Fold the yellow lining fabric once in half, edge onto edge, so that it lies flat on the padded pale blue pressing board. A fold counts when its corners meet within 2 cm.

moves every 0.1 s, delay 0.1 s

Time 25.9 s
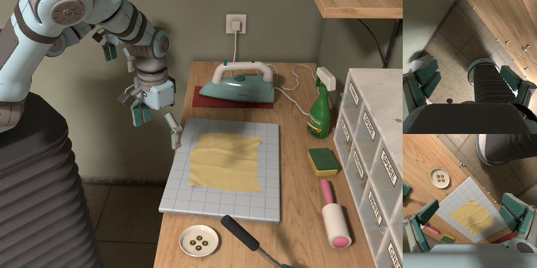C536 R469637438500600500434500575120e443542398 L421660574500600500566500425120e378619536

hold
R500497500 L500497500
R500491500e500491500 L500491500e500491500
R500485500e501484500 L500485500e500484500
R500483500e501481501 L500483500e500482500
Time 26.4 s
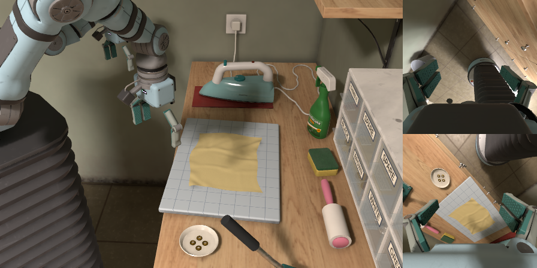C536 R469634438500600500434500575120e443541398 L421657574500600500566500425120e378618536

R499490500e501489501 L499490499e500490500
hold
hold
hold
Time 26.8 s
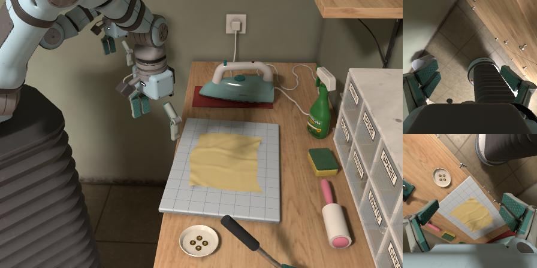C536 R469631438500600500434500575120e443536398 L421654574500600500566500425120e378613536

hold
hold
R500499499
R501499498500498500500
R504499496501496499500
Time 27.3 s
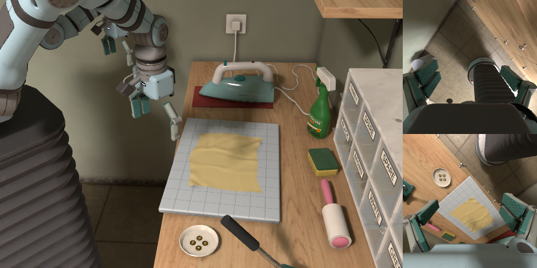C536 R469631438500600500434500575120e443536398 L421654574500600500566500425120e378613536

R508499493502493499500
R511499490503490498500
R514499487503488497500
R518500484504486496500
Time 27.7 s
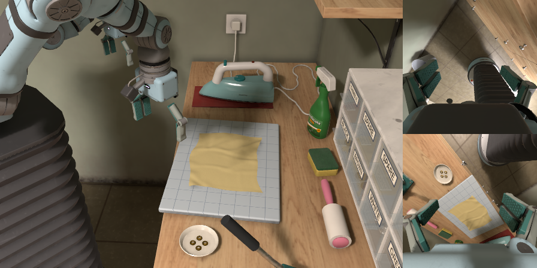C536 R472630435501600503427498568120e445539391 L421654574500600500566500425120e378613536

R520503483504484495500
R522507482503482494500
R525511481503481492500
R526515481502481490500
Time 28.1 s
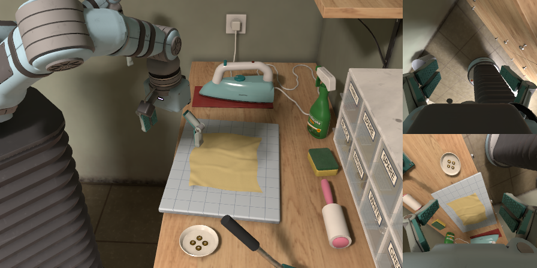C536 R480632428505599511413499549120e447552375 L421654574500600500566500425120e378613536

R526519483502481489500
R525524487501481489500
R524530491500482489500e503569486 Le500500499
R521533496499483489500e501574495 Le499500500
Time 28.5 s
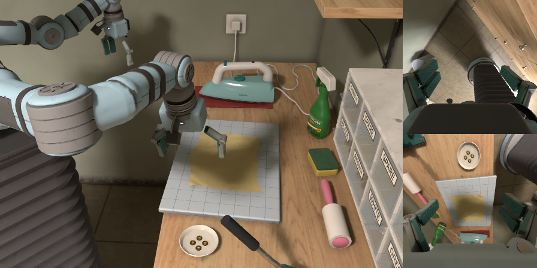C536 R491639422514597520403509523120e449577361 L421653574500600500566500425120e378613536

R519536504498484489500 L500500501
R515538511497485490500
R510539519496485491500
R506539525494485491500
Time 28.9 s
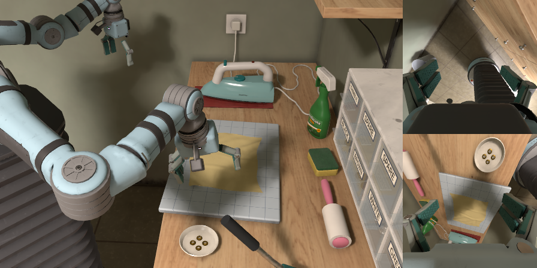C536 R499654423521595523403522499120e449608363 L421653574500600500566500425120e378613536

R501536529493484492500
R496533532491484493500
R492528534491485495500
R488523536491485497500
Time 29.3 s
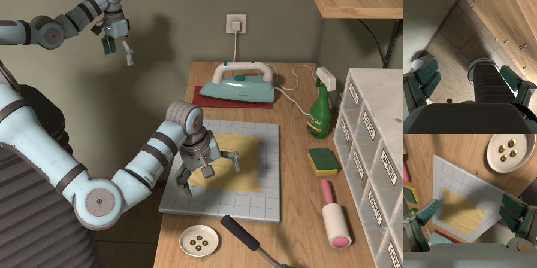C536 R499670436526595520409531471120e446639386 L421653574500600500566500425120e378613536

R485518536492486498500
R483513534493488499500
R483509530494490500500
R483506526495491500500
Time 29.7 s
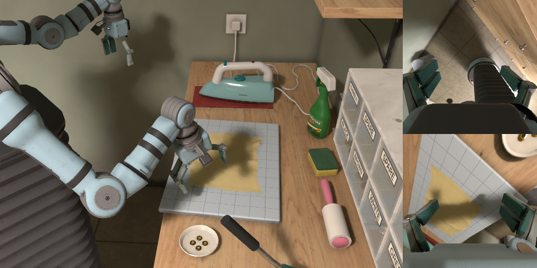C536 R494677448524596515417528452120e441648402 L421654574500600500566500425120e378613536

R485504522496492501500
R489502516497494501500
R493500510
R496500505500499500500
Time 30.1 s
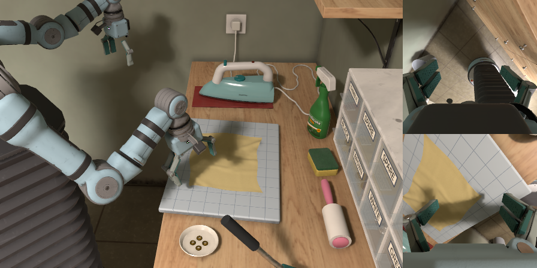C536 R488679458522597511423524441120e437651415 L421653574500600500566500425120e378613536

R499500501500499500500
hold
hold
R500501500500500501460
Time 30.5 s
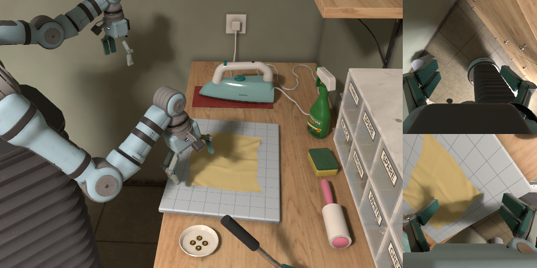C536 R487679459521597511424524440120e436652416 L421653574500600500566500425120e378613536

R500506500499500503460
R500512500497500506460
R500516500496500508500
R500517500495500509500
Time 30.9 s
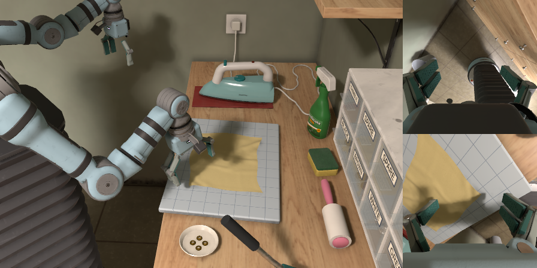C536 R487682459517598509423519440120e437651417 L421653574500600500566500425120e378613536

R500516500495500508460
R500513500496501507460
R500509500497500506460
R499507499498500505469
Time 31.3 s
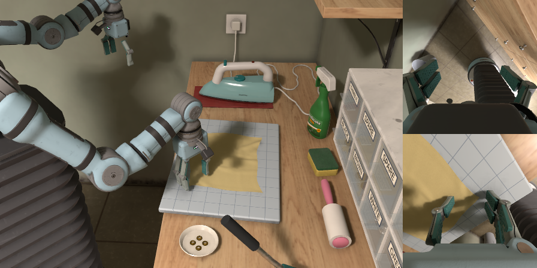C536 R488689459504600502421505439057e440648422 L421654574500600500566500425120e378613536

R499504499499500502500
hold
hold
hold
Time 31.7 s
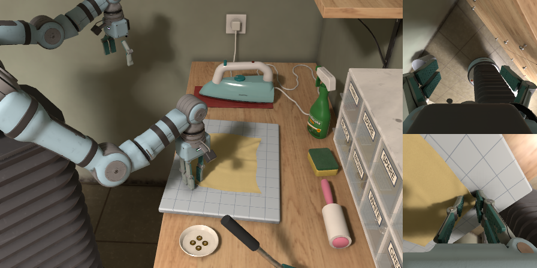C536 R487690459500600500421500439026e441647423 L421653574500600500566500425120e378613536

R500502500
R500505500499500500500
R500500500500500500500
hold
hold
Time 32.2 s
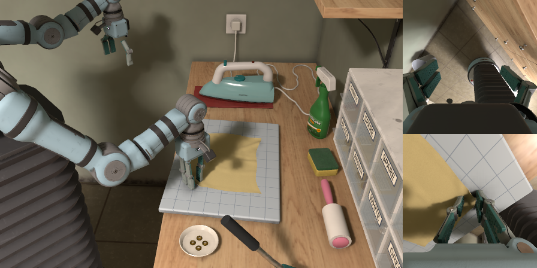C536 R487690459500600501421501439026e441647423 L421653574500600500566500425120e378613536

hold
hold
hold
R501502499499500500500
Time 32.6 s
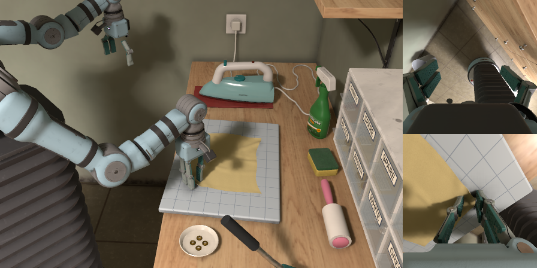C536 R487690459500600501421500439026e441647423 L421653574500600500566500425120e378613536

R501503499
R500503500
hold
hold
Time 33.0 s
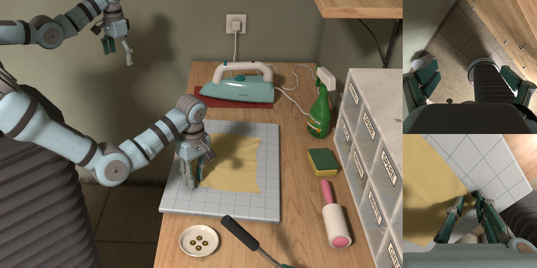C536 R488690459500600500421500439026e441647424 L421653574500600500566500425120e378613536

R500503499500500500490
R500503499500500500490
R500503500499500501490
R500503500499500501491
R500503499500500500492
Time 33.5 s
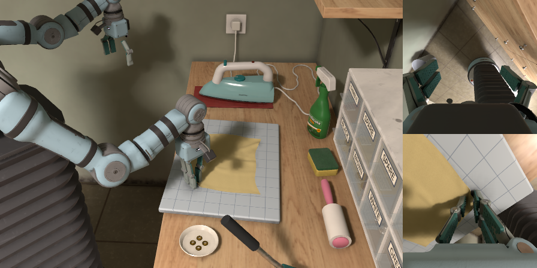C536 R488690459501600500421500439016e441647424 L421653574500600500566500425120e378613536

R499503499500500500492
hold
R500502499499500501495
hold
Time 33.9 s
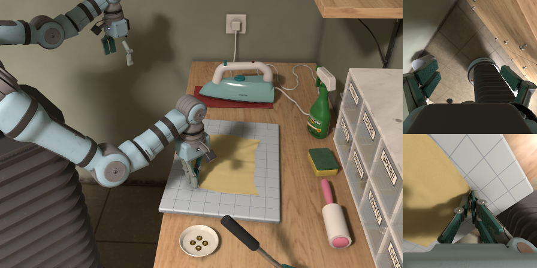C536 R488691459501600500421501439005e440647424 L421653574500600500566500425120e378613536

R500501500500500500500
hold
hold
hold
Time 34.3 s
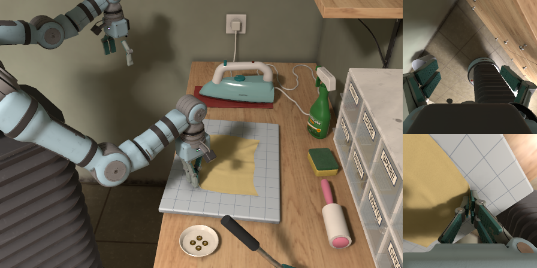C536 R488691459500600500421500439001e440647424 L421653574500600500566500425120e378613536

hold
R501495501501497497500
R502488502503494494500
R504483503504491491500
R507482505504489489500
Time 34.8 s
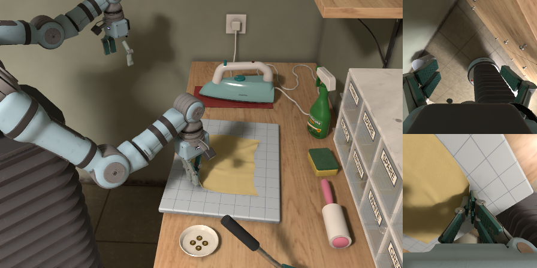C536 R488688459505600502424505436001e440648423 L421654574500600500566500425120e378613536

R512484508503487488500
R518489510502486488500
R523495514500486487500
R527500517498486486500
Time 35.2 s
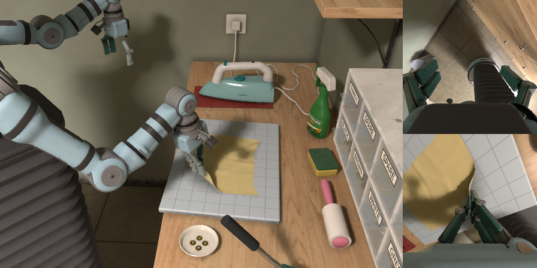C536 R493682462519598509438519424001e439649422 L421653574500600500566500425120e378613536

R528503520497486485500
R527504523497486484500
R525504527497486483500
R523502530496487484500
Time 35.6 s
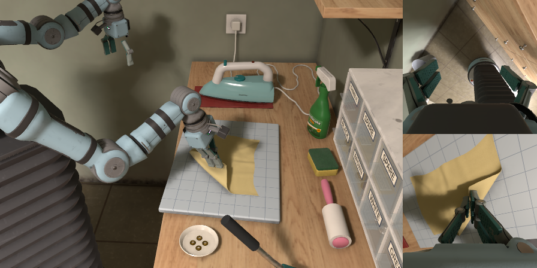C536 R504684470535593510459525412001e439647429 L421653574500600500566500425120e378613536

R521499534494487487500
R517497537492487490500
R513495541489487493500
R508494542487486495500
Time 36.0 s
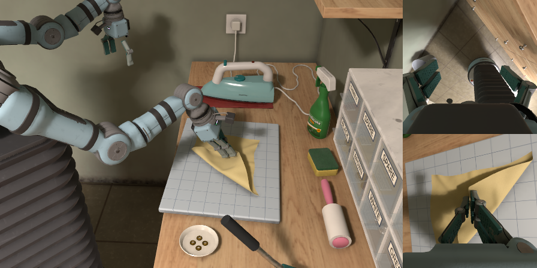C536 R513684483548587510480522405001e439642440 L421653574500600500566500425120e378613536

R500492539486486496500
R492492535486486495500
R483494527487487495500
R475496521487487494500
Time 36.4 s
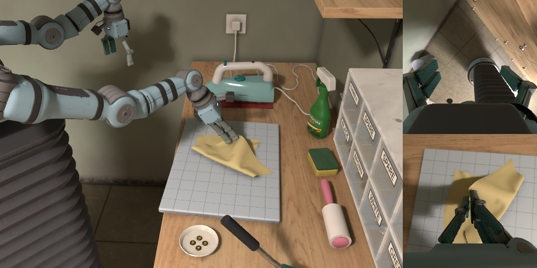C536 R514682499553585502499503400001e441626456 L421654574500600500566500425120e378613536

R467501514488486494500
R463506510490485494500
R466510508492486494500
R473513508494488495500
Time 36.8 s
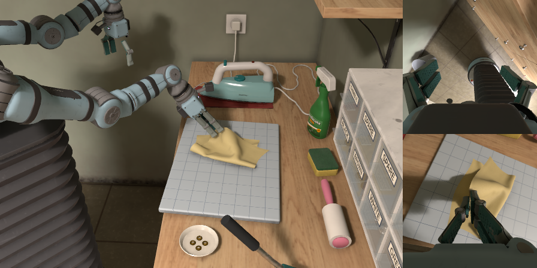C536 R501682506560580500519486403001e429634459 L421654574500600500566500425120e378613536

R481513507496491496500
R489510505498494498500
R496505502499497499500
hold
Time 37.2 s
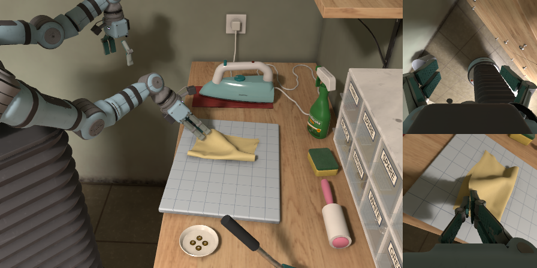C536 R493687509564577503531478408001e420640459 L421653574500600500566500425120e378613536

hold
hold
R500500500500500500524
hold
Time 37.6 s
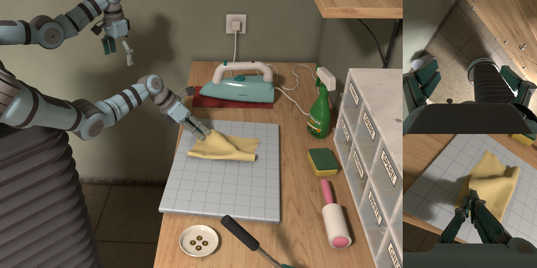C536 R493687509564577504532478408002e420640459 L421653574500600500566500425120e378613536

hold
hold
hold
hold
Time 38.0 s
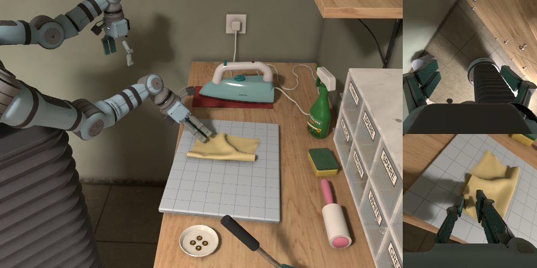C536 R493687509564577504532478408026e420640459 L421653574500600500566500425120e378613536

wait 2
R502499503504500503500
R505498507508500506500
R507497509509500507500
R506498509509500507500
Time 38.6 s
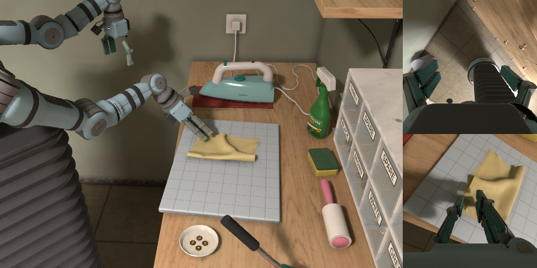C536 R494687511560579509533486407026e422639459 L421653574500600500566500425120e378613536

R500498509510499508500
R495497510511499508500
R492498510510500507500
R491497510509500507500
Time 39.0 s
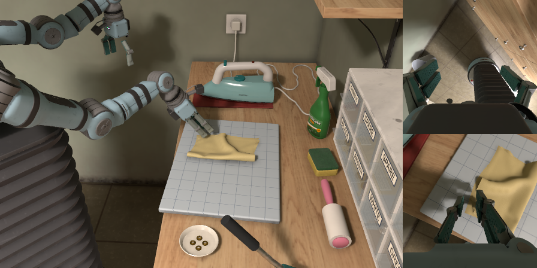C536 R494686515551583520534502406026e425638457 L421654574500600500566500425120e378613536

R493492508506500505500
R495485504
R495476502
R494470500
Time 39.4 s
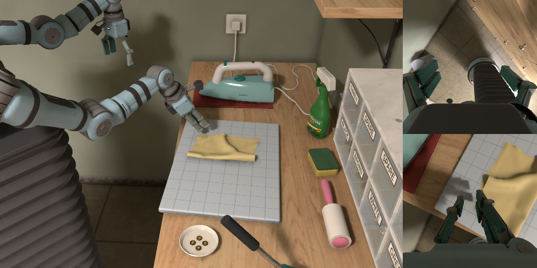C536 R491681518547584526533511406026e425639457 L421654574500600500566500425120e378613536

R493464499
R493462497500500500500
R493465497
R494473497
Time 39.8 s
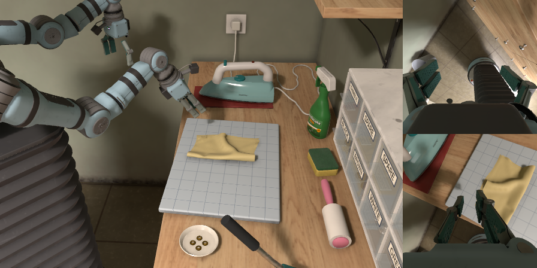C536 R488667517547584527534512407026e423638459 L421653574500600500566500425120e378613536

R497484498
R499495499
hold
hold
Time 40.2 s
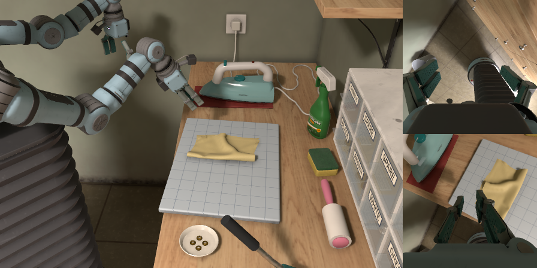C536 R487661516547584527533511406026e422637460 L421653574500600500566500425120e378613536

R505506498498498501500
R510513496497497502500
R515519495496495503500
R517524494495494503500
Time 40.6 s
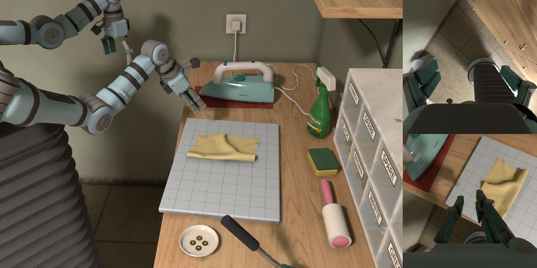C536 R489665516544586525536509407026e425636460 L421653574500600500566500425120e378613536

R518529493493492504500
R516530494493491504500
R512528495493491504500
R507524496494493504500
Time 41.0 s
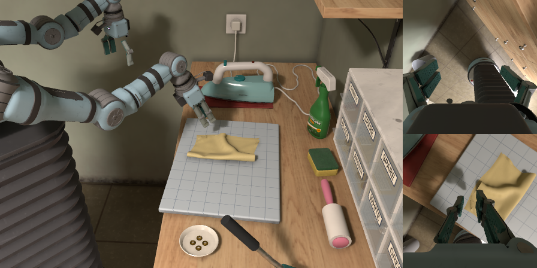C536 R496677513536591521546502411026e434632458 L421653574500600500566500425120e378613536

R504519497
R502514499
R501508499500499500500
hold
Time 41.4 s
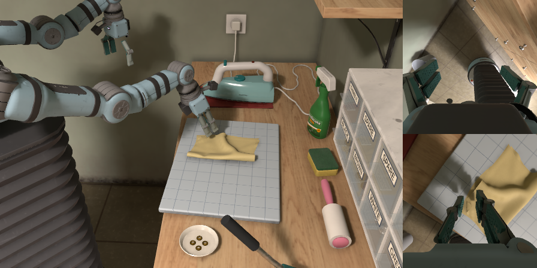C536 R498685513532593518550500413026e438627458 L421654574500600500566500425120e378613536

R500500500
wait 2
R500504501
R500508501
R500507501
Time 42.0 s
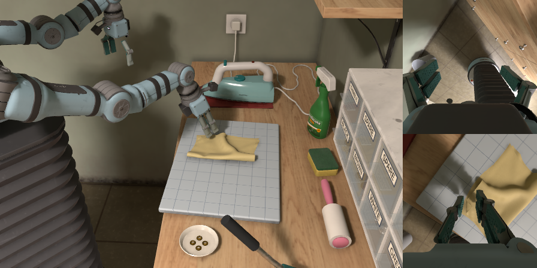C536 R498686513532593518551499414026e438626458 L421653574500600500566500425120e378613536

R499505502
R498503503
R498500504
R498499504
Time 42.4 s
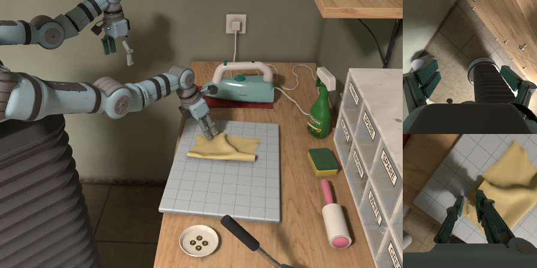C536 R497688513532593518550499414026e439624459 L421653574500600500566500425120e378613536

R497499504
R496498504
R496496505
R495496505
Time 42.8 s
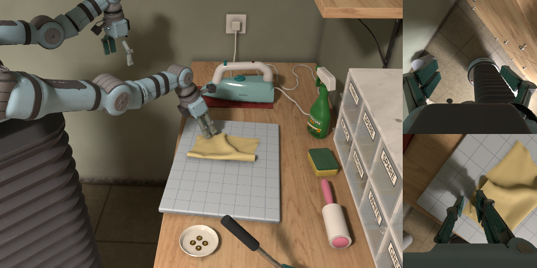C536 R496688515532593518550499414026e438623460 L421653574500600500566500425120e378613536

R495496505
hold
hold
hold
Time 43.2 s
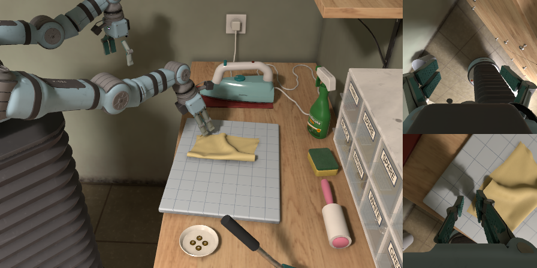C536 R495686517532593518550499414026e437623461 L421653574500600500566500425120e378613536

R499500501
R498500503
hold
hold
R501500496
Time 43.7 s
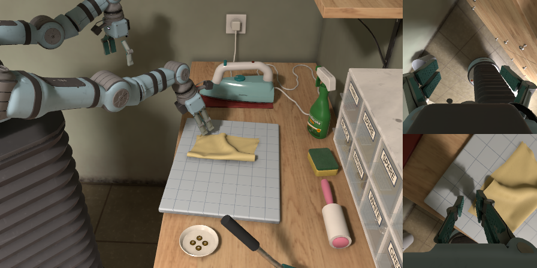C536 R494686518532593518550499414026e438621462 L421653574500600500566500425120e378613536

R502501491
R501503489
R500504490
R499503492
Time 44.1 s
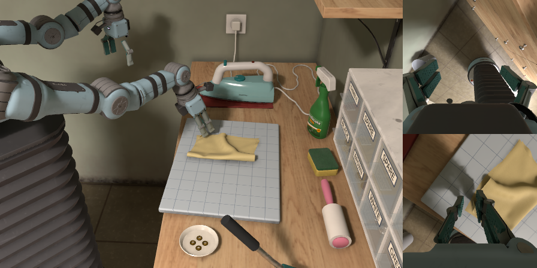C536 R495687515532593519551500414026e436626460 L421654574500600500566500425120e378613536

R499502495
R499501498
hold
hold
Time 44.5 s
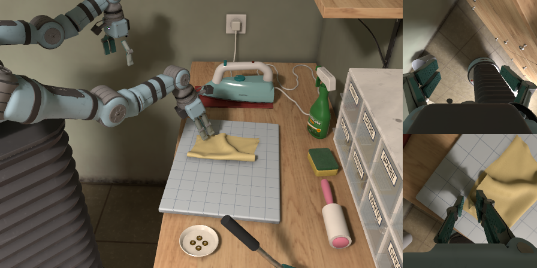C536 R494688513532593518551500414026e435630458 L421653574500600500566500425120e378613536

hold
R500500500500500500474
hold
hold
hold
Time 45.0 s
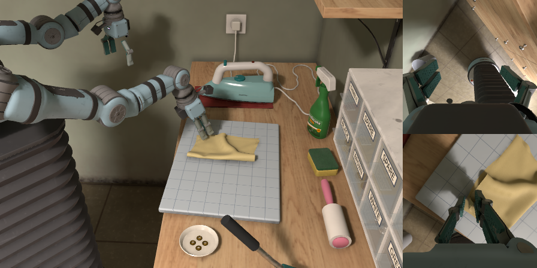C536 R494688513532593518551500414013e435630458 L421653574500600500566500425120e378613536

hold
hold
hold
hold
R497499501
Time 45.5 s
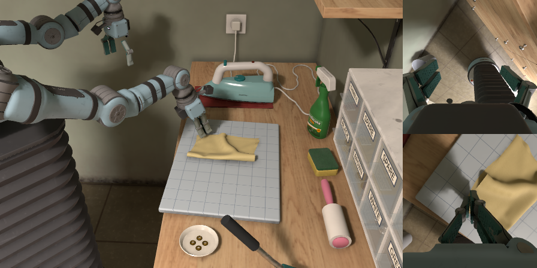C536 R494688513532593518551499414000e435630458 L421653574500600500566500425120e378613536

R493498502
R491499503
R492500503
R492501503
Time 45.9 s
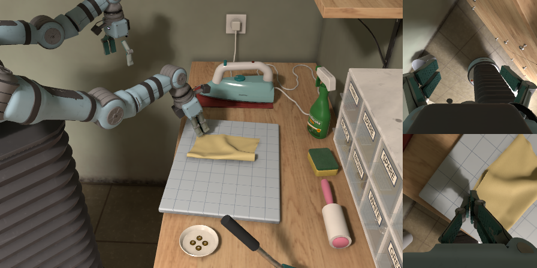C536 R492687514532593518550499414000e434631458 L421653574500600500566500425120e378613536

R494500503
hold
R499500500
hold
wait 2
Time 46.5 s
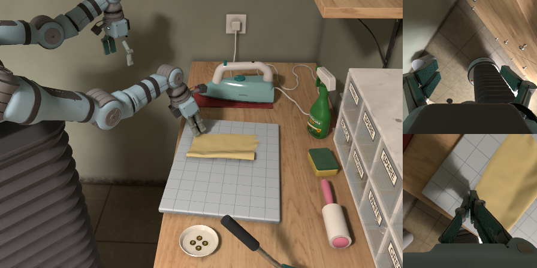C536 R490688515532593518551499414000e432632459 L421653574500600500566500425120e378613536

R502500499
R503500498
R503500498
R503500498
R503500498
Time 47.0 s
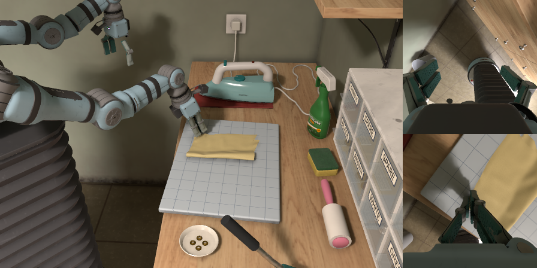C536 R491688514532593518550499414000e432632458 L421653574500600500566500425120e378613536

R503500498
hold
hold
hold
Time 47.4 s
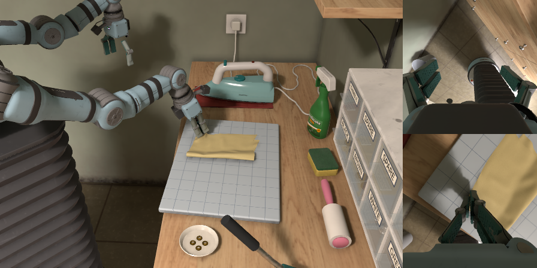C536 R492688514532593518551499414000e433632458 L421653574500600500566500425120e378613536

R500500500500500500525
hold
hold
hold
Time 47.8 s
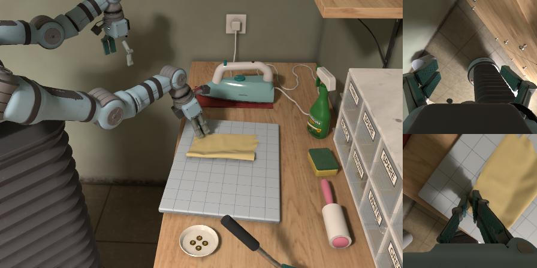C536 R492688514532593518551499414018e433631458 L421653574500600500566500425120e378613536

hold
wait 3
R501498502
R502497504
R500497505
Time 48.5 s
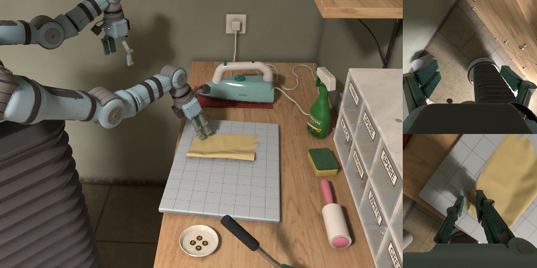C536 R492688514532593518550499414025e434631458 L421653574500600500566500425120e378613536

R498497507
R496498508
R495498508
R496499507
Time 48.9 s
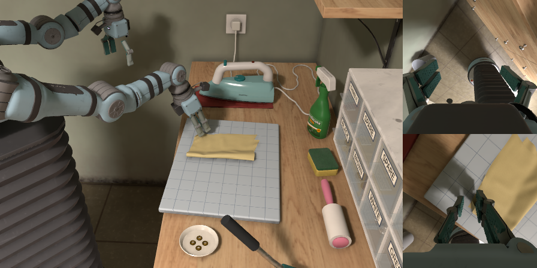C536 R491687517532593518550499414025e434628460 L421653574500600500566500425120e378613536

R496501507
R497502507
R497501506
hold
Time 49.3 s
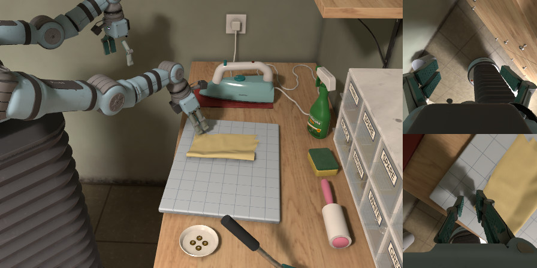C536 R490687520532593518550499414025e434624463 L421653574500600500566500425120e378613536

hold
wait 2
R500502500
R500503500
R500504500
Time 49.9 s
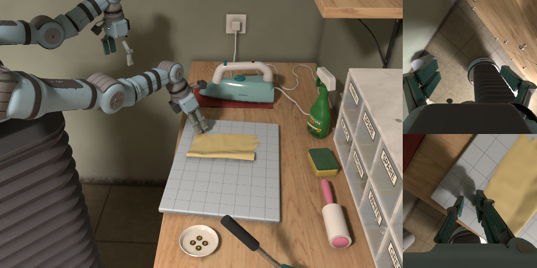C536 R489688520532593518551499414025e434623463 L421653574500600500566500425120e378613536

R500504500
R500503500
R500500500
hold
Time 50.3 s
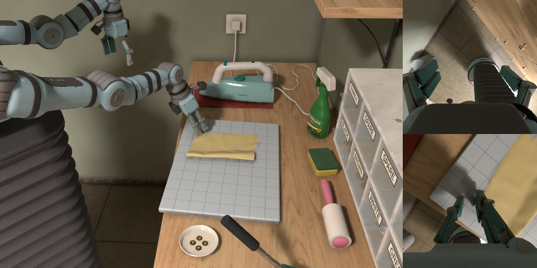C536 R489689521533593518550499414025e435622464 L421653574500600500566500425120e378613536

hold
hold
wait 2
R500501500
R500502500
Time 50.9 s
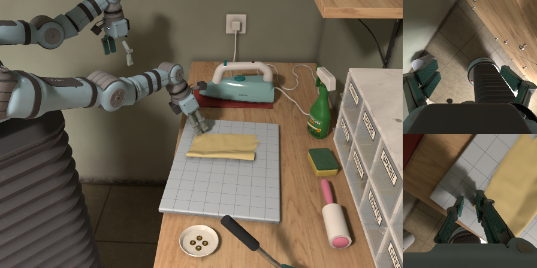C536 R489688521532593518551499414025e435622464 L421653574500600500566500425120e378613536

hold
R500502500
hold
hold
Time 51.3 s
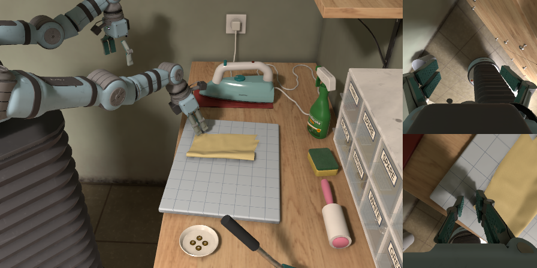C536 R489689521532593518551499414025e435621464 L421653574500600500566500425120e378613536

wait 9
R500501500501500500500
R502497500501501499500
R504491498502501498500
R509484495502502496500
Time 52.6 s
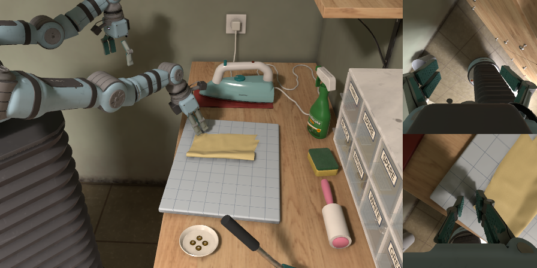C536 R490688521533593519550500413025e435623463 L421653574500600500566500425120e378613536

R516481490503503495500
R527480485503503494500
R535483481503503493500
R540487478503503493500
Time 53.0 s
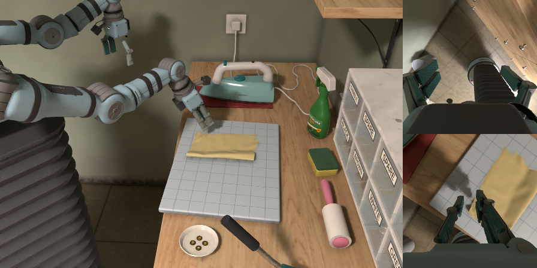C536 R496681517539590521547500412025e434629460 L421653574500600500566500425120e378613536

R541492477503503494500
R543496476504503493500
R541500477504503493500
R535504480503503493500
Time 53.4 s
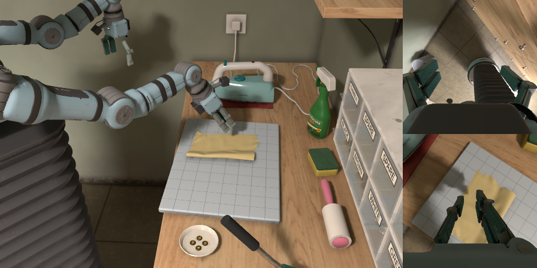C536 R513677508548585523544500410025e442628453 L421653574500600500566500425120e378613536

R529508484503503493500
R520511490503503493500
R512513494503502494500
R505509497
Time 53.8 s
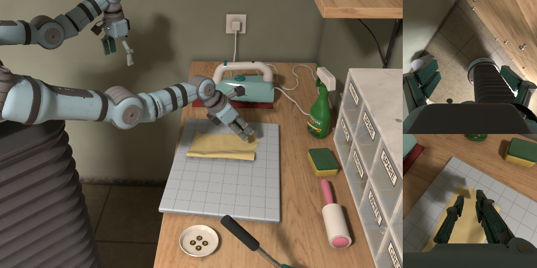C536 R526680501556579525540500408025e447625450 L421653574500600500566500425120e378613536

hold
hold
hold
hold
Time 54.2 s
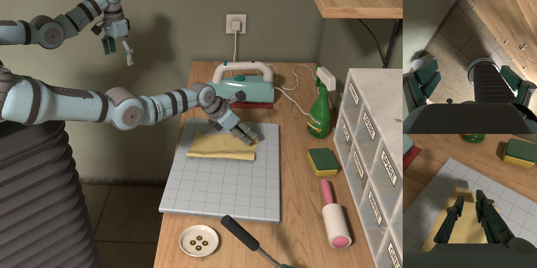C536 R527683500559577526539501408025e447626449 L421653574500600500566500425120e378613536

R500501501
R502504501
R502505501
R502504500
R500503500e505485504
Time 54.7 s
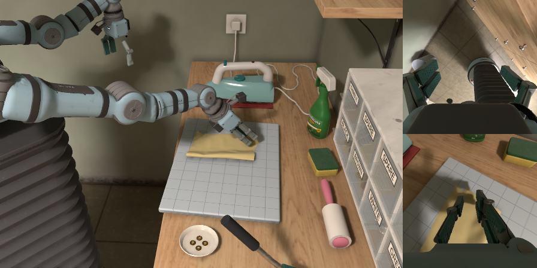C536 R528684500559577526539501408025e449622451 L421653574500600500566500425120e378613536

Re502491502
R499500500500500500500
hold
hold
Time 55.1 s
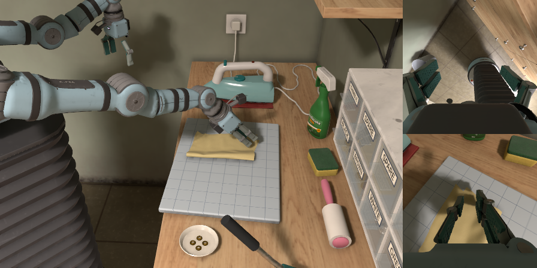C536 R528685501559577526539501408025e450618452 L421653574500600500566500425120e378613536

R500500500501500499500e498508498
R501501500503500496500e489530491
R499501498504500494500
R497503497504500494500
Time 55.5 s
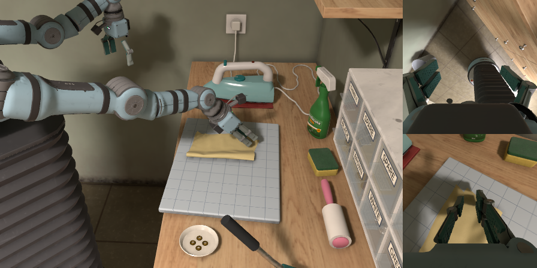C536 R528685501561574527539502408025e446627448 L421654574500600500566500425120e378613536

R498503498504500494500
R499504499
R499504499
R500504500
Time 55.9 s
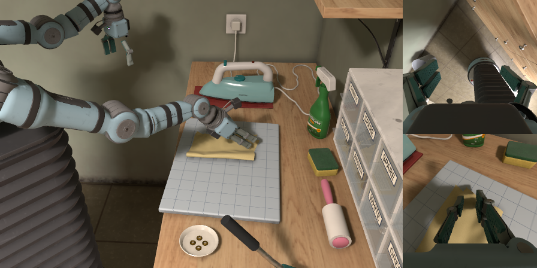C536 R527686500566569530539503408025e443633446 L421653574500600500566500425120e378612536

R500504500
R500503500
R500503500
R500500500
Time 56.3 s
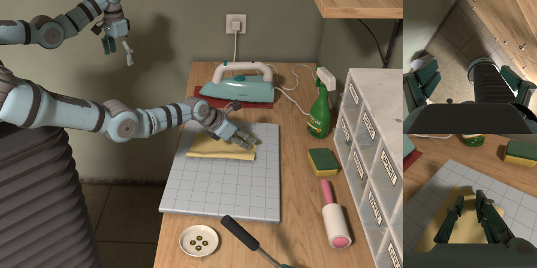C536 R527688500566569530539503408025e444633446 L421653574500600500566500425120e378613536

hold
hold
hold
hold
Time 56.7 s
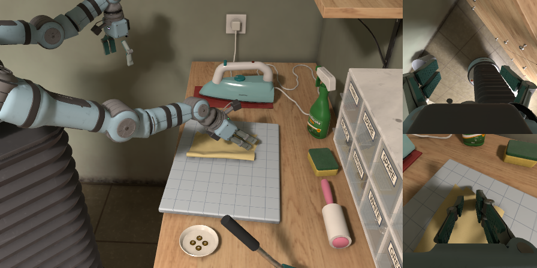C536 R527688500566569530539503408025e444633446 L421654574500600500566500425120e378613536

hold
R500500499
R500500498
R500500497
R500500496
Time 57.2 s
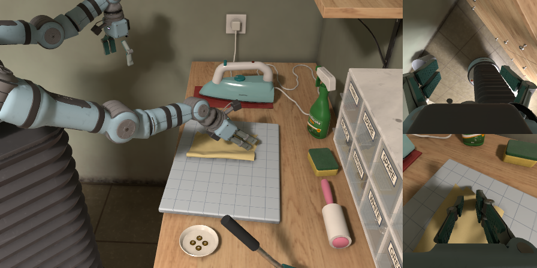C536 R527688499566569530539503408025e444633446 L421653574500600500566500425120e378613536

R500500496
R500500496
R500500496
hold
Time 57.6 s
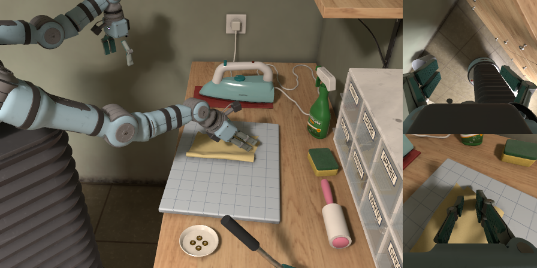C536 R527688498566569530539503408025e443635445 L421653574500600500566500425120e378613536

hold
hold
R500499500
R500498500
R499498498
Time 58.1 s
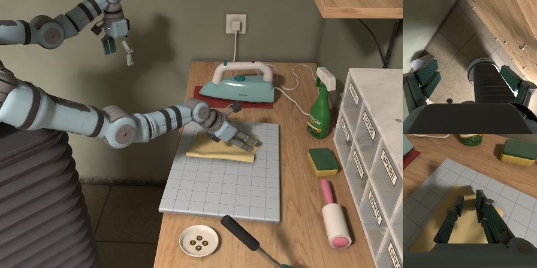C536 R527687498566569530539503408025e443635444 L421653574500600500566500425120e378613536

R499499495
R499500493
R500500493
R500500493
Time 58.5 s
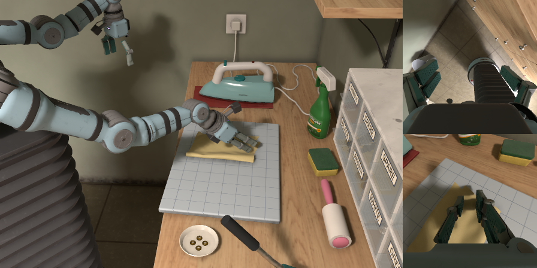C536 R527687495566569530539503408025e442638442 L421653574500600500566500425120e378613536

R500500494
hold
hold
hold
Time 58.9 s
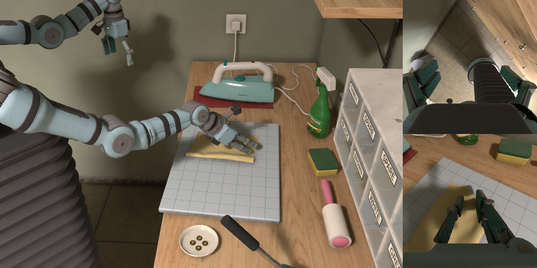C536 R527687494566569530539503408025e441639440 L421653574500600500566500425120e378613536

R500491500500500499500
R500481502501499498500
R501471506501499497500
R503464510501499496500
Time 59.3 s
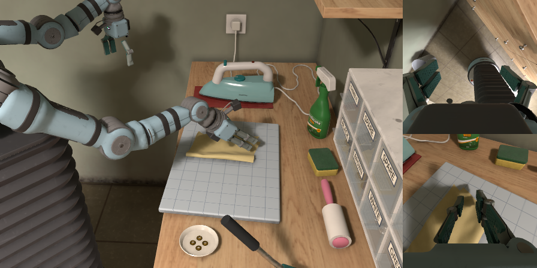C536 R527682494567568531540503408025e441640440 L421654574500600500566500425120e378613536

R506457518501499495500
R507455526501498495500
R509456532501498495500
R509460534501498495500
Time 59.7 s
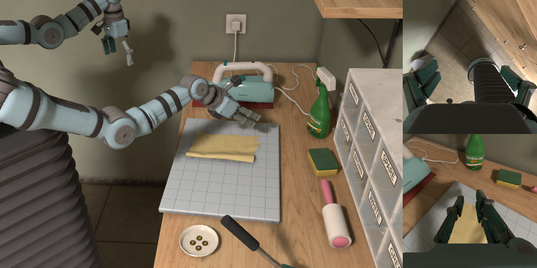C536 R529665502570563534542501409025e442636444 L421653574500600500566500425120e378613536

R508464534501499496500
R506471528500499497500
R504483516
hold
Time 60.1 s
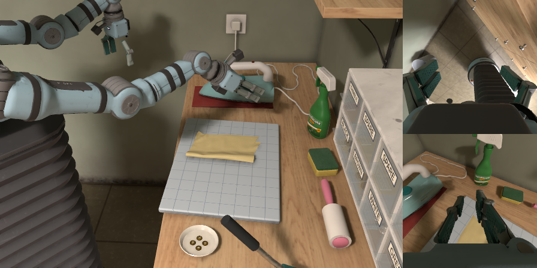C536 R533652515573559535544499410025e446621454 L421654574500600500566500425120e378613536

hold
hold
hold
hold
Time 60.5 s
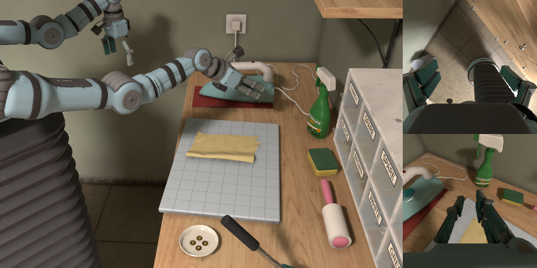C536 R533651516573559535544500410025e446619455 L421653574500600500566500425120e378613536

R499501500 L500501500
R499506500e500508499 L500506500e500507500
R500514500e500516500 L500514500e500515500
R500522500e500523500 L500521500e500523500
R501526500e500525500 L500525500e500525500
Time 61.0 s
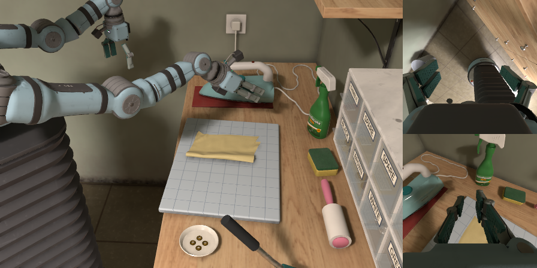C536 R533655515573559535544500410025e446622455 L421658574500600500566500425120e378615536

R500529501e500524500 L500529500e499526499
R500527500e500523500 L500528500e499525499
R499524500e500523500 L500524500e500524500
R500522499e500523499 L500522500e500523500
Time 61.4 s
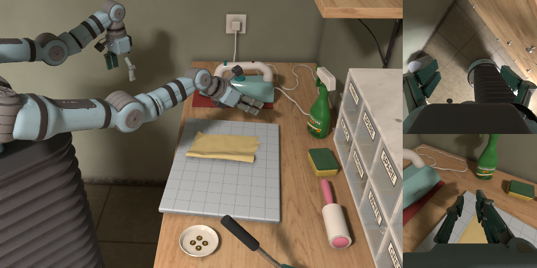C536 R533668516573559535544500410025e446634455 L421671574500600500566500425120e378629536

R500522500e500523499 L500522500e500523500
R500522500e500523500 L500523500e500523500
R500522500e500524500 L500522500e500523500
R500521500e500524499 L499520500e500523500
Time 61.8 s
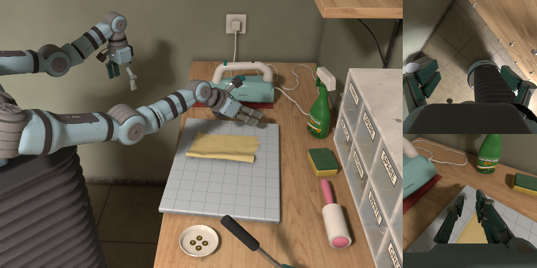C536 R533676516573559535544500410025e446641455 L421679574500600500566500425120e378636536

R500516500e500523500 L499515500e501520500
R500509500 L500509499
L500503499
hold
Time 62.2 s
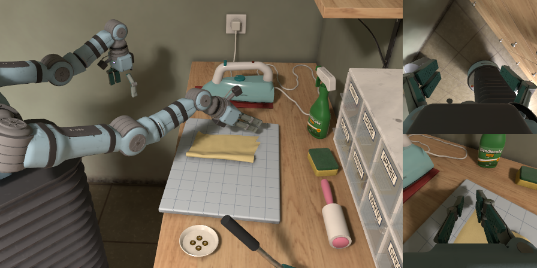C536 R533682516573559535544500410025e446650455 L421684574500600500566500425120e378644536

hold
hold
hold
R499502500
R499504500
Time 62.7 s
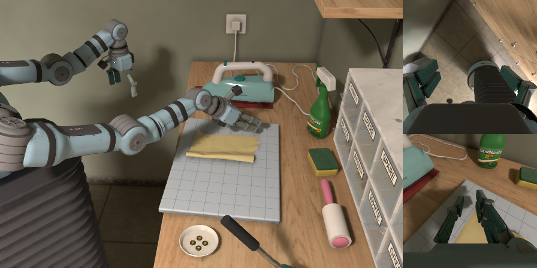C536 R533682516573559535544500410025e446650455 L421684574500600500566500425120e378644536

R499505500
R499506500
R499506500
R499506500
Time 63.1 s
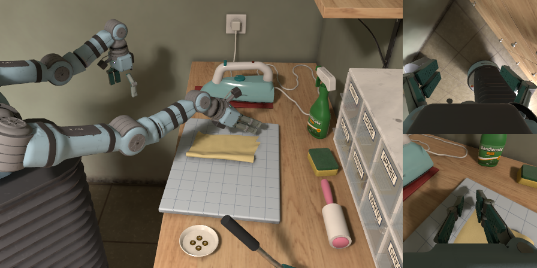C536 R532684516573559535544500410025e446650455 L421684574500600500566500425120e378644536

R500506499
R500506499
R500506499
R500504500
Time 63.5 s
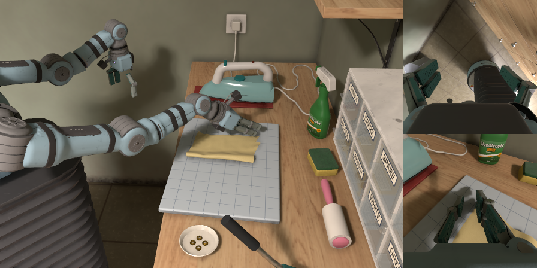C536 R533687516573559535544500410025e446650455 L421684574500600500566500425120e378644536

R500504500
R500503500
R500500500
R500500500
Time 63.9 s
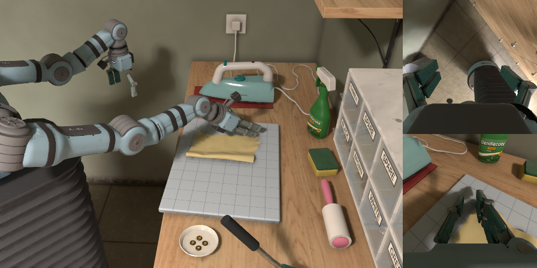C536 R533688516573559535544499410025e446650455 L421684574500600500566500425120e378644536

hold
hold
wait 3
R500500499
R500500498
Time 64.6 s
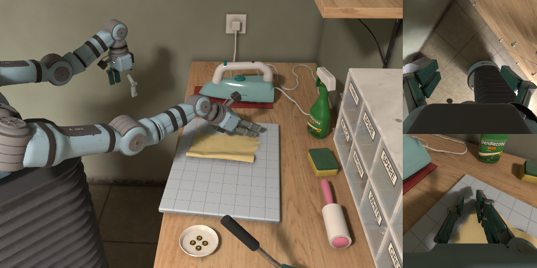C536 R533688516573559535544500410025e446650455 L421684574500600500566500425120e378644536

R500500496
R500501495
R501501494
R501501494
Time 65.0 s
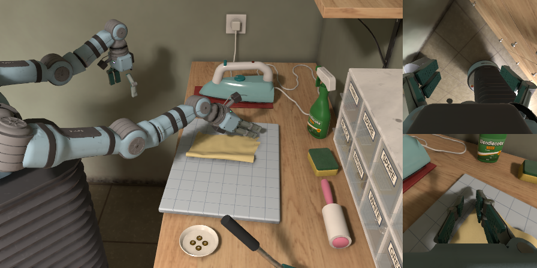C536 R533688514573559535544500410025e446653454 L421684574500600500566500425120e378644536

R501501493
R501501493
R501501495
hold
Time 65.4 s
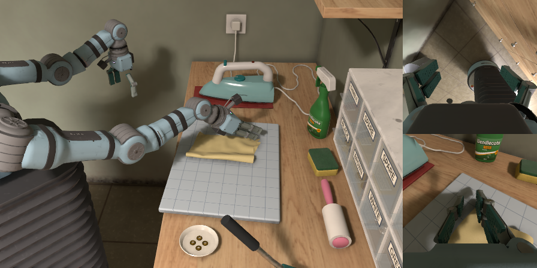C536 R533688512573559535544500410025e445655452 L421684574500600500566500425120e378644536

hold
hold
R500501499
R500500497
R500500496
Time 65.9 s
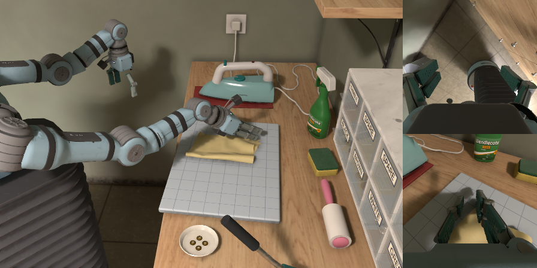C536 R533688511573559535544500410025e445656452 L421684574500600500566500425120e378644536

R500501496
R500501497
hold
hold
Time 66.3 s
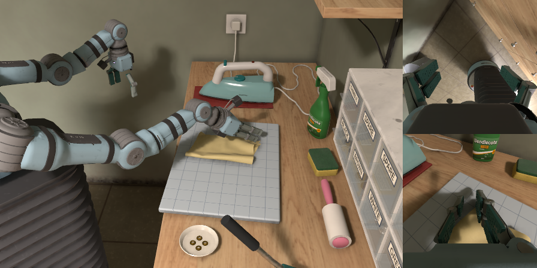C536 R533688510573559535544500410025e445657451 L421684574500600500566500425120e378644536

R499499498
R497498495
R494498491
R491499487
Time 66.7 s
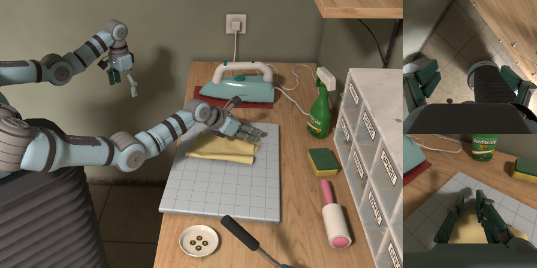C536 R532687508573559535544500410025e445659450 L421685574500600500566500425120e378644536

R491499484
R491499481
R493500480
R494501481
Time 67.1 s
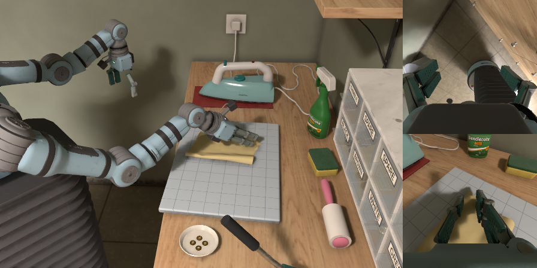C536 R528687501573559535544500410025e442667445 L421684574500600500566500425120e378644536

R496501482
R497500485500500500500
R499500491
hold
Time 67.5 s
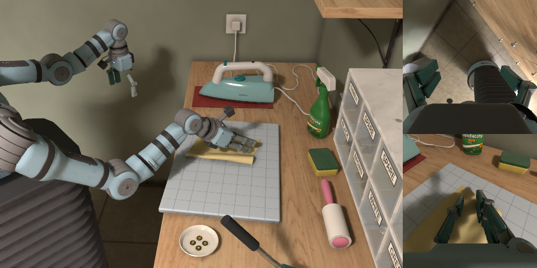C536 R526687495573559536544500410025e440672439 L421684574500600500566500425120e378644536

hold
hold
R501499500499506505500
R503498500498512509500
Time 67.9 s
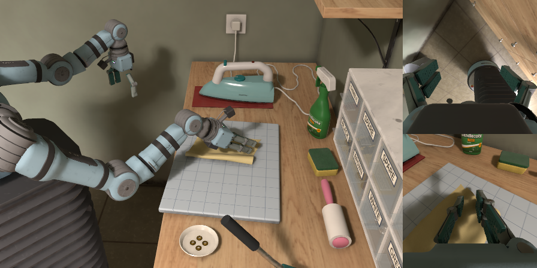C536 R526687494572559535543500410025e440673438 L421684574500600500566500425120e378644536

R504497500497515511500
R503498500497515512500
R503499498497515512500
R503499497497515512500
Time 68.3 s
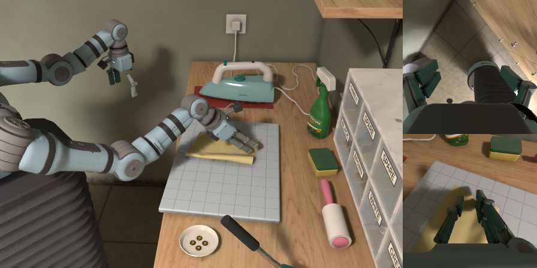C536 R528687494567572518524502403025e444663446 L421684574500600500566500425120e378644536

R503500496497515512500
R502500495497513511500
R500500495498508507500
R499499494
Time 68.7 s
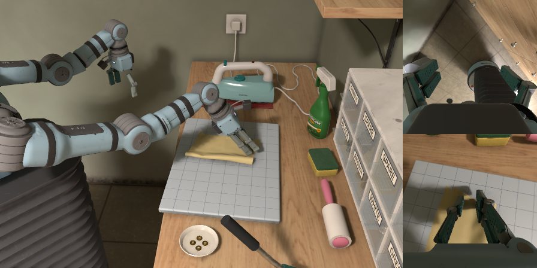C536 R529687493557582502504500400025e450647453 L421684574500600500566500425120e378644536

R499499494
R499500494
R498501494
R498500494
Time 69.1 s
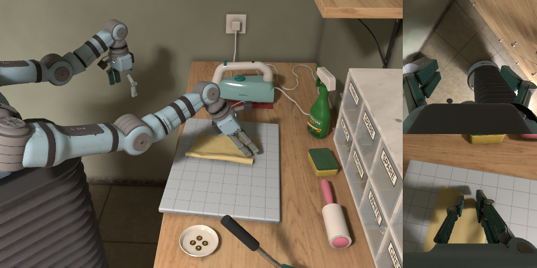C536 R529687490556583502503500400025e450648452 L421684574500600500566500425120e378644536

R499500496
hold
hold
hold
R499500499
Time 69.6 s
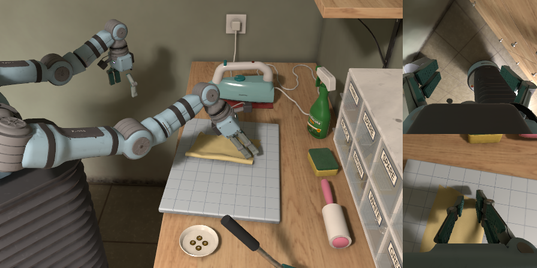C536 R529687489556583502503500400025e450649451 L421684574500600500566500425120e378644536

R499500497
R499500496
R500500496
R500500497
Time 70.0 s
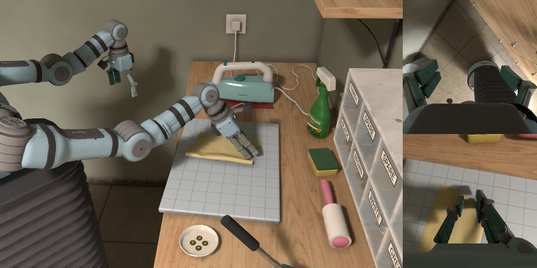C536 R528687488556583502503500400025e450651450 L421684574500600500566500425120e378644536

R499500497
hold
R500500499
hold
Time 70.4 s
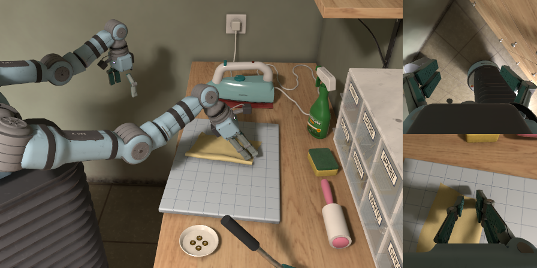C536 R528687487556583502503500400025e449652450 L421684574500600500566500425120e378644536

hold
hold
R499495501500499501500
R497489503499497503500
R493484507499494504500
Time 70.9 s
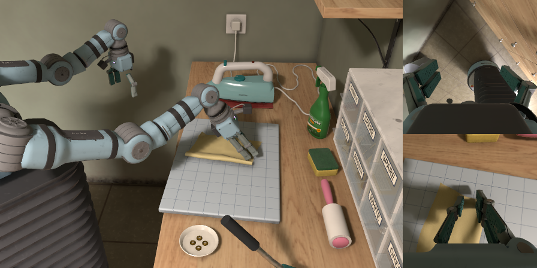C536 R528687487556583502503500400025e450651450 L421684574500600500566500425120e378644536

R488482512499492506500
R480481518498491507500
R473483524498490507500
R468487528498490507500
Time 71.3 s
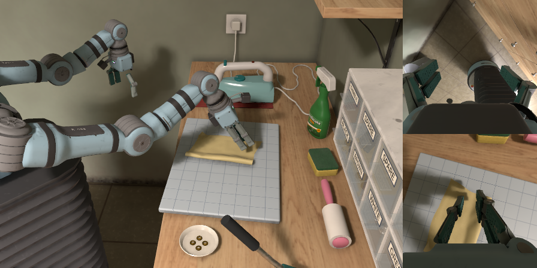C536 R523680492549587505514498401025e450647452 L421684574500600500566500425120e378644536

R467492528498490507500
R466495529498490507500
R467498528498491508500
R465502528498490508500
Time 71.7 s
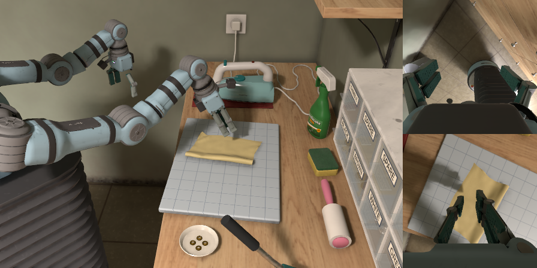C536 R510676503540591509528498404025e446644459 L421684574500600500566500425120e378644536

R466504528498489508500
R471507523498489508500
R480507516498490507500
R488508509499492506500
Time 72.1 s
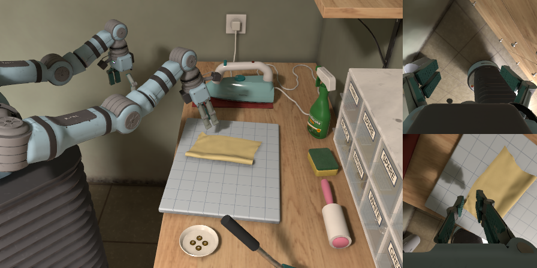C536 R497677514529595511542498409025e442639464 L421684574500600500566500425120e378644536

R494507505500494505500
hold
R500500500500499501500
hold
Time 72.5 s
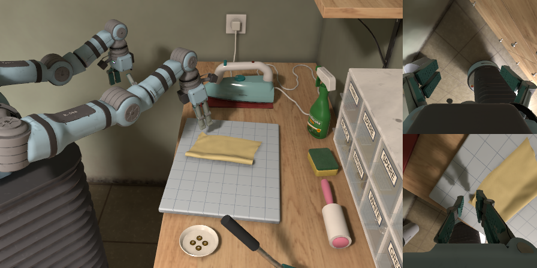C536 R493680517521597512549500413025e442634465 L421684574500600500566500425120e378644536

hold
R505506501
R509511501
R507513500
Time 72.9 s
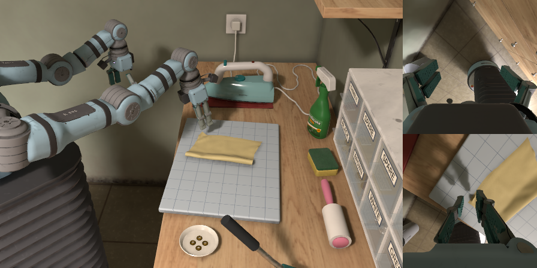C536 R494681517521597511550499413025e443632465 L421684574500600500566500425120e378644536

R503511500
R500507501
R499503501
hold
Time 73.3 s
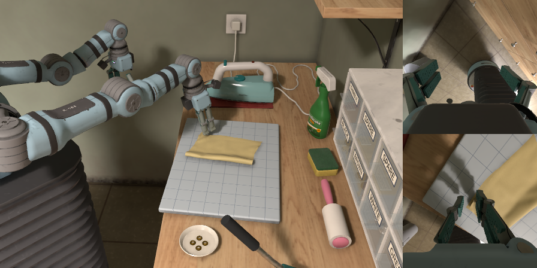C536 R496686517521597511550500413025e444627465 L421685574500600500566500425120e378644536

hold
hold
R499502501
R499503501
hold
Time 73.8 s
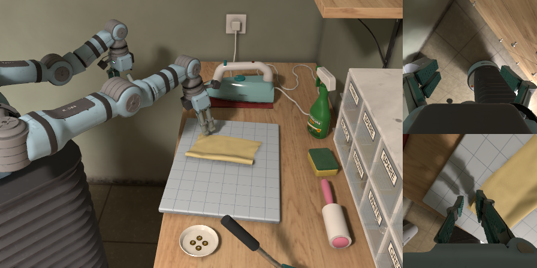C536 R495686517521597512550500413025e444627465 L421684574500600500566500425120e378644536

hold
hold
R501500502501500499500e497514499
R500500503503499496500e495538498
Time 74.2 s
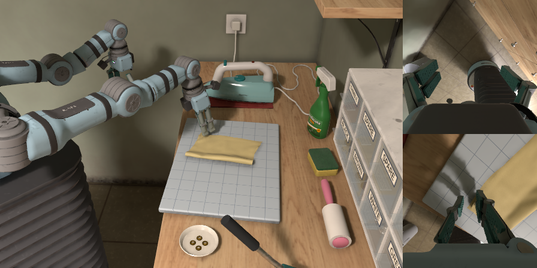C536 R495687517521597512550500413025e444627465 L421684574500600500566500425120e378644536

R498501502503499496500
R497502501
R498504501
R499503502
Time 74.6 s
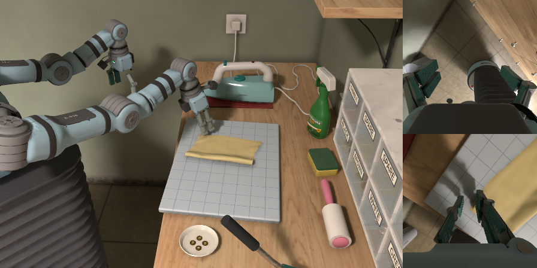C536 R495687518525596515550500414025e441639465 L421685574500600500566500425120e378643536

R499503502
R499504500
R500503500
R500503500
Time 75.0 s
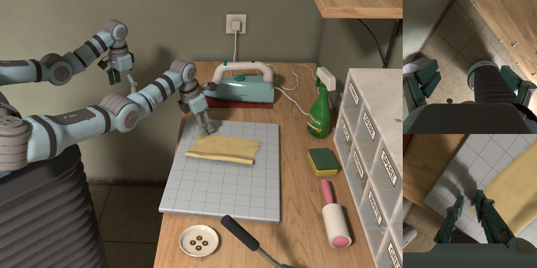C536 R494689519525596515550500414025e441639465 L421685574500600500566500425120e378643536

R500504500
R500500500
hold
hold
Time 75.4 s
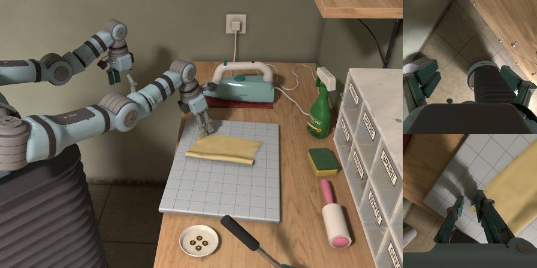C536 R494689519525596515550500414025e441638465 L421684574500600500566500425120e378643536

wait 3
R500502500
R500503500
hold
hold
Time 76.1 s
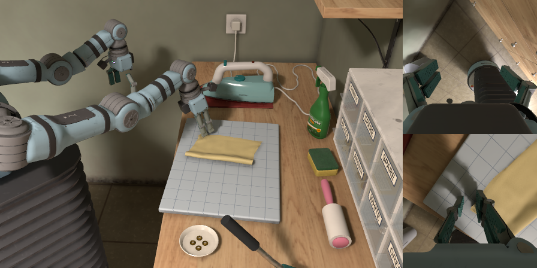C536 R494689519525596515550500414025e441639465 L421684574500600500566500425120e378643536

R500498500
R500492500
R499485499
R497482498
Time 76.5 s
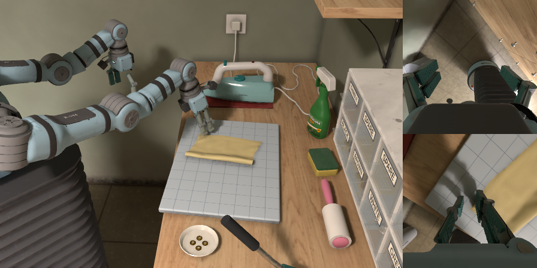C536 R494686519525596515550500414025e441639465 L421685574500600500566500425120e378643536

R496483498
R496486498
R497492499
hold
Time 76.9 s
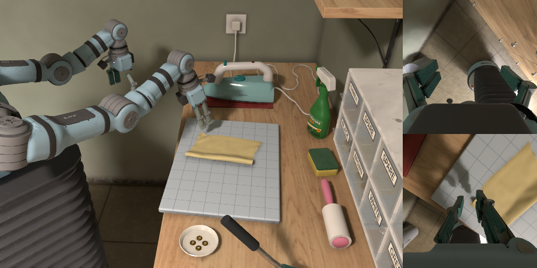C536 R493680518525596515550500414025e441639465 L421684574500600500566500425120e378643536

hold
hold
R499490499500500500540
R497481497500500500540
R495473493500500500540
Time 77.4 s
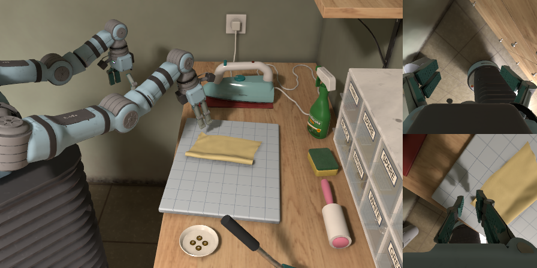C536 R493679518525596515550500414026e441639465 L421685574500600500566500425120e378643536

R493470490500500500532
R491469488
R490471487
R491477488
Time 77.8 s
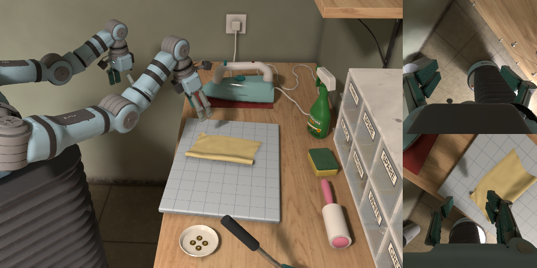C536 R490667514526595516550501414070e440640465 L421684574500600500566500425120e378643536

R494485492
R497493496
hold
hold
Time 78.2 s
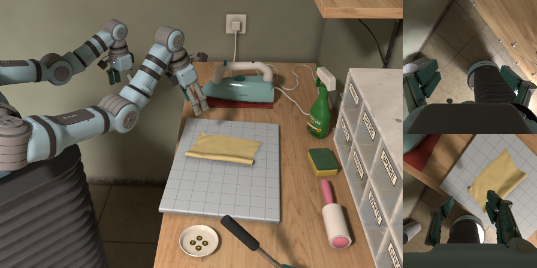C536 R487660511525595516550501414070e440640465 L421684574500600500566500425120e378643536

hold
hold
hold
hold
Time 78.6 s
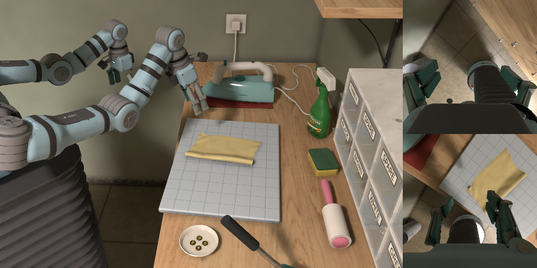C536 R487660511525596515550500414070e440639466 L421684574500600500566500425120e378643536

hold
hold
hold
hold
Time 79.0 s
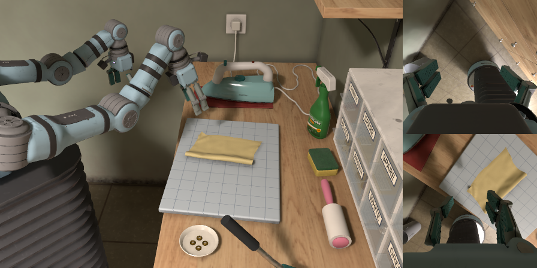C536 R487660511525596515550500414070e440639465 L421684574500600500566500425120e378643536

done
